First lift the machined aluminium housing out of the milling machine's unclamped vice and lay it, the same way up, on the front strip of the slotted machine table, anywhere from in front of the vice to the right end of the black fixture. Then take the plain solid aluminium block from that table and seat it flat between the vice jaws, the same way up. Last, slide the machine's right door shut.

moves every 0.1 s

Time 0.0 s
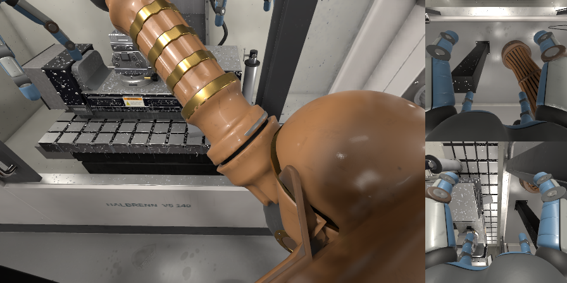C546 R523536420500600500428500430196t500390679i609500679m500609679r391500679e463505345 L401544345500600500571500570195t500610679i610500679m500390679r390500679e367515255

R500499498 L500499498
hold
L500500498
Re497500501 Le498500502
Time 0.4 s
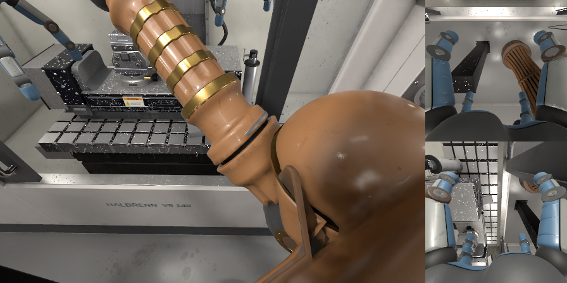C546 R523536420500600500428500430196t500390679i609500679m500609679r391500679e463506345 L401544345500600500571500570195t500610679i610500679m500390679r390500679e367515256

R500499497
Re496498501 Le497498501
Re495497502 Le496497501
R500499498e495496502 Le496496501
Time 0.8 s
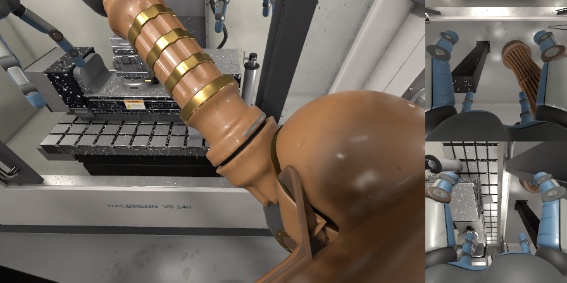C545 R523541420500600500428500430196t500390679i609500679m500609679r391500679e462508345 L401548345500600500571500570195t500610679i610500679m500390679r390500679e365517255

Re495496501 Le496497501
Re494495501 L500500498e495495501
Re493494502 Le495494501
Re493493501 Le494494501
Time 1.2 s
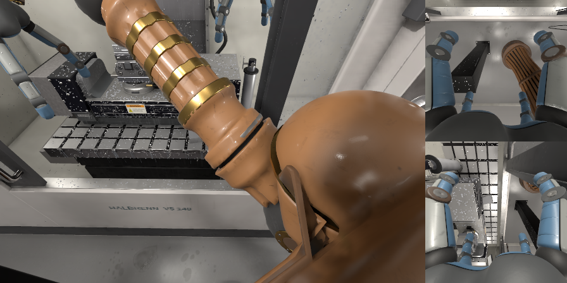C546 R523548420500600500428500430196t500390679i609500679m500609679r391500679e460511345 L401555345500600500571500570195t500610679i610500679m500390679r390500679e363521255

Re493493501 Le495494501
Re493492501 Le495493501
Re493492502 Le495492500
Re493492502 Le494492500
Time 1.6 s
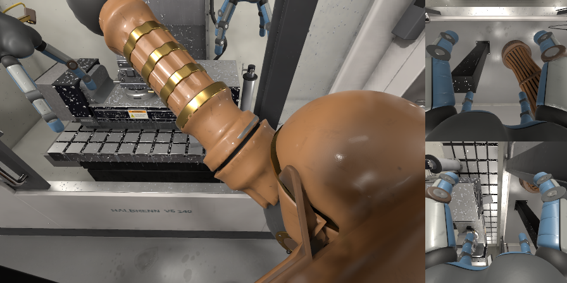C546 R523556420500600500429500430196t500390679i609500679m500609679r391500679e457516345 L401564345500600500571500570195t500610679i610500679m500390679r390500679e361526254

Re493492502 Le495492501
Re494491501 Le495492501
Re494492501 Le495493501
Re494492501 Le496493501
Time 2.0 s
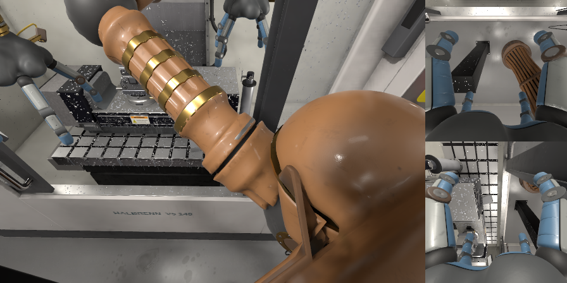C546 R523566420500600500428500430196t500390679i609500679m500609679r391500679e455520345 L401573345500600500571500570195t500610679i610500679m500390679r390500679e358530254

Re494492501 Le496492501
Re494492502 Le496492501
Re494492502 Le496492501
Re495492501 Le496492501
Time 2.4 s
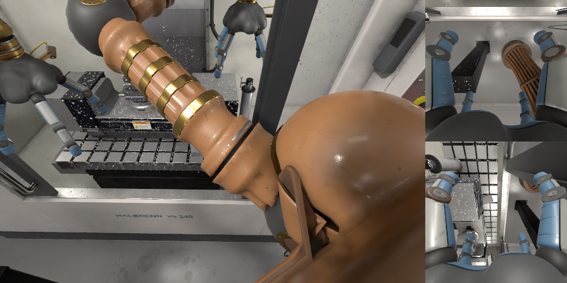C546 R523575420500600500429500430196t500390679i609500679m500609679r391500679e453525346 L401583345500600500571500570195t500610679i610500679m500390679r390500679e357535253

Re495492501 Le497493501
Re495492501 Le497493501
Re495492501 Le497492501
Re496493501 Le497493501
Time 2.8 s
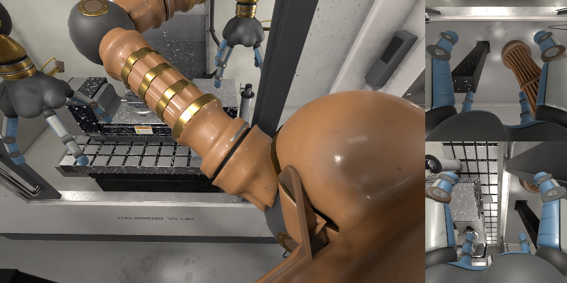C546 R523584420500600500428500430196t500390679i609500679m500609679r391500679e451529346 L401592345500600500571500570195t500610679i610500679m500390679r390500679e355540253

Re497495501 Le498494501
Re497496501 L501498497e499496501
Re497497501 Le499497501
Re498498501 Le499497502
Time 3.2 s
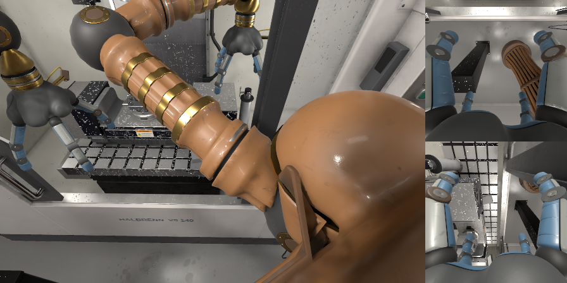C546 R523590420500600500429500430196t500390679i609500679m500609679r391500679e450531346 L401597345500600500571500570195t500610679i610500679m500390679r390500679e354543253

L500499498
R500498497e498499500 Le500499502
hold
L500498498
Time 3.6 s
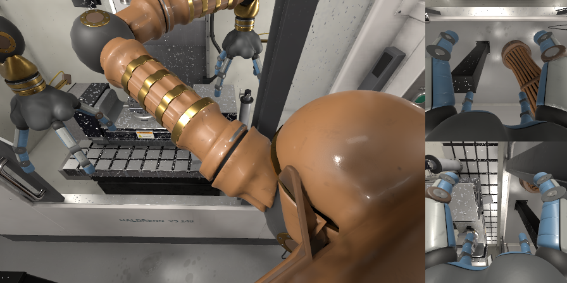C545 R523592420500600500428500430196t500390679i609500679m500609679r391500679e450532346 L401599345500600500571500570195t500610679i610500679m500390679r390500679e354543253

hold
hold
hold
R488501505501502501500t500502500i499500500m500499500r501500500 L487505499500501500500t500498500i498500500m500502500r502500500
R475504513502505502500t500503501i495500502m500495502r505500502 L472513501500503500500t500493500i493500500m500507500r507500500
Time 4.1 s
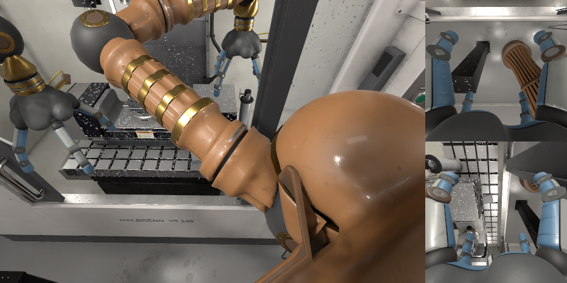C546 R521592421499600500428500431196t500391679i609500679m500609679r391500679e449532346 L399600345500600500572500569195t500609679i609500679m500391679r391500679e353544252

R464506518502507502500t500515504i478500506m500478506r522500506 L459520501500504500500t500488500i488500500m500512500r512500500
R457507522502508503500t500502500i498500500m500498500r502500500 L453523501501505500500t500489500i489500500m500512500r512500500
R455508523502509504500t500511502i483500503m500483503r517500503 L452526501501506500500t500492500i489500500m500511500r511500500
R456509524503509504500t500494497i509500496m500509496r491500496 L454528501500506500500t500495500i489500500m500511500r511500500
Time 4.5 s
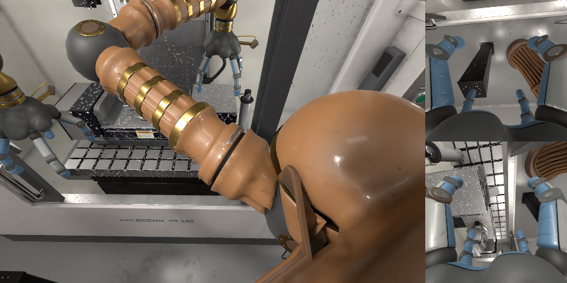C545 R504596431496600503420498440179t500399681i598500682m500598682r402500682e447536344 L380611346501600499577500564171t500596679i595500679m500405679r405500679e350551247

R458509524503509504500t500505501i492500501m500492501r508500501 L457529499501505501500t500495500i489500500m500511500r511500500
R458508524503509504500t500493497i512500496m500512496r488500496 L459532496501505501500t500494500i489500500m500511500r511500500
R457508522503509504500 L460535494501506501500t500493500i489500500m500511500r511500500
R456508521504509504500t500494498 L462539492500506501500t500492500i489500500m500511500r511500500
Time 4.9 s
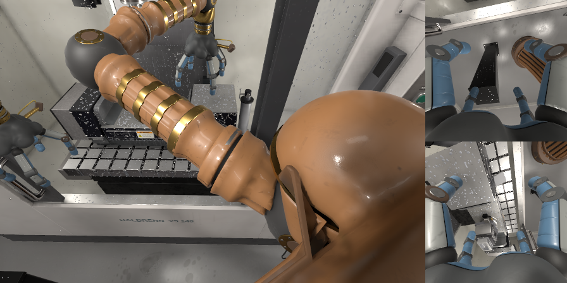C546 R484600442492599507412496452186t500396679i602500680m500602680r398500680e445539343 L361625346501600499583500556150t500588679i582500679m500419679r419500679e346559242

R455509521504509504500 L464541491501505501500t500491500i488500500m500512500r512500500
R454509522503509504500i501500500m500501500 L468544490501505501500t500491500i488500500m500512500r512500500
R455508522503509504500 L472545488501506500500t500491500i488500500m500512500r512500500
R456508521504509505500 L475546487500506500500t500491500i488500500m500512500r512500500
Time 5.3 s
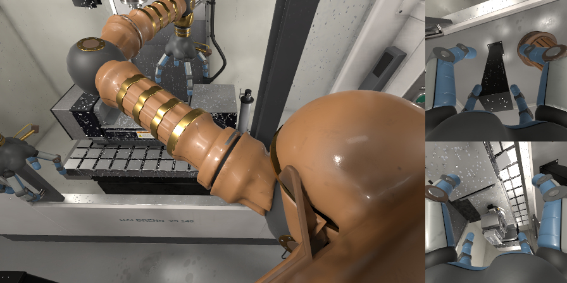C545 R464604452488599511407493465192t500394679i606500679m500606679r394500679e445543343 L347645342501600500587499549125t500577679i567500679m500433679r433500679e345569237

R455508521504509505500 L478545486500505501500t500491500i488500500m500512500r512500500
R454508520503509504500 L479543485501504501500t500489500i488500500m500512500r512500500
R454508520503509504500 L483535487501504501500t500488500i488500500m500512500r512500500
R454508520504509505500 L488527490501503501500t500488500i487500500m500513500r513500500e502519499
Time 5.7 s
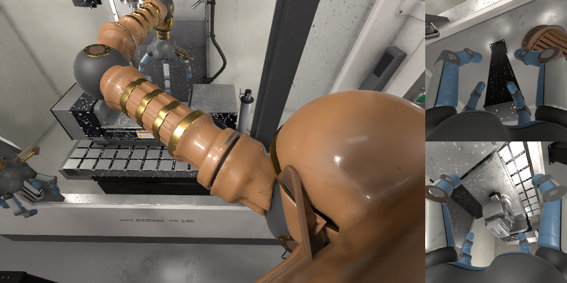C545 R443608462485598517403489478192t500394679i606500679m500606679r394500679e446547345 L337664336501600500591500543097t500564679i553500679m500447679r447500679e344578232

R455508520504509505500 L494514494t500487500i494500500m500506500r506500500e502512502
R455508520504509504500 Lt500487500i494500500m500506500r506500500e502505505
R455507519504509504500 Lt500487500i496500500
R458507518503508504500 L502498500500500500500t500493498i487500496m500513496r513500496
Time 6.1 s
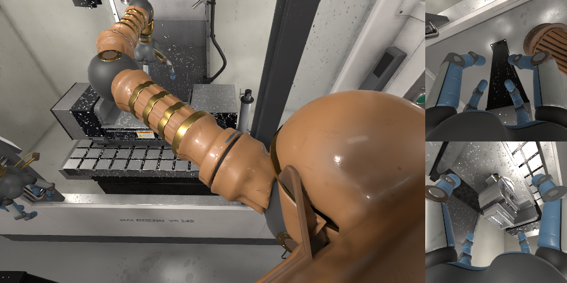C545 R422612471484596523401485492192t500394679i606500679m500606679r394500679e449551350 L335668335500600500591500542072t500547679i544500679m500456679r456500679e344581231

R465505514503506504500 Lt500498500i498500500m500502500r501500500
R475503511503505504500 Lt500498500
R487501505
hold
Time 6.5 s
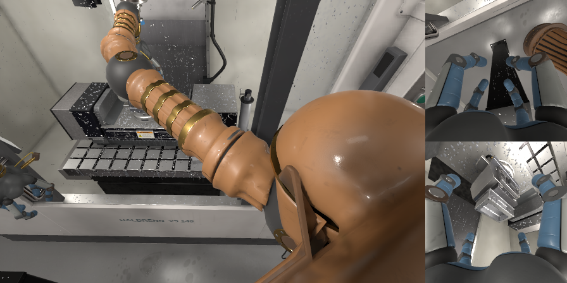C546 R409615476482595526402482499192t500394679i606500679m500606679r394500679e454554356 L335668335500600500591500542065t500543679i542500679m500459679r458500679e344581231

R503498498501500501500 Li501500500m500499500
hold
hold
hold
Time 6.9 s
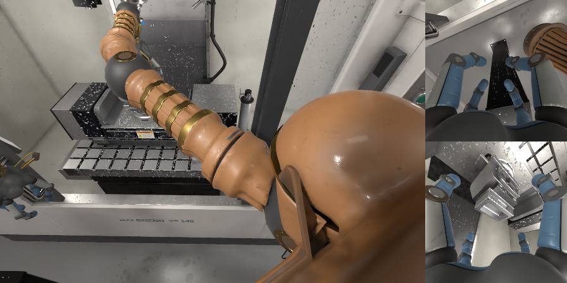C545 R409614476481595527402481499192t500394679i606500679m500606679r394500679e453554356 L335667335500600500591500542065t500543679i542500679m500458679r457500679e344581231

R503499499 L502499500
R504498498 L503498499
hold
hold
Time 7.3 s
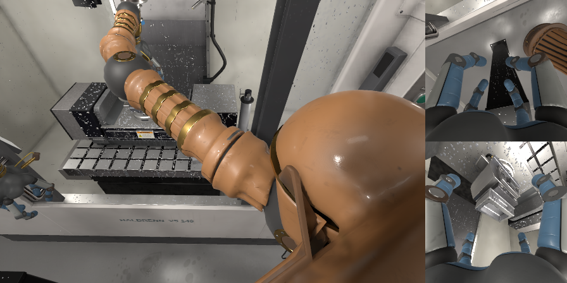C546 R410614476481595527402481499192t500394679i606500679m500606679r394500679e453554355 L336667335500600500591500542065t500543679i542500679m500458679r457500679e344581231

L501499499
R502499498
Rt500507501i494500501m500496500r507500501
Rt500530507i481500505r512500503
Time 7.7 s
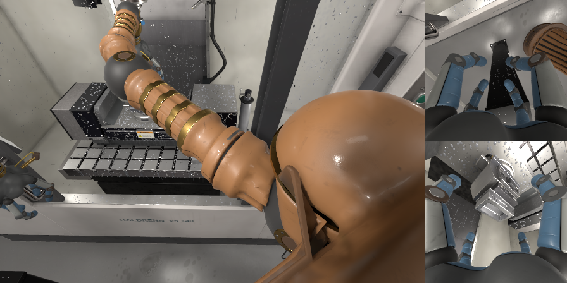C546 R410614476481595527402481499185t500399679i603500680m500603679r398500679e453554356 L336667335500600500591500542065t500543679i542500679m500458679r457500679e344581231

Rt500530506i481500504m500496499r512500502
Rt500525503i481500503m500497499r510500501
Rt500512500i481500502m500498500r508500500
Rt500509499i481500501r507500500
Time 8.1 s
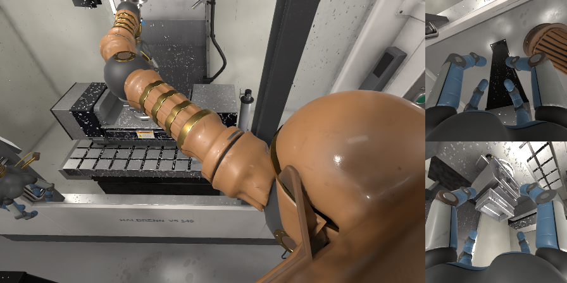C546 R410614476481595527402481499151t500430684i578500684m500600679r410500681e453554356 L336667335500600500591500542065t500543679i542500679m500458679r457500679e344581231

Rt500508498i481500500r507500499
Rt500508497i481500499r507500499
Rt500508497i481500498r506500499
Rt500509496i481500497r507500499
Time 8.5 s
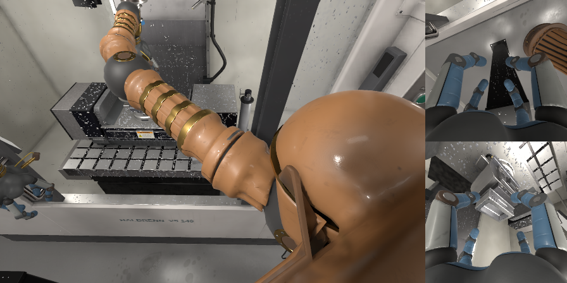C546 R410614476481595527402481499140t500440681i554500683m500600679r419500680e453554356 L336667335500600500591500542065t500543679i542500679m500458679r457500679e344581231

Ri482500496r505500499
Ri486500496
hold
Ri496500499
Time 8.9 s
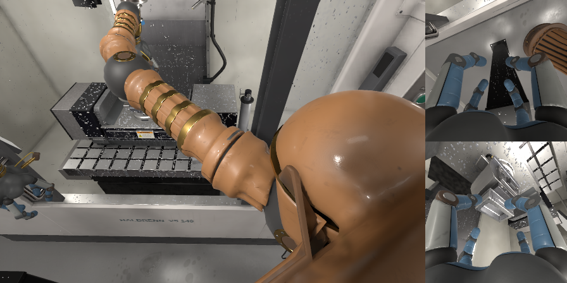C546 R410614476481595527402481499135t500446678i538500679m500600679r423500679e453554356 L336667335500600500591500542065t500543679i542500679m500458679r457500679e344581231

hold
hold
R502499497
hold
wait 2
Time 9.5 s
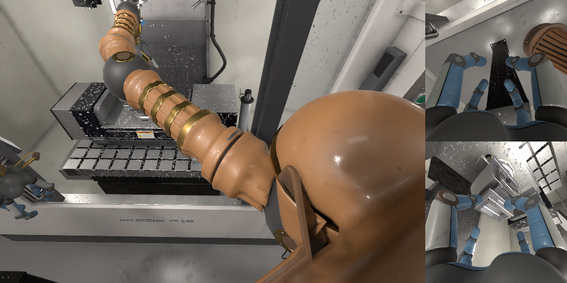C546 R410614476481595527402481499135t500446678i537500679m500600679r423500679e453554355 L336667335500600500591500542065t500543679i542500679m500458679r457500679e344581231

R502507502
R501516505
R500524507
R498526507
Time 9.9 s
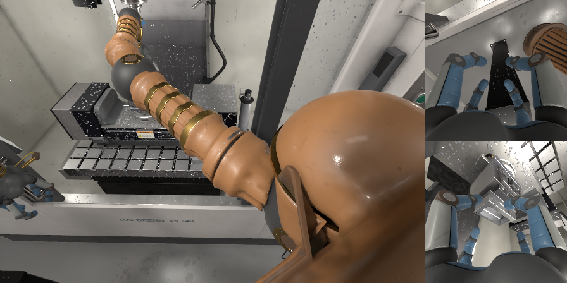C545 R409621478482595527402481499135t500446678i537500679m500600679r423500679e456557359 L336667335500600500591500542065t500543679i542500679m500458679r457500679e344581231

R498522505
R499514502
R501506498
hold
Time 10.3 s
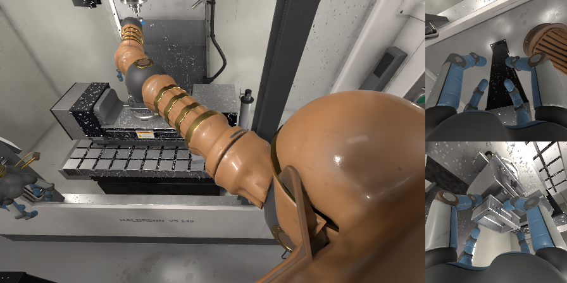C546 R408628480482595526402481499134t500446678i535500678m500600679r423500679e460561363 L336667335500600500591500542065t500543679i542500679m500458679r457500679e344581231

Ri504500502
Ri506499503
R502500498t500502500i500500501m500497500r503500500
R502500498t500508500i494500501m500492500r508500500
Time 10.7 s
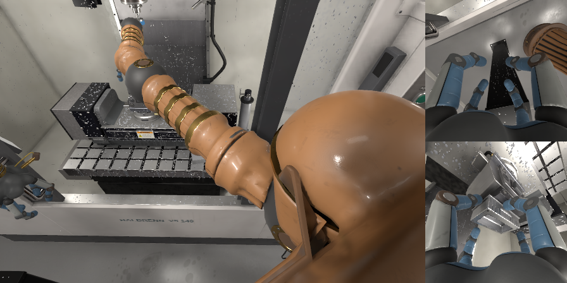C545 R408628481481595526402481499134t500446678i535500678m500599679r423500679e460561364 L336667335500600500591500542065t500543679i542500679m500458679r457500679e344581231

Rt500511500i490500501m500488500r512500500
Rt500511500i490500501m500488500r512500500
Rt500501500i488500500m500488500r512500500
Rt500497500i501499499m500488500r512500500
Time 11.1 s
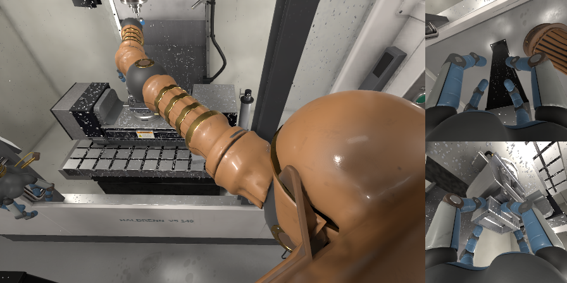C546 R408628480481595526402481499112t500455679i526501680m500586679r436500679e460561363 L336667335500600500591500542065t500543679i542500679m500458679r457500679e344581231

Rt500500499i499499499m500499500r502500500
Rt500515496i481500490m500482501r518501496
Rt500527490i464501479m500462497r535501489
Rt500534485i454500467m500446491r549500481
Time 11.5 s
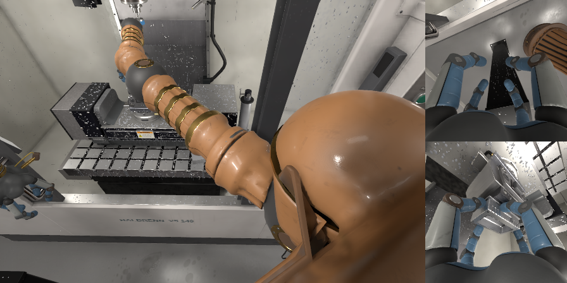C546 R408628480481595526402481499108t500456678i526500680m500584679r438500679e460561363 L336667335500600500591500542065t500543679i542500679m500458679r457500679e344581231

Ri454500466m500446490
Rr547499482
Rt500531485m499446490
hold
R503499496
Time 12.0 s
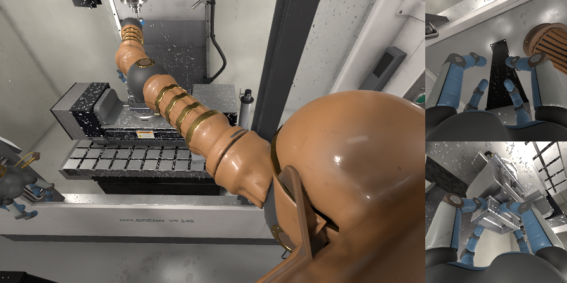C546 R408628480482595526402481499107t500457678i526500680m501583679r439500678e460561364 L336667335500600500591500542065t500543679i542500679m500458679r457500679e344581231

hold
hold
R503485494
R504473489
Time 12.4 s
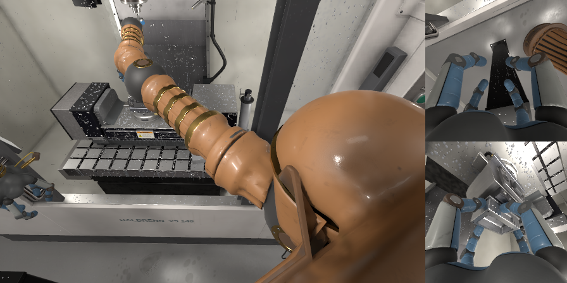C546 R408627480482595526402481499107t500457678i524500679m501583679r439500678e459560362 L336667335500600500591500542065t500543679i542500679m500458679r457500679e344581230

R504474480
R504483470
R503489466
R503494461
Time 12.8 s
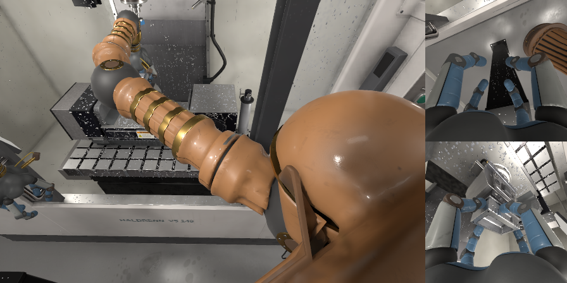C546 R409619469481594527402480498107t500457678i524500679m500583679r439500678e446555347 L336667335500600500591500542065t500543679i542500679m500458679r457500679e344580231

R504498455i456500467r547501482e472505459
R506501451e473507454
R508503449e477503456
R510508450
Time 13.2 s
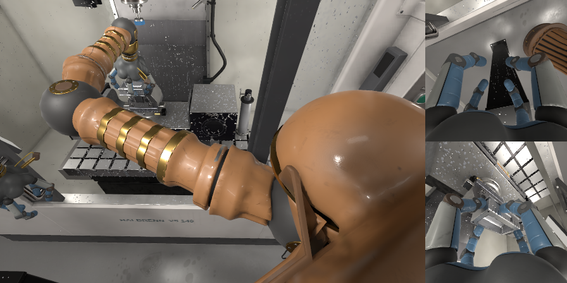C546 R411620449480594527402480498107t500457678i524500679m501583679r439500678e433555325 L336667335500600500591500542065t500543679i542500679m500458679r457500679e344580231

R512515452
R515524457
R518533464
R520538472
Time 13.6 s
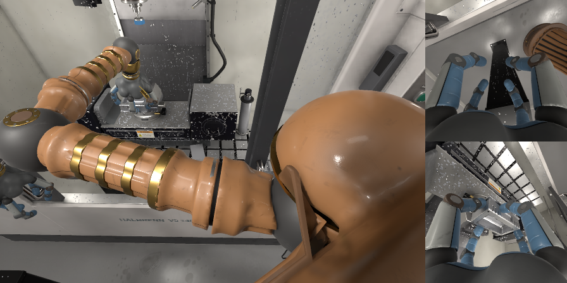C545 R417630431481594527402481498107t500457678i524500679m501583679r439500678e427558307 L336666335500600500591500542065t500543679i542500679m500458679r457500679e344580232

R519542477
R518543482e498527489
R518546485e500531495
R518547488
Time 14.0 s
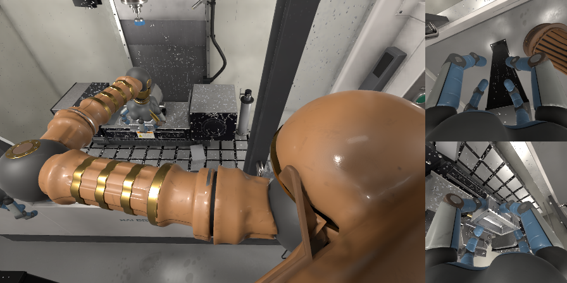C545 R424652422481595527402481498107t500457678i524500679m501583679r439500678e425570300 L336667335500600500591500542065t500543679i542500679m500458679r457500679e344581231

R517548491i456501468m498447490r546501483
R513548495
R511550498
R509551500
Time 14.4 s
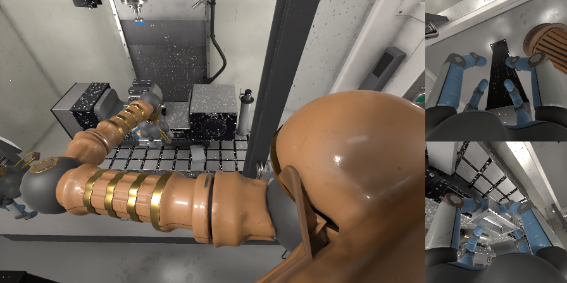C545 R429674420482595526402481499107t500457678i524500679m500583679r439500678e427582301 L336667335500600500591500542065t500543679i542500679m500458679r457500679e344581231

R506551501
R505551502e511535510
R503551502
R503551502
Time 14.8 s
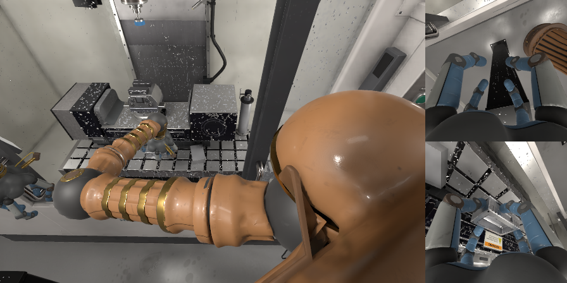C545 R430698421482595526402482499107t500457678i524500679m500583679r439500678e431596304 L336668335500600500591500542065t500543679i542500679m500458679r457500679e344581231

R503550504
R503545505r546503483
R503536506
R502526505
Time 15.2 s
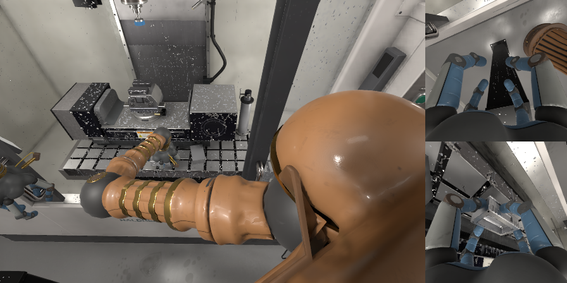C545 R431719423482595526402482499107t500457678i524500679m500583679r439500678e437607310 L336668335500600500591500542065t500543679i542500679m500458679r457500679e344581231

R502516502
R501510500
R502508500
R502506500
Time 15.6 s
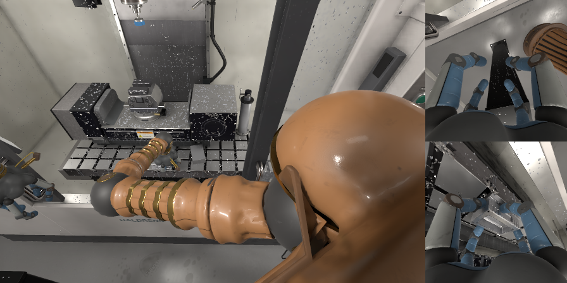C545 R431726425482595526402481499107t500457678i524501679m500584679r439500678e439611312 L336668335500600500591500542065t500543679i542500679m500458679r457500679e344581231

Ri457501468m499448491r547502483
hold
hold
Rt500516494i476500487m500473499r525501494
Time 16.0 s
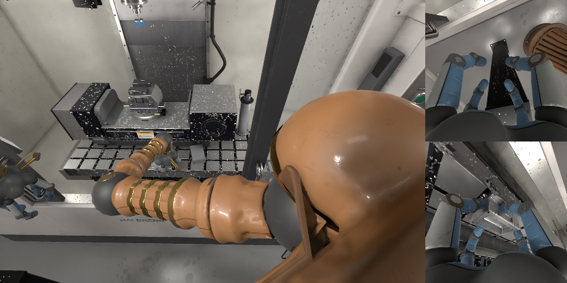C545 R431726425482595526402482499107t500458678i524501678m499584679r439500678e439611313 L335668336500600500591500542065t500543679i542500679m500458679r457500679e344581232

R502502500t500499500i500500501m500499500r501500500
R502500499i501500500m500501500r499500500
R502497499t500498500i502500500m501501500
R502493498t500498500i502500500m501501501r500500499
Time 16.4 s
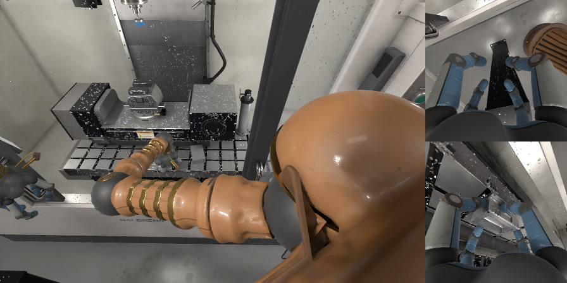C545 R431725425482595526402481499112t500455678i526501679m499587679r436500679e439611313 L336668335500600500591500542065t500543679i542500679m500458679r457500679e344581232

R503488496t500498500i502500500m501501501r499500500
R507479493t500487500i512499500m500507500r493500500
R511474490500499500500t500481501i523499500m500512500r487500501e493492490
R516478491499493498500t500478500i532499500m500516499r483500500
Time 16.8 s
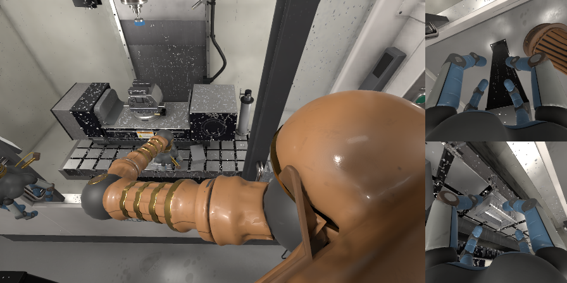C545 R434717422481594527402481498131t500443679i536501679m500593679r430500679e436607308 L336668335500600500591500542065t500543679i542500679m500458679r457500679e344581231

R522485494499487495500t500480500i536499500m500516500r482500500
R526490498498484494500t500481500i536500500r482500500
R528495499498484495500t500482500i531500500m500505500r482500500
R530497500498484495500t500482500i525500499r482500499
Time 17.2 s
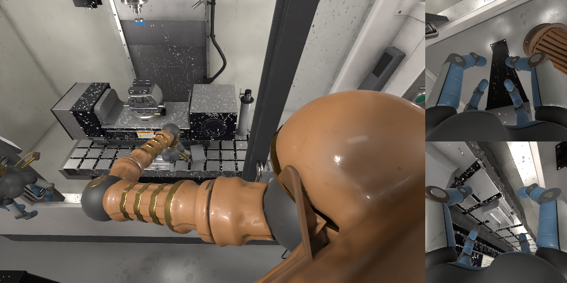C545 R444712420483596521403488477172t500418679i579500680m500610679r407500680e436609309 L336667336500600500591500542065t500543679i542500679m500458679r457500679e344581232

R530498499498484494500i516500499r489500499
R530498500498484494500r496500499
R530498501499484495500t500498500i503500500r501500500
R531500500499484495500r503500500
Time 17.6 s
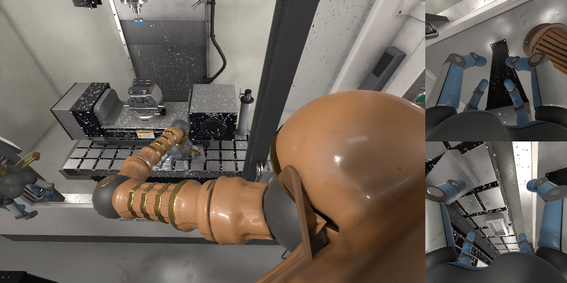C545 R456712420487598515412496453184t500406679i595500679m500610679r398500679e440613312 L336667335500600500591500542065t500543679i542500679m500458679r457500679e344581231

R531500501498484495500r504500500
R530501502498484494500r504500500e514516512
R529501502498484494500r504500500
R529502503498484495500r504500500
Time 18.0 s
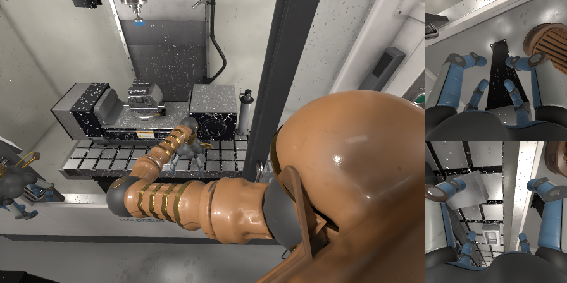C545 R469713421493599510426501433185t500405679i595500679m500610679r403500679e445620316 L336668335500600500591500542065t500543679i542500679m500458679r457500679e344581232

R527502504499484495500
R526503505499484495500
R524503505499486496500
R515502503499492498500
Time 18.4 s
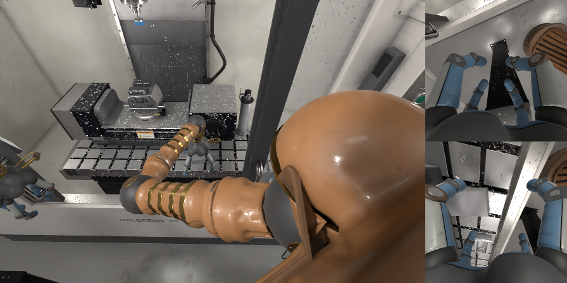C545 R480714423498600507444504417185t500405679i595500679m500610679r405500679e450625320 L335668335500600500591500542065t500543679i542500679m500458679r457500679e344581232

R506500501500498499500
Rm500499500
Rm500498500
Rm500497500
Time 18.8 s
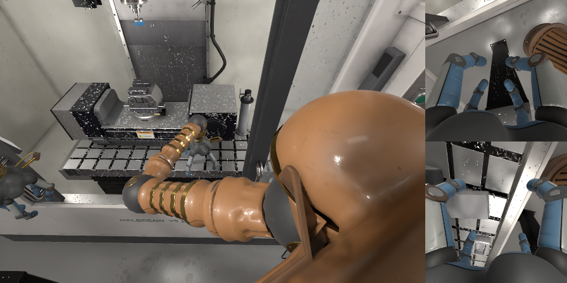C545 R481714423498600507446505416183t500405679i595500679m500608679r405500679e450625321 L335668335500600500591500542065t500543679i542500679m500458679r457500679e344581232

Rm500496500
R500500500m500496500
R500500501m500496500
Rm500496500
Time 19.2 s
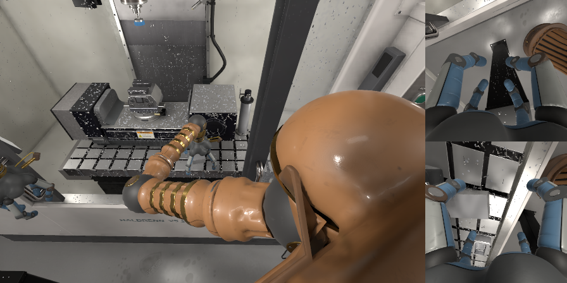C545 R481714424498600507446505416177t500405679i595500679m500602679r405500679e450625321 L335668335500600500591500542065t500543679i542500679m500458679r457500679e344581232

R501499500m500496500
Rm500496499
Rm500496499
R501503500t500502500i496500500m500498500r505500500
R501514501t500508500i490500500m500494500r510500500
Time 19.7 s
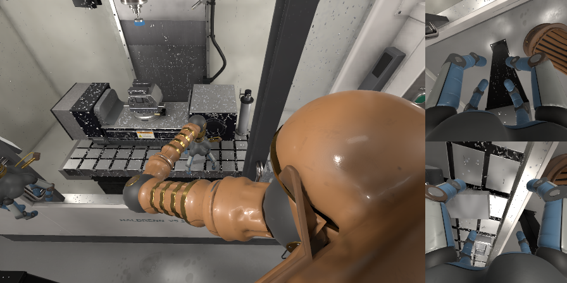C545 R481715424499600507446505416170t500407679i593500679m500597679r408500679e451625321 L335668335500600500591500542065t500543679i542500679m500458679r457500679e344581232

R501522503t500510500i488500500m500489500r512500500
R500522505t500509500i488500500m500488500r512500500
R499517506t500506500i488500500m500488500r512500500
R499510504t500504500i488500500m500488500r512500500
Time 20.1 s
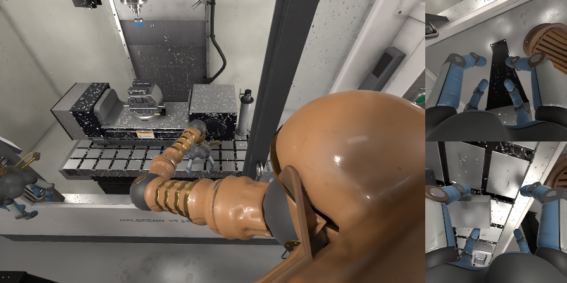C545 R480725426499600506446504416145t500418679i577500679m500582679r423500679e454628323 L335668335500600500591500542065t500543679i542500679m500458679r457500679e344581231

R501504502t500505500i488500500m500488500r512500500
Rt500507500i488500500m500488500r512500500
Rt500509500i488500500m500488500r512500500
Rt500509500i488500500m500488500r512500500
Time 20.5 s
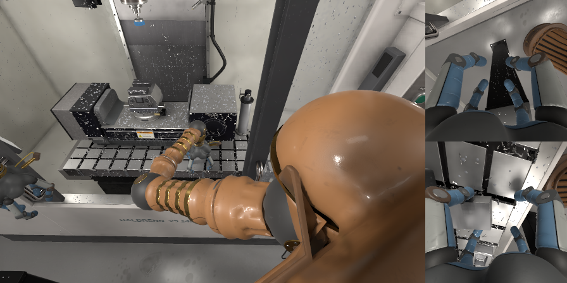C545 R480725427498600507446505416122t500426679i563500679m500568679r436501679e454628324 L336668335500600500591500542065t500543679i542500679m500458679r457500679e344581232

Rt500510500i488500500m500488500r499500500
Rt500512500i495500500m500488500r497499500
Rt500507500i495500500m500495500
Rt500507498i487500496m500488497r519499496
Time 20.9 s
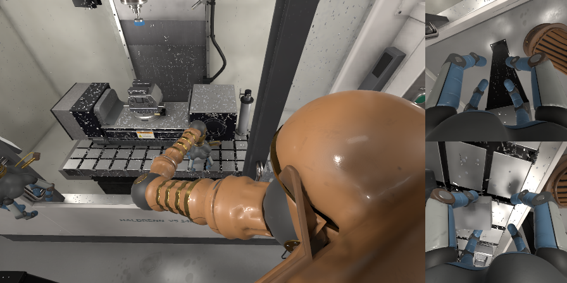C545 R481725427499600507446505416102t500435679i554500679m500556679r434501679e454628324 L335668335500600500591500542065t500543679i542500679m500458679r457500679e344581231

Rt500518495i470500489m500473491r539499489
Rt500530491i458500481m500459483r553499480
R501499498t500531491i469500485m500468486r546495482
R503499494500498500500t500538488i479500491m500478490r542484483
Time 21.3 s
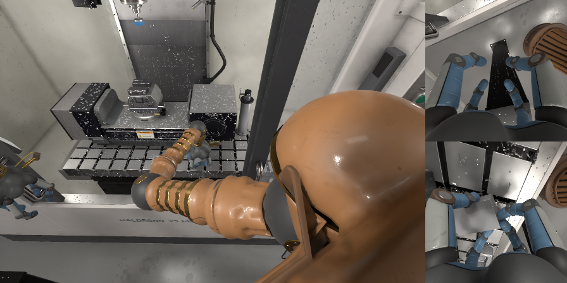C546 R481726426499600507446505416061t500440678i514500662m503521665r460518673e455628324 L336668335500600500591500542065t500543679i542500679m500458679r457500679e344581231

R505498489500497500500t500532491i496500502m499494500r530482489e501507493
R508498484500495501500t500526494i506499507m497504505r521481493
R510498483500492501500t500518496i513498508m496513507r514480496
R510498483500490500500t500511498i517499508m495519508r506479499
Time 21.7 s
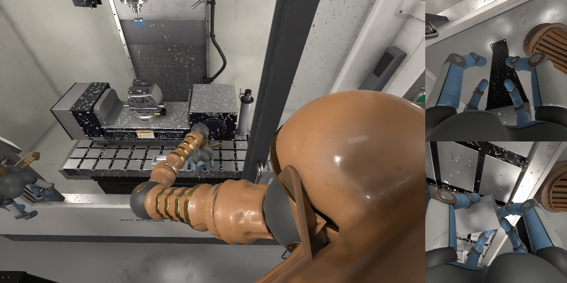C545 R484725420498600507454505411065t500441678i521500670m501526671r458520675e454632319 L336667335500600500591500542065t500543679i542500679m500458679r457500679e344581231

R509499485500490500500t500508499i519500508m498519507r501480501
R508499488500492501500t500507499i516500506m500515505r499481502
R507499491499494501500t500507499i511500504m500510503r501485501
R505500495499497500500t500510498i503500500m500502500r509490498
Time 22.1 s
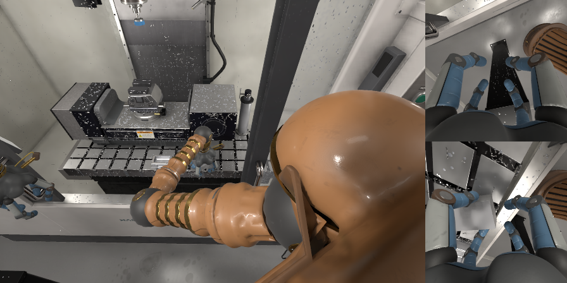C545 R486725416497600506465505407088t500437679i539500677m500544677r448510678e455634315 L335667335500600500591500542065t500543679i542500679m500458679r457500679e344581232

Rt500516496i492500496m500492497r520494494
Rt500525494i479500491m500479492r532494489
Rt500531491i474500487m500473488r540494483 L501499499
R501499498t500512497i500500502m500501503r519494493
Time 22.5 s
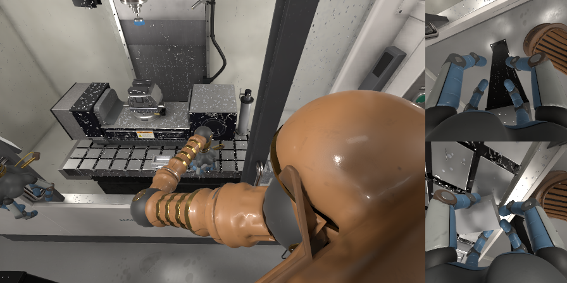C545 R487725416497600506465505407062t500442678i518500667m502524669r459521674e455635314 L335667335500600500591500542065t500543679i542500679m500458679r457500679e344581231

Rt500469500i516500508m500510506r482494505
Rt500470500i516500508m497516507r482490506
R501498500t500471498i515500505m498514505r482488505
Rt500490498i514500503m500507504r482490503
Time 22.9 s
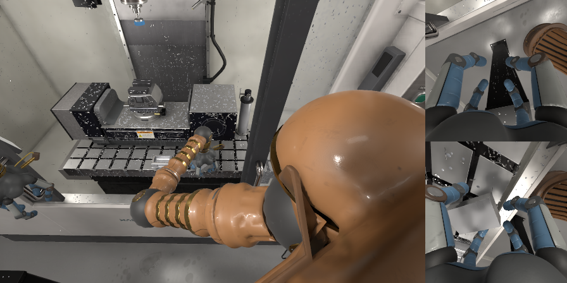C545 R486725416497600506465505407111t500411678i537500677m499541678r442510680e455635315 L335667335500600500591500542065t500543679i542500679m500458679r457500679e344581232

Rt500503500i514500502m501502502r481498501
Rt500508501i513500501m501498500r481503500
Ri513500501r481507499
Rt500504501r481498498
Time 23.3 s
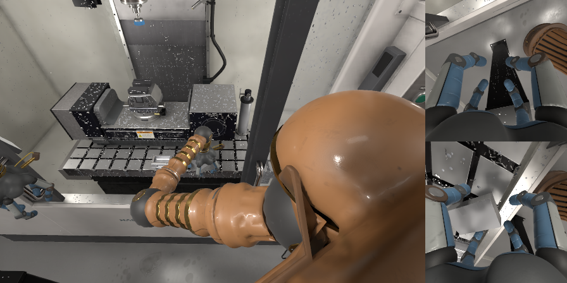C545 R486725416497600506465505407104t500417678i554500678m500541679r418513680e455635314 L335667335500600500591500542065t500543679i542500679m500458679r457500679e344581231

Rt500501501m500499500r484492499
Rr488490499
Rr493493500
Rr494496500
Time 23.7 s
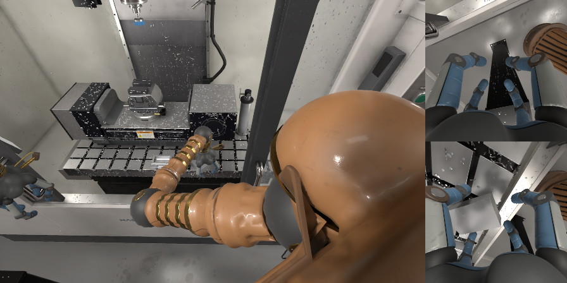C545 R486725416497600506465505407103t500418679i557500679m500540679r403502680e455634315 L335667335500600500591500542065t500543679i542500679m500458679r457500679e344581232

Rr495498500
R501488499r495499500
R501475498r495499500
R498476499502506500500r495499499
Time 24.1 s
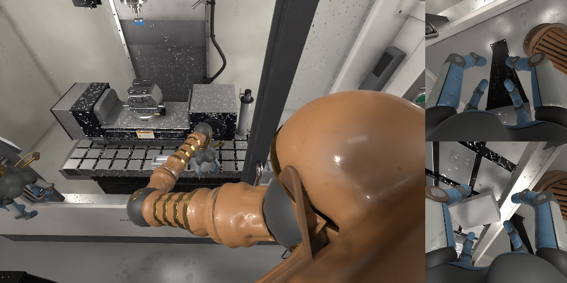C545 R487718416497600507463505407103t500418679i557500679m500540679r396500679e453633314 L335667335500600500591500542065t500543679i542500679m500458679r457500679e344581231

R496485501504512500500r496500499
R494492503505516499500
R493495503505517499500
R492496503505517499500r499500500e493494492
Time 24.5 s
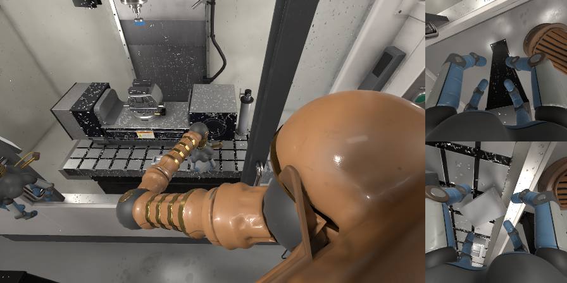C545 R483715417500599515442512419103t500418679i557500679m500540679r393500679e448628311 L335667335500600500591500542065t500543679i542500679m500458679r457500679e344581232

R493497503505517499500
R494498504505516499500
R493500503506516500500
R493501503506517500500
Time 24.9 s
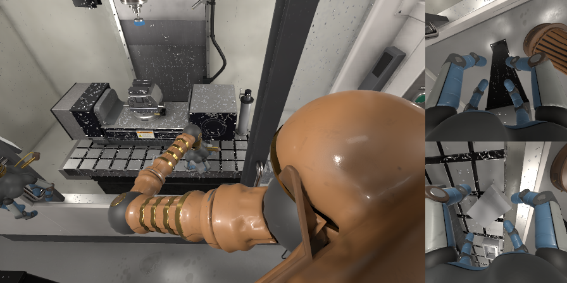C545 R480715419506597522424518438103t500418679i557500679m500540679r392500679e445626307 L335667335500600500591500542065t500543679i542500679m500458679r457500679e344581232

R493501503505516499500
R495501503504511499500
hold
hold
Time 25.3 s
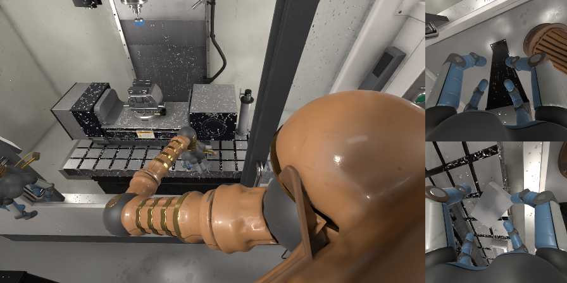C545 R479715420510596525416522449103t500418679i557500679m500540679r392500679e444624305 L335667335500600500591500542065t500543679i542500679m500458679r457500679e344581232

hold
hold
R501499499
R501500499500498500500
R503503497500493501500
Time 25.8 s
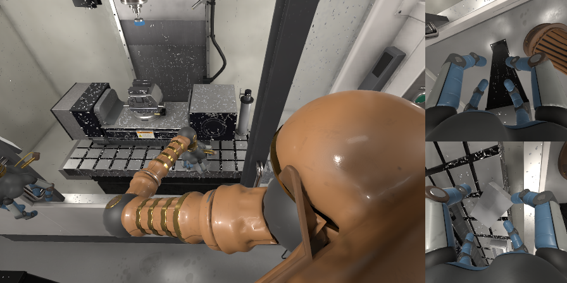C545 R478715420509596525418522447103t500418679i557500679m500540679r392500679e444624304 L335667335500600500591500542065t500543679i542500679m500458679r457500679e344581232

R505507496500489501500
R505511496500490501500
R504514498500493500500
R502516499
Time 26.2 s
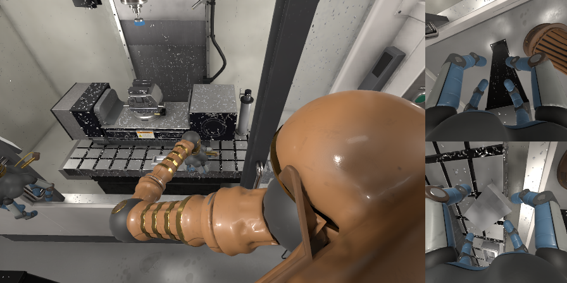C545 R480721419505596526425521437103t500418679i557500679m500540679r392500679e446629303 L335667335500600500591500542065t500543679i542500679m500458679r457500679e344581232

R501515500
R501512500
R501508499
hold
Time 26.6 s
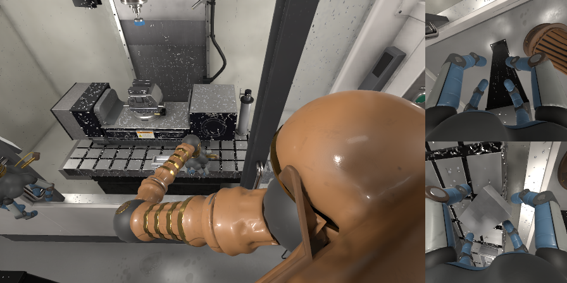C545 R480726419505596526425521437103t500418679i557500679m500540679r392500679e448631303 L335667335500600500591500542065t500543679i542500679m500458679r457500679e344581232

hold
hold
hold
Rt500507499i496500500m500496500r505500500
Rt500512499i490500500m500490500r511500500
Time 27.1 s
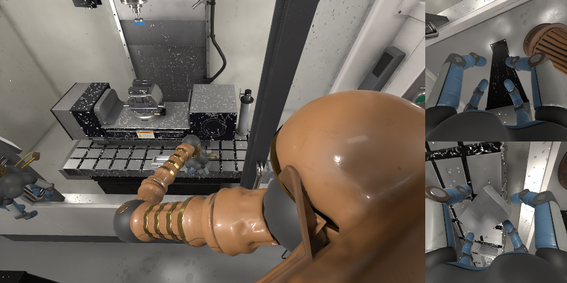C545 R480726419505596526425521437097t500422679i555500679m500538679r396500679e448631303 L335667335500600500591500542065t500543679i542500679m500458679r457500679e344581232

Rt500513500i488500500m500488500r512500500
Rt500513500i488500500m500488500r512500500
Rt500512500i488500500m500488500r512500500
Rt500499500i488500500m500489500r500499500
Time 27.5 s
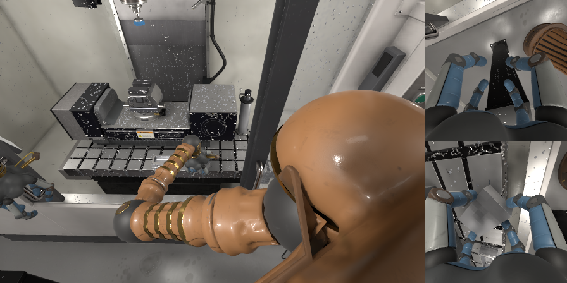C545 R480725419505596526425521437074t500433679i542500679m500526680r407501678e448631303 L335667335500600500591500542065t500543679i542500679m500458679r457500679e344581232

Rt500503500i496500499m500495498r505499501
Rt500518497i480500491m500478487r527500502
Rt500532492i465501480m501465474r548501498
Rt500538489i457501475m500458468r558500494
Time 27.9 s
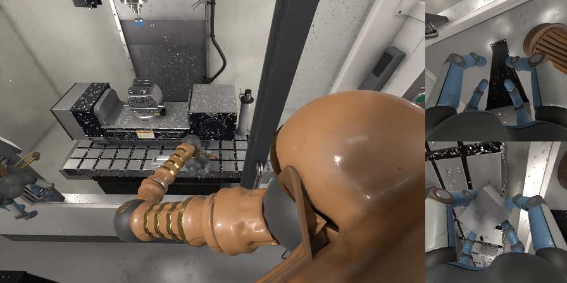C545 R480726419505596526425521437071t500434679i541499678m500524679r408500679e448631304 L335667335500600500591500542065t500543679i542500679m500458679r457500679e344581232

Rt500536489
R501493497t500535490
R501479492e495495493
R498462488501499500500e490490487
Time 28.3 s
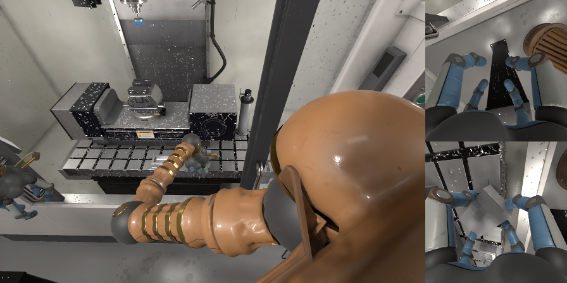C546 R480721416505597525425521437071t500434678i541500678m500525679r408501679e447630301 L335668335500600500591500542065t500543679i542500679m500458679r457500679e344581231

R492448485501498500500e485483485
R487443486501496500500
R481444491501494500500
R478447496500493500500
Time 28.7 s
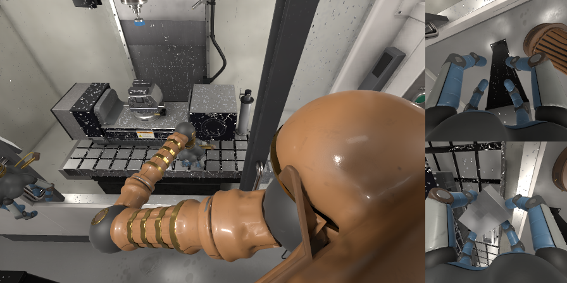C545 R473699412503596526430521432071t500435678i541500678m500525679r409501679e440622295 L335667335500600500591500542065t500543679i542500679m500458679r457500679e344581232

R474448503500492500500
R473450507501492500500
R471450509501492500500e491480507
R470450510501492500500e491479508
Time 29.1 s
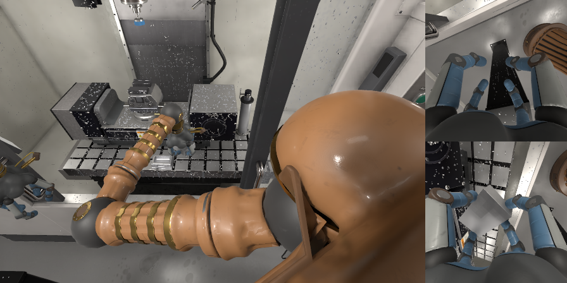C545 R460678415501597526439521424071t500435678i541500678m500525679r409501679e435612295 L336668335500600500591500542065t500543679i542500679m500458679r457500679e344581231

R471450511501492501500r556497494
R471450511501492501500
R472450512501492501500
R471451513501491501500
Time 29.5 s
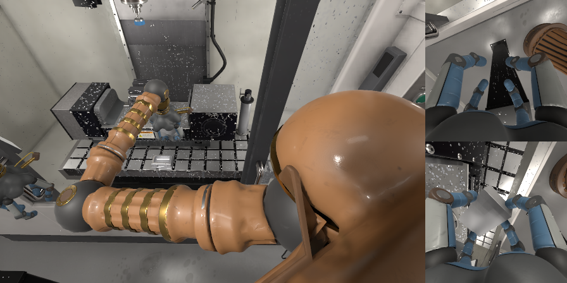C545 R447657420497597525449520417071t500434678i540500678m500525679r408501679e431600299 L336667335500600500591500542065t500543679i542500679m500458679r457500679e344581231

R471452515501491501500
R471453517501491501500
R472455521502491500500
R472457525502490501500e502478526
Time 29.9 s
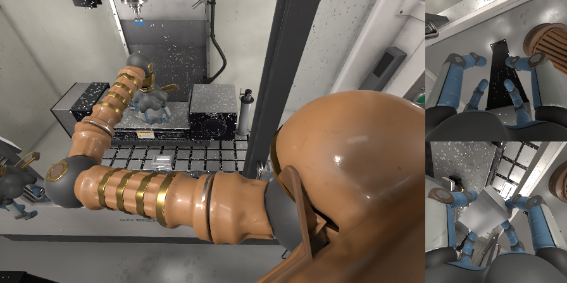C545 R433639429494597525461521410071t500434678i540500678m500525679r408501679e429587306 L336667335500600500591500542065t500543679i542500679m500458679r457500679e344581231

R471459527502490501500
R471461530502490501500
R471462532502489501500
R474463534503489502500
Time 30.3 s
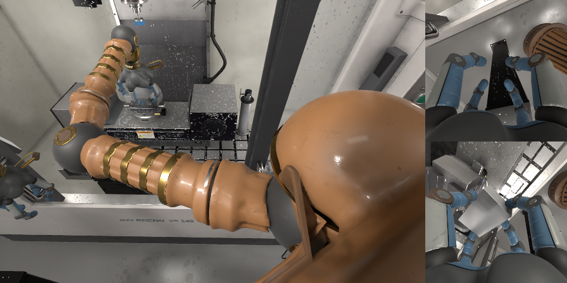C546 R419623443491597524476521405071t500435678i540500678m500525679r408501679e432576320 L336667335500600500591500542065t500543679i542500679m500458679r457500679e344581231

R476465536503489502500m498458469
R480470540503490502500
R488480543502493502500
R495489545502495503500
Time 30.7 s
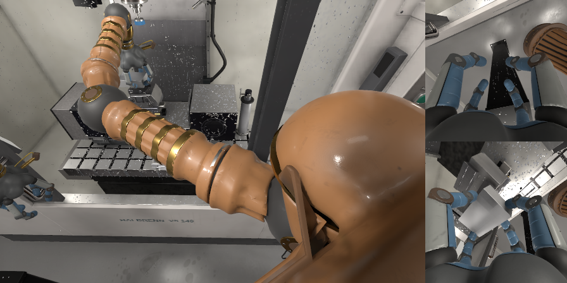C546 R411613461489596524489523403071t500435678i540500678m500525679r408501679e441565340 L336667335500600500591500542065t500543679i542500679m500458679r457500679e344580231

R500496540502495503500
R503502534502496503500e539497548
R504506528501497503500
R504512519
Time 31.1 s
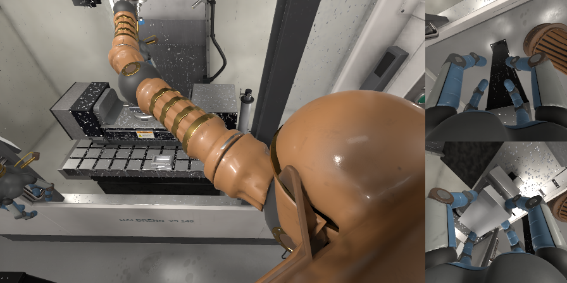C546 R411616476487597523494522403071t500434678i540500678m500525679r408501679e457561359 L336667335500600500591500542065t500543679i542500679m500458679r457500679e344580230

R501514511502499503500
R500516503
R500513500
R500506497
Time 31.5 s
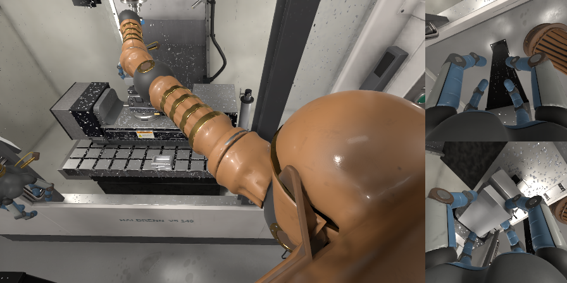C546 R410624479486596523495523403071t500435678i540500678m500525679r408501679e464563366 L336667335500600500591500542065t500543679i542500679m500458679r457500679e344580230

hold
hold
hold
hold
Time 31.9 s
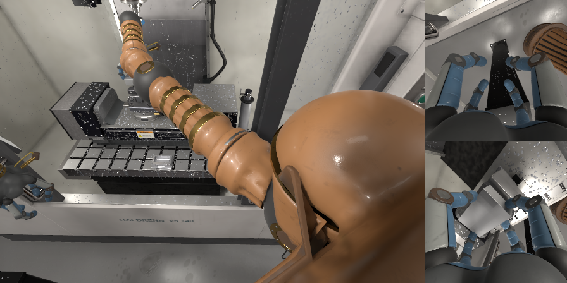C546 R410624479486596524494523403071t500435678i540500678m500525679r408501679e463563366 L336667335500600500591500542065t500543679i542500679m500458679r457500679e344580230

R503496495501500502500
R504497495m497458469r555496494
R505497494501501501500
R505499494
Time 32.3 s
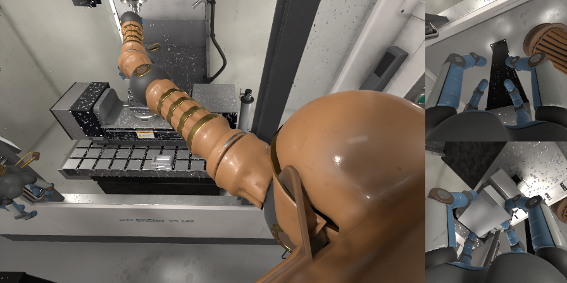C546 R411624479485596524494523403071t500434678i540500678m500525679r408500679e461564364 L336667335500600500591500542065t500543679i542500679m500458679r457500679e344580230

R504501495
R504502496i459499477r555497494
R503503496
R503503496
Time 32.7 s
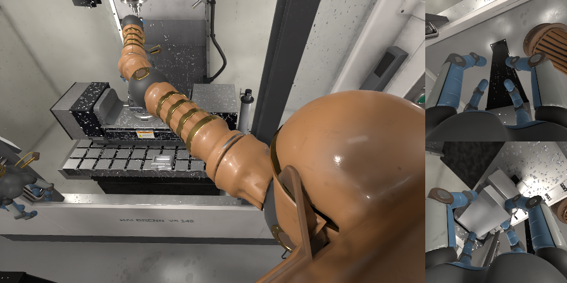C546 R411627479485596524494523403071t500434678i540500678m500525679r408501679e460566363 L336667335500600500591500542065t500543679i542500679m500458679r457500679e344580230

R502501497
R502499497
hold
hold
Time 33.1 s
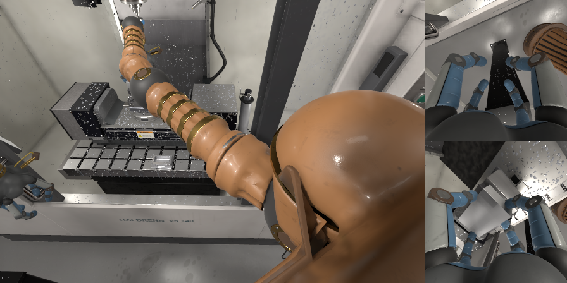C546 R411628479485596524494523403071t500434678i540500678m500524679r408500679e461567364 L336667335500600500591500542065t500543679i542500679m500458679r457500679e344580230

Rt500505499i484500492m499481488r515499502
Rt500471499i508500499m500508500r499500502
Rt500471497i507500498r501500502
Rt500471496i508502498m500508499r503502503
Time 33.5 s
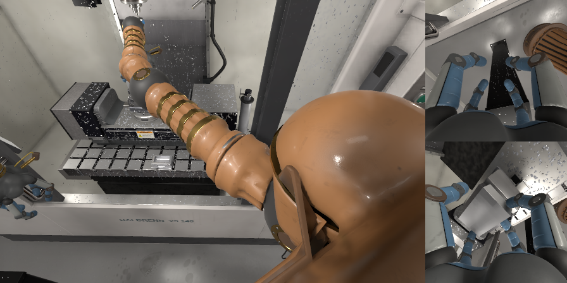C546 R411628479484596524493523403102t500408677i545499676m499530678r406500680e460567364 L336667335500600500591500542065t500543679i542500679m500458679r457500679e344580231

R502501497t500498499i512501500m500508500r501502502
Rt500511503i507500502m500502501r499503502
R503501497500500499500t500515503i503500502m500500502r493502500
Rm500497502r489500498
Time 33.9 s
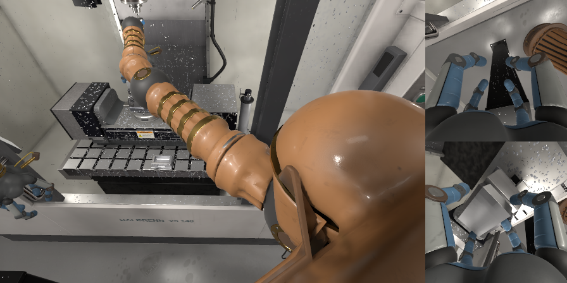C545 R411628480485596524494523403095t500416679i553500678m499531678r402502682e461567364 L336667335500600500591500542065t500543679i542500679m500458679r457500679e344580231

Rt500505500m501497502r489498497
Rt500502500m502498502
Rm502503503
Rm503508503
Rm502513503
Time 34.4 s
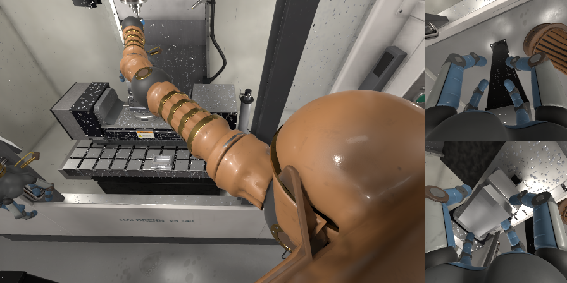C545 R411628480485596524493523403088t500419678i552500678m500527679r394501679e461567365 L336667335500600500591500542065t500543679i542500679m500458679r457500679e344580231

R503500496m502512502
R503499496m502511501
R502498495m502512502
R503498495m501512503 L504499500
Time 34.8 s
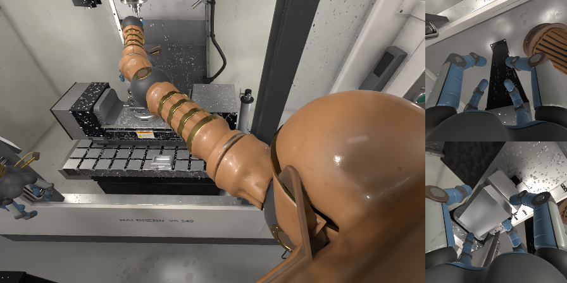C546 R411628479485596524493523403095t500419679i552500678m501534678r393500679e461567364 L336667335500600500591500542065t500543679i542500679m500458679r457500679e344580231

R503497495m499508503 L515501503501501498500
R503494495m498502503 L529504508503502496500
R504484492m497494501 L541506513505502494500
R506472488m498491499 L549507515506502492500
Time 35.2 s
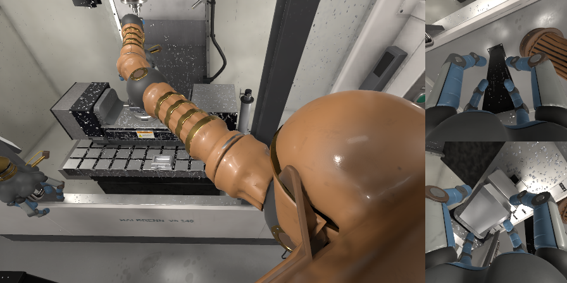C546 R412624478485596524494524403099t500419679i552500678m499538681r393500679e458566361 L347669339506600504592493539065t500542679i542500679m500458679r457500679e345583231

R505465479500499500500t500499500i500500501m500493498 L551506515506502492500
R501466470499498499500m501498498 L550506514506502492500
R495474461499496498500m502500499 L551506515506502492500e510522511
R491482455498495497500e478502472 L551506517506502491500e512524513
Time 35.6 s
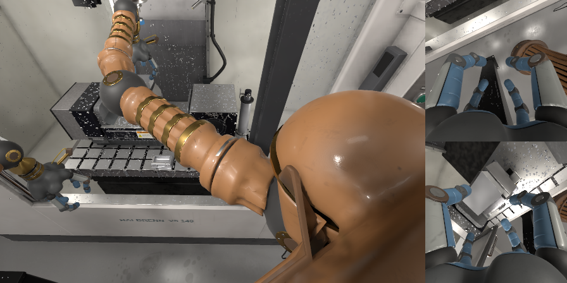C546 R412611467484596523497523403094t500419679i553500679m499532679r393500679e446562349 L369672347518598512591479536065t500542679i542500679m500458679r457500679e347591234

R489488454498495497500 L551507518506502491500e513524514
R490490456498495497500 L550508517506502492500
R491490456497494497500 L552507517506502492500
R491489455497494497500 L552506517506502492500
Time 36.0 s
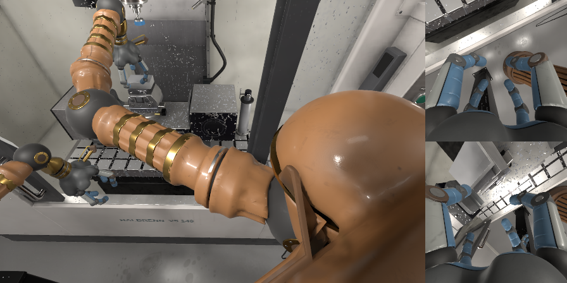C545 R407607447485597520506521402094t500419679i553500679m500532679r393500679e436564333 L392676355530593519589465530065t500542679i542500679m500458679r457500679e352600239

R491488454497495497500 L552506516507502492500
R491489453497495497500 L552506515507502492500
R489489454498494497500 L551506514506503492500
R487489454498494497500 L552506514506503491500
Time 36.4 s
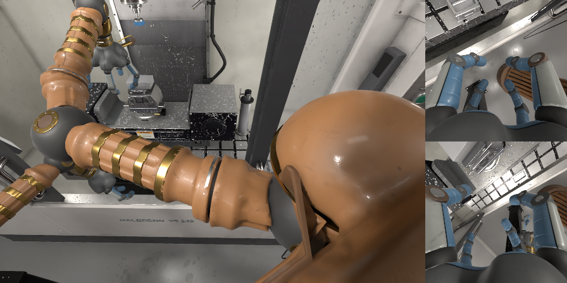C545 R402602428486598517514519403094t500419679i553500679m500532679r393500679e429564317 L415678363542587526585453524065t500542679i543500679m500458679r457500679e358609244

R486489455497495496500 L553506512507502491500
R485490457497495497500e493486475 L553506509507501492500
R483490458497494497500e494482475 L554505508507502492500
R481488459498494497500e496479475 L555505507507503493500e521525507
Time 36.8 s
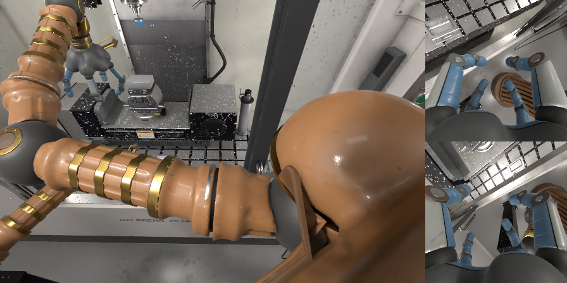C545 R395598409489599513523515404094t500419679i553500679m500532679r393500679e425560302 L438681368553579532579440516065t500542679i543500679m500458679r457500679e366619247

R479489460498495497500e497483479 L555504504508503495500
R476491461498495498500e498490483 L555504501508503497500
R474490462498494498500e499484484 L554502501509504499500
R474492462498494498500e500480483 L555503501509505500500
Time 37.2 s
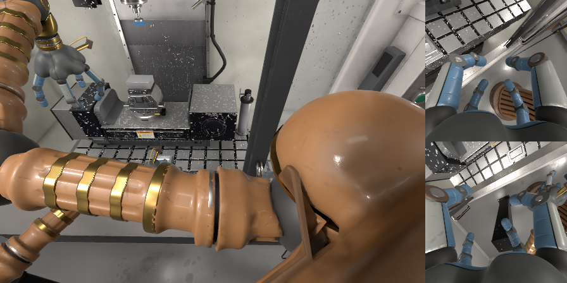C545 R384593392492599509531512406094t500419679i553500679m500532679r393500679e424553290 L462682370559572537576435504065t500542679i543500679m500458679r457500679e373626251

R473491462498494498500 L556502499509504500500
R473491463498495498500 L556502496509504499500
R474492462498495498500 L556502493510504499500
R475492460498495498500 L555502492509504499500
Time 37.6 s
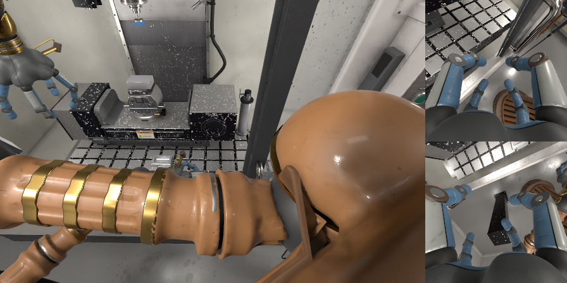C545 R372590375494600506539508408094t500419679i553500679m500532679r393500679e424548282 L486683369562566542575435491065t500542679i543500679m500458679r457500679e382632255

R476494460498494498500e503485489 L555501491509505499500
R478495460498494499500e502486490 L555500491509505499500
R480494458498494499500e502492489 L554501490509504499500
R482494457498495498500 L553502490509504499500
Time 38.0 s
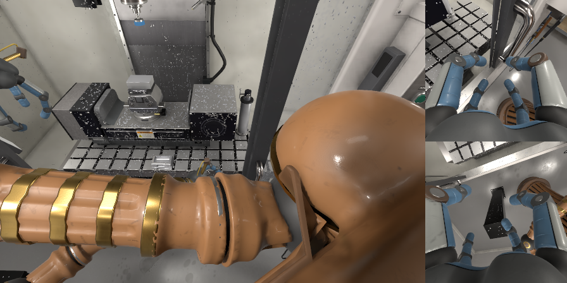C545 R361588358497600503547504412094t500419679i553500679m500532679r393500679e425543274 L510683366566560546573436477065t500542679i543500679m500458679r457500679e392638258

R483495455498495498500 L553502490508504499500
R485496456498495499500e502492488 L551501492508504500500
R488496463498495499500e504488491 L543501494507503500500
R491495471499496499500e503491495 L532501496506502499500
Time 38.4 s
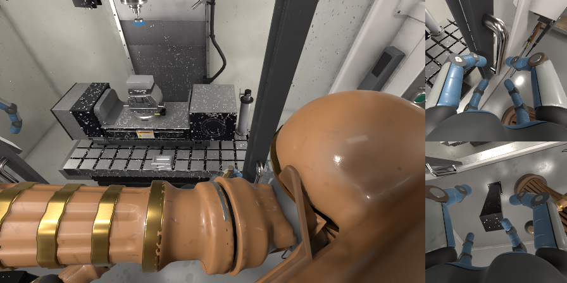C545 R354586339500600501554501416094t500419679i553500679m500532679r393500679e426539266 L531684363569554548571439465065t500542679i543500679m500458679r457500679e404644261

R496497485 L517501498
L505500500
hold
hold
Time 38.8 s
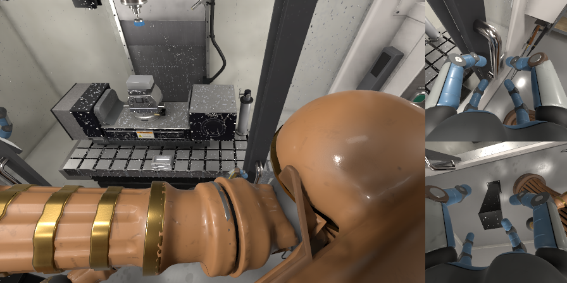C545 R352586336500600501555500416094t500419679i553500679m500532679r393500679e427539265 L535684363570552549571439463065t500542679i543500679m500458679r457500679e406645261

hold
R503498498
R504498497
R504498497 L502500498
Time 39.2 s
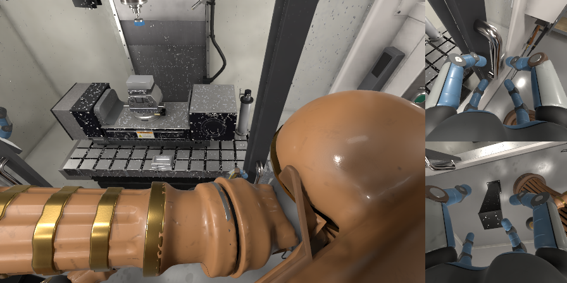C545 R352586335500600500555500416094t500419679i553500679m500532679r393500679e427538264 L535684362570552549570439463065t500542679i543500679m500458679r457500679e407646261

hold
R502499500
hold
hold
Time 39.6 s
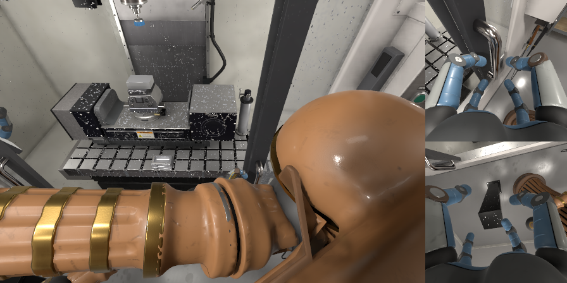C545 R353585335500600500555500416094t500419679i553500679m500532679r393500679e427538264 L535684362570552549570439463065t500542679i543500679m500458679r457500679e407646261

L514508508
L526517515
L529520517
L527519517
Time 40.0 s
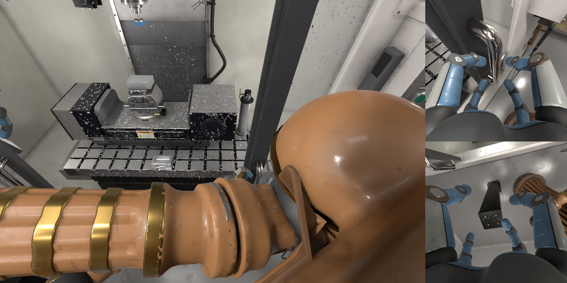C545 R353585335500600500555500416094t500419679i553500679m500532679r393500679e427538264 L543690368570552548570439463065t500542679i543500679m500458679r457500679e415645267

L523516514
L518512510
L511507507
L507503503
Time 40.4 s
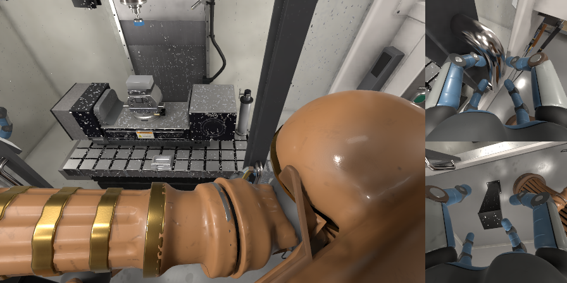C545 R352585335500600500555500416094t500419679i553500679m500532679r393500679e426538264 L551696373570552548570439463065t500542679i543500679m500458679r457500679e423643272

L503501501
L501500500
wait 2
Li501499500
hold
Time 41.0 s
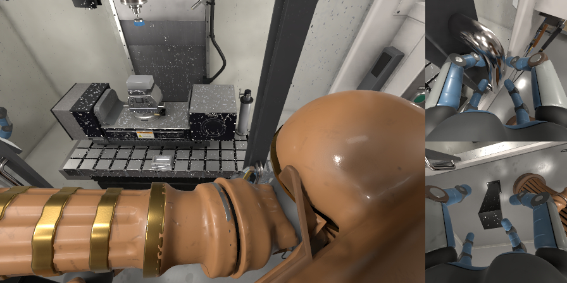C545 R352585335500600500555500416094t500419679i553500679m500532679r393500679e427538264 L551696373570552549571440463065t500542679i542501678m500458679r457500679e424643272

Li502499500
L500500500
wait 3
Lt500495500i496499501m500506500r506500500
Lt500489500i490499501m500512500r512500500
Lt500488500i489499500m500512500r513500500
Lt500488500i487500500m500513500r513500500
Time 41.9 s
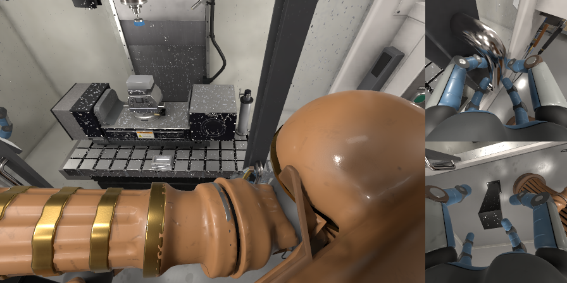C545 R352585335500600500555500416094t500419679i553500679m500532679r393500679e427538264 L551696374570552549571439463046t500533679i534500679m500467679r466500679e424643272

Lt500488500i487500500m500510500r513500500
Lt500488500i487500500m499500499r500499499
Lt500488500i487500499
Lt500495495i489500493m498518491r518498491
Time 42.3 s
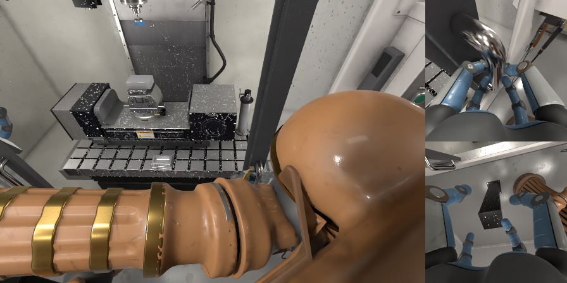C545 R353585335500600500555500416094t500419679i553500679m500532679r393500679e427538264 L551696373570552549570439463032t500520680i520500680m501468680r469501680e424643272

Lt500486488i476500482m499538480r536499481
Lt500476480i464500469m498550467r547500469
Lm494544470r541495472
Li467501474m490536473r534492474
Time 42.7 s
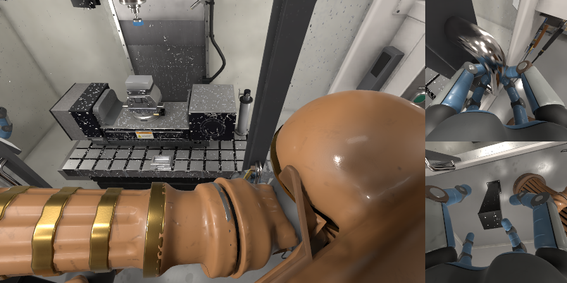C546 R352585335500600500555500416094t500419679i553500679m500532679r393500679e426538263 L552696374570552549571440463005t500511672i510501672m509487673r487506673e424642272

R498499495500500500500 L493498492t500484489i473499478m491530477r530494477
R496500493 L493498492i474499479
hold
Lt500484489i473499479
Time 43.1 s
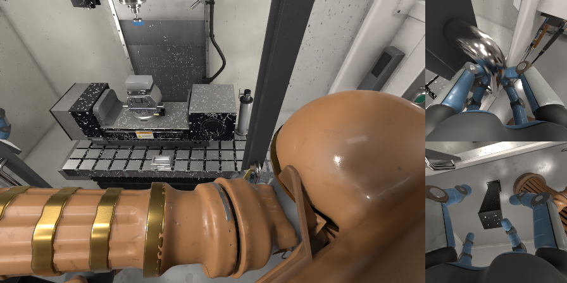C546 R352585334500600500555500416094t500419679i553500679m500532679r393500679e426538263 L551696374570552549571440463004t500511672i510501672m509487673r488506673e424643272

R501499498
L492498492
L485498492i473499478m491531477
L475499493r531494477
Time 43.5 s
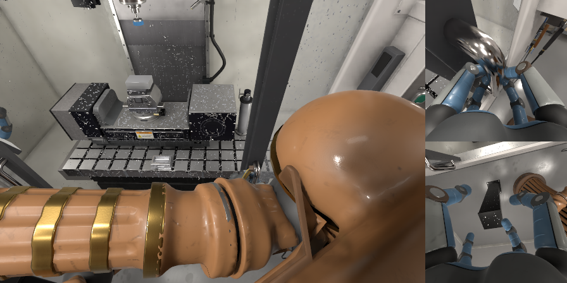C546 R352585335500600500555500416094t500419679i553500679m500532679r393500679e426538263 L550696374570552549570439463004t500511672i510501672m509487673r487506673e422642271

L466499493500499500500t500483488
L458499492i472499477m491531476r531494476
R497500496 L452499493r532494475
L447499493499499501500
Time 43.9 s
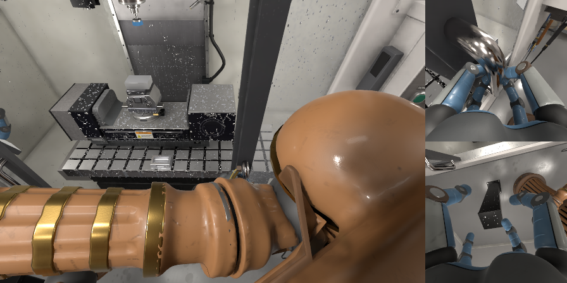C546 R352585335500600500555500416094t500419679i553500679m500532679r393500679e425538263 L536696374570551550571439463004t500511672i510501673m509487673r488506674e412642268

L444499494
L443499494500499500500
R500499496 L443498495500498500500t500482488
L443498496
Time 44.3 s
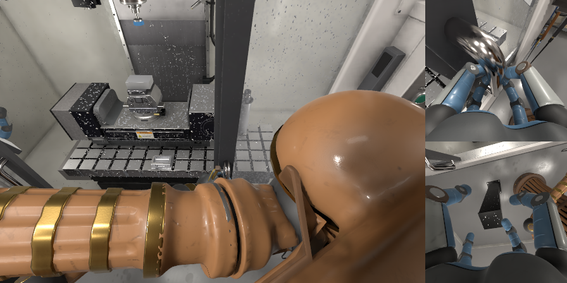C546 R352585335500600500555500416094t500419679i553500679m500532679r393500679e426538263 L515696374569551551571440465004t500511672i510501672m509487673r488506673e398638263

L442499497
L440499497499499501500i471499477m490532475
L439499497499498501500t500482487
L438499498
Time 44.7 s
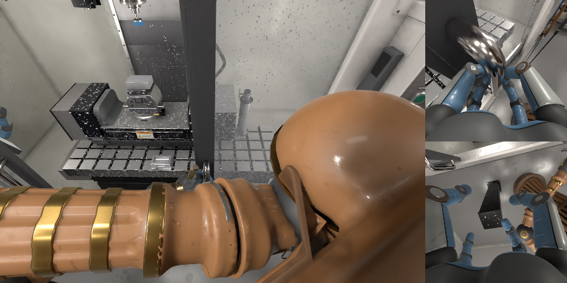C545 R352585335500600500555500416094t500419679i553500679m500532679r393500679e426538263 L493696375568552552572440466004t500511673i509501673m509487673r488506674e384631259

L438499498
L438500498500498500500
L439500498
R501499498 L439500498
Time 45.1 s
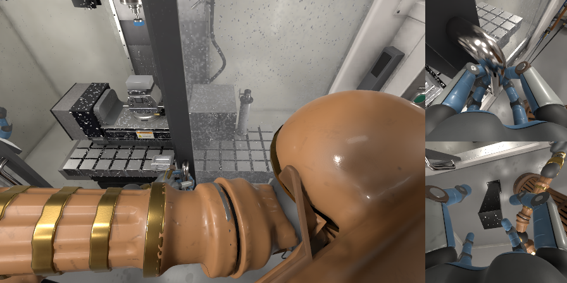C545 R352585335500600500555500416094t500419679i553500679m500532679r393500679e426538264 L470696376567552553572440467003t500511673i509501673m509488673r488506674e376631250

L439499499499499500500
L440499499499498500500
L442498500500498501500m491531476
L445497500500498501500
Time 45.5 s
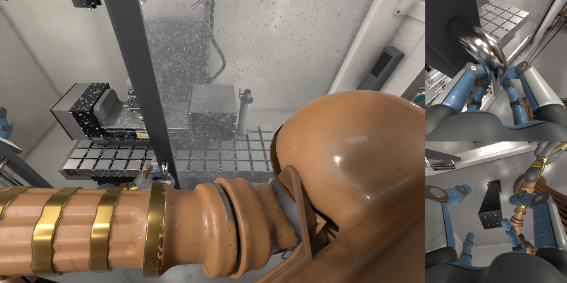C545 R353585335500600500555500416094t500419679i553500679m500532679r393500679e426538264 L448696377567552553573440468003t500511673i509501672m509488673r488506674e372633242

L450497499
L456497499
L462498500500499500500
L470498500
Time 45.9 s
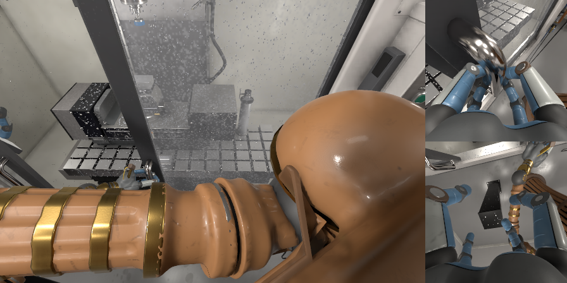C545 R353585335500600500555500416094t500419679i553500679m500532679r393500679e427538264 L431696377566552554573439468003t500511673i509501672m508488673r488506674e371633239

R502499499 L476498499
L482498499500499501500
L484498499
L484499499
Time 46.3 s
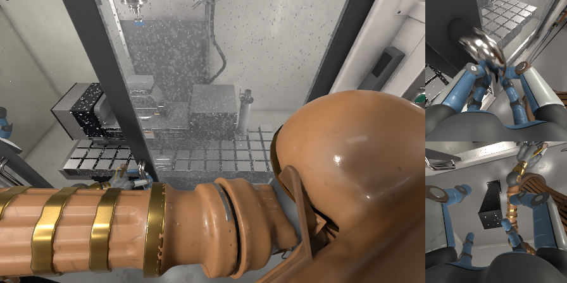C545 R353585335500600500555500416094t500419679i553500679m500532679r393500679e427538264 L424696377566552554573440469003t500511673i509501672m508488673r488506674e370632238

L483499499500499500500
L481499500
L481499500
R501500500 L487499499
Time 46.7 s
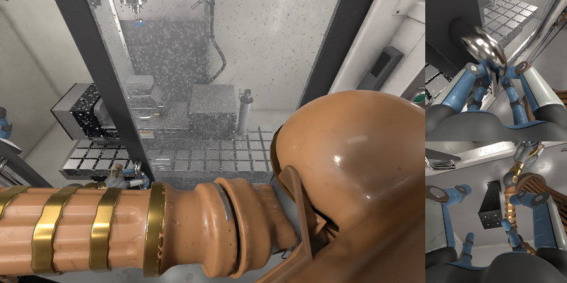C545 R352585335500600500555500416094t500419679i553500679m500532679r393500679e427538264 L420696378566552554573439469003t500511673i509502672m508488673r488506674e370632238

hold
L489498499
hold
Lt500485490i477499483m496526482r527496481
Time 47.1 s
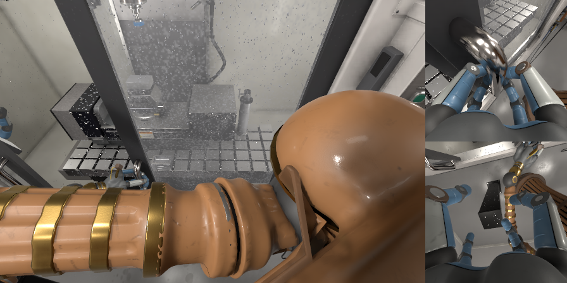C545 R352585335500600500555500416094t500419679i553500679m500532679r393500679e426538264 L420696377566552554573439469003t500511673i509502672m508489673r487506674e369632238

L492499499t500494497i491499494m497510494r511498494
L495499499t500501500i500499500m500499500r500499500
L498500498500499501500i501499499r499499499
L501500498t500500499i501499499m499499499r499498499
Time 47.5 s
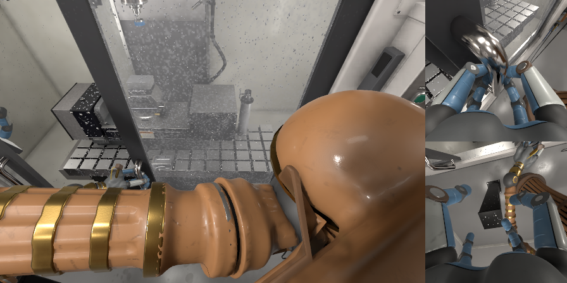C545 R353585335500600500555500416094t500419679i553500679m500532679r393500679e427538264 L420697377565552555574440470009t500515675i511502674m509486675r484509675e370632238

R502499499 Lt500500499i501499499m499499499r500498499
Lt500505500i506499500m498496500r496497500
R504498500 Lt500514503i516499503m496485503r486495502
R505499501 L500498497t500521504i523499505m495475504r475494503
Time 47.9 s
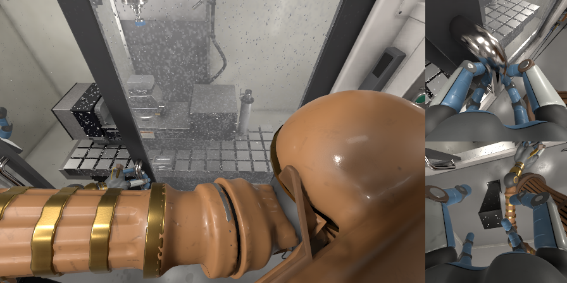C545 R353585335500600500555500416094t500419679i553500679m500532679r393500679e428538264 L421696377565552555574440470021t500520675i518501674m507480675r479506676e370632238

L493492491t500521503i523499504m492471503r470494502
R501499499 L484485483t500514502i516499503m495484502r483496502
R501499499 L478481477t500507501i509499501m497495501r495498501
R502499499 L477480473r503499501
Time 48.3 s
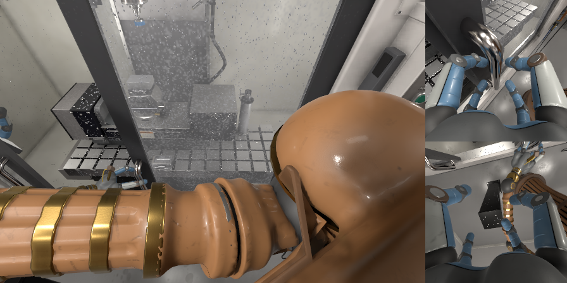C545 R353585335500600500555500416094t500419679i553500679m500532679r393500679e428538264 L414691371565552555574440470066t500541679i540500678m500456678r454500678e365630230

L479481469t500501500
L482483468
L484485471i501500500
L488487476
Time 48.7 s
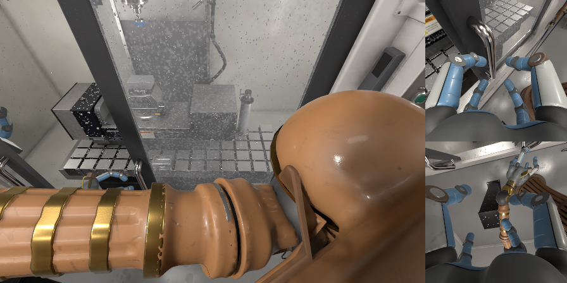C545 R353585335500600500555500416094t500419679i553500679m500532679r393500679e428538264 L405684358565552556574440470065t500542679i542500678m500457679r457500679e359628216

L494492486
L499497496
hold
hold
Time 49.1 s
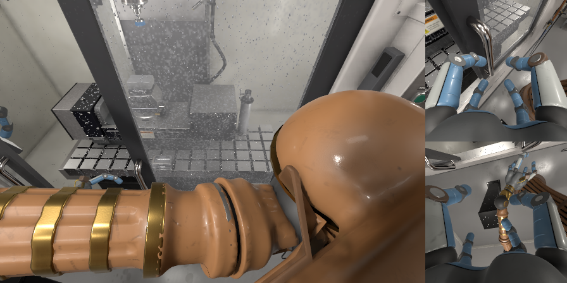C545 R353585336500600500555500416094t500419679i553500679m500532679r393500679e428538264 L403682354565552555574440470065t500542679i543500678m500457679r457500679e358627212

R503499500
hold
hold
L502498499
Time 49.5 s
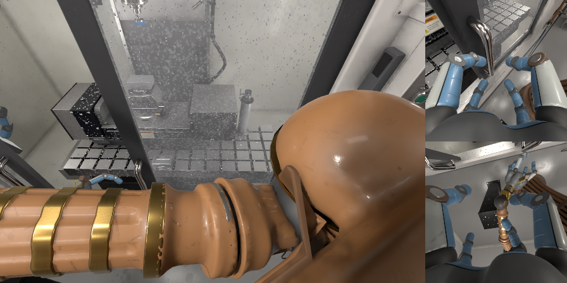C545 R353585335500600500555500416094t500419679i553500679m500532679r393500679e428538264 L403682354565552555574440470065t500542679i543500678m500457679r457500679e358627212

hold
hold
hold
hold
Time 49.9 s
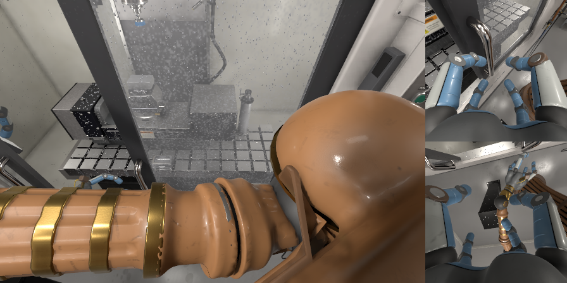C545 R353585335500600500555500416094t500419679i553500679m500532679r393500679e428538264 L403682354565552555574440470065t500542679i543500678m500457679r457500679e358627212

hold
hold
hold
hold
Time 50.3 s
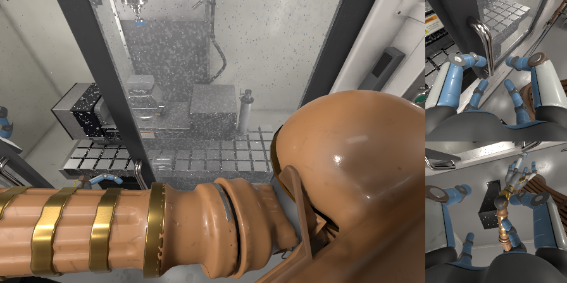C545 R353585335500600500555500416094t500419679i553500679m500532679r393500679e428538264 L403682354565552555574440470065t500542679i543500678m500457679r457500679e358627212

hold
hold
hold
hold
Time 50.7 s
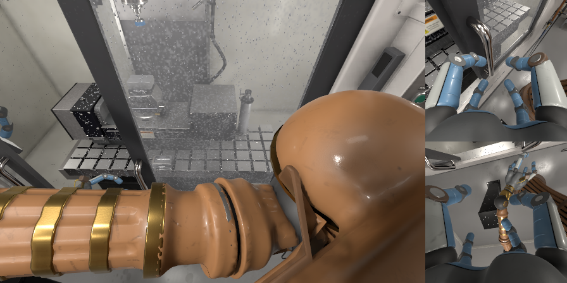C545 R353585335500600500555500416094t500419679i553500679m500532679r393500679e428538264 L403682354565552555574440470065t500542679i543500678m500457679r457500679e358627212

done
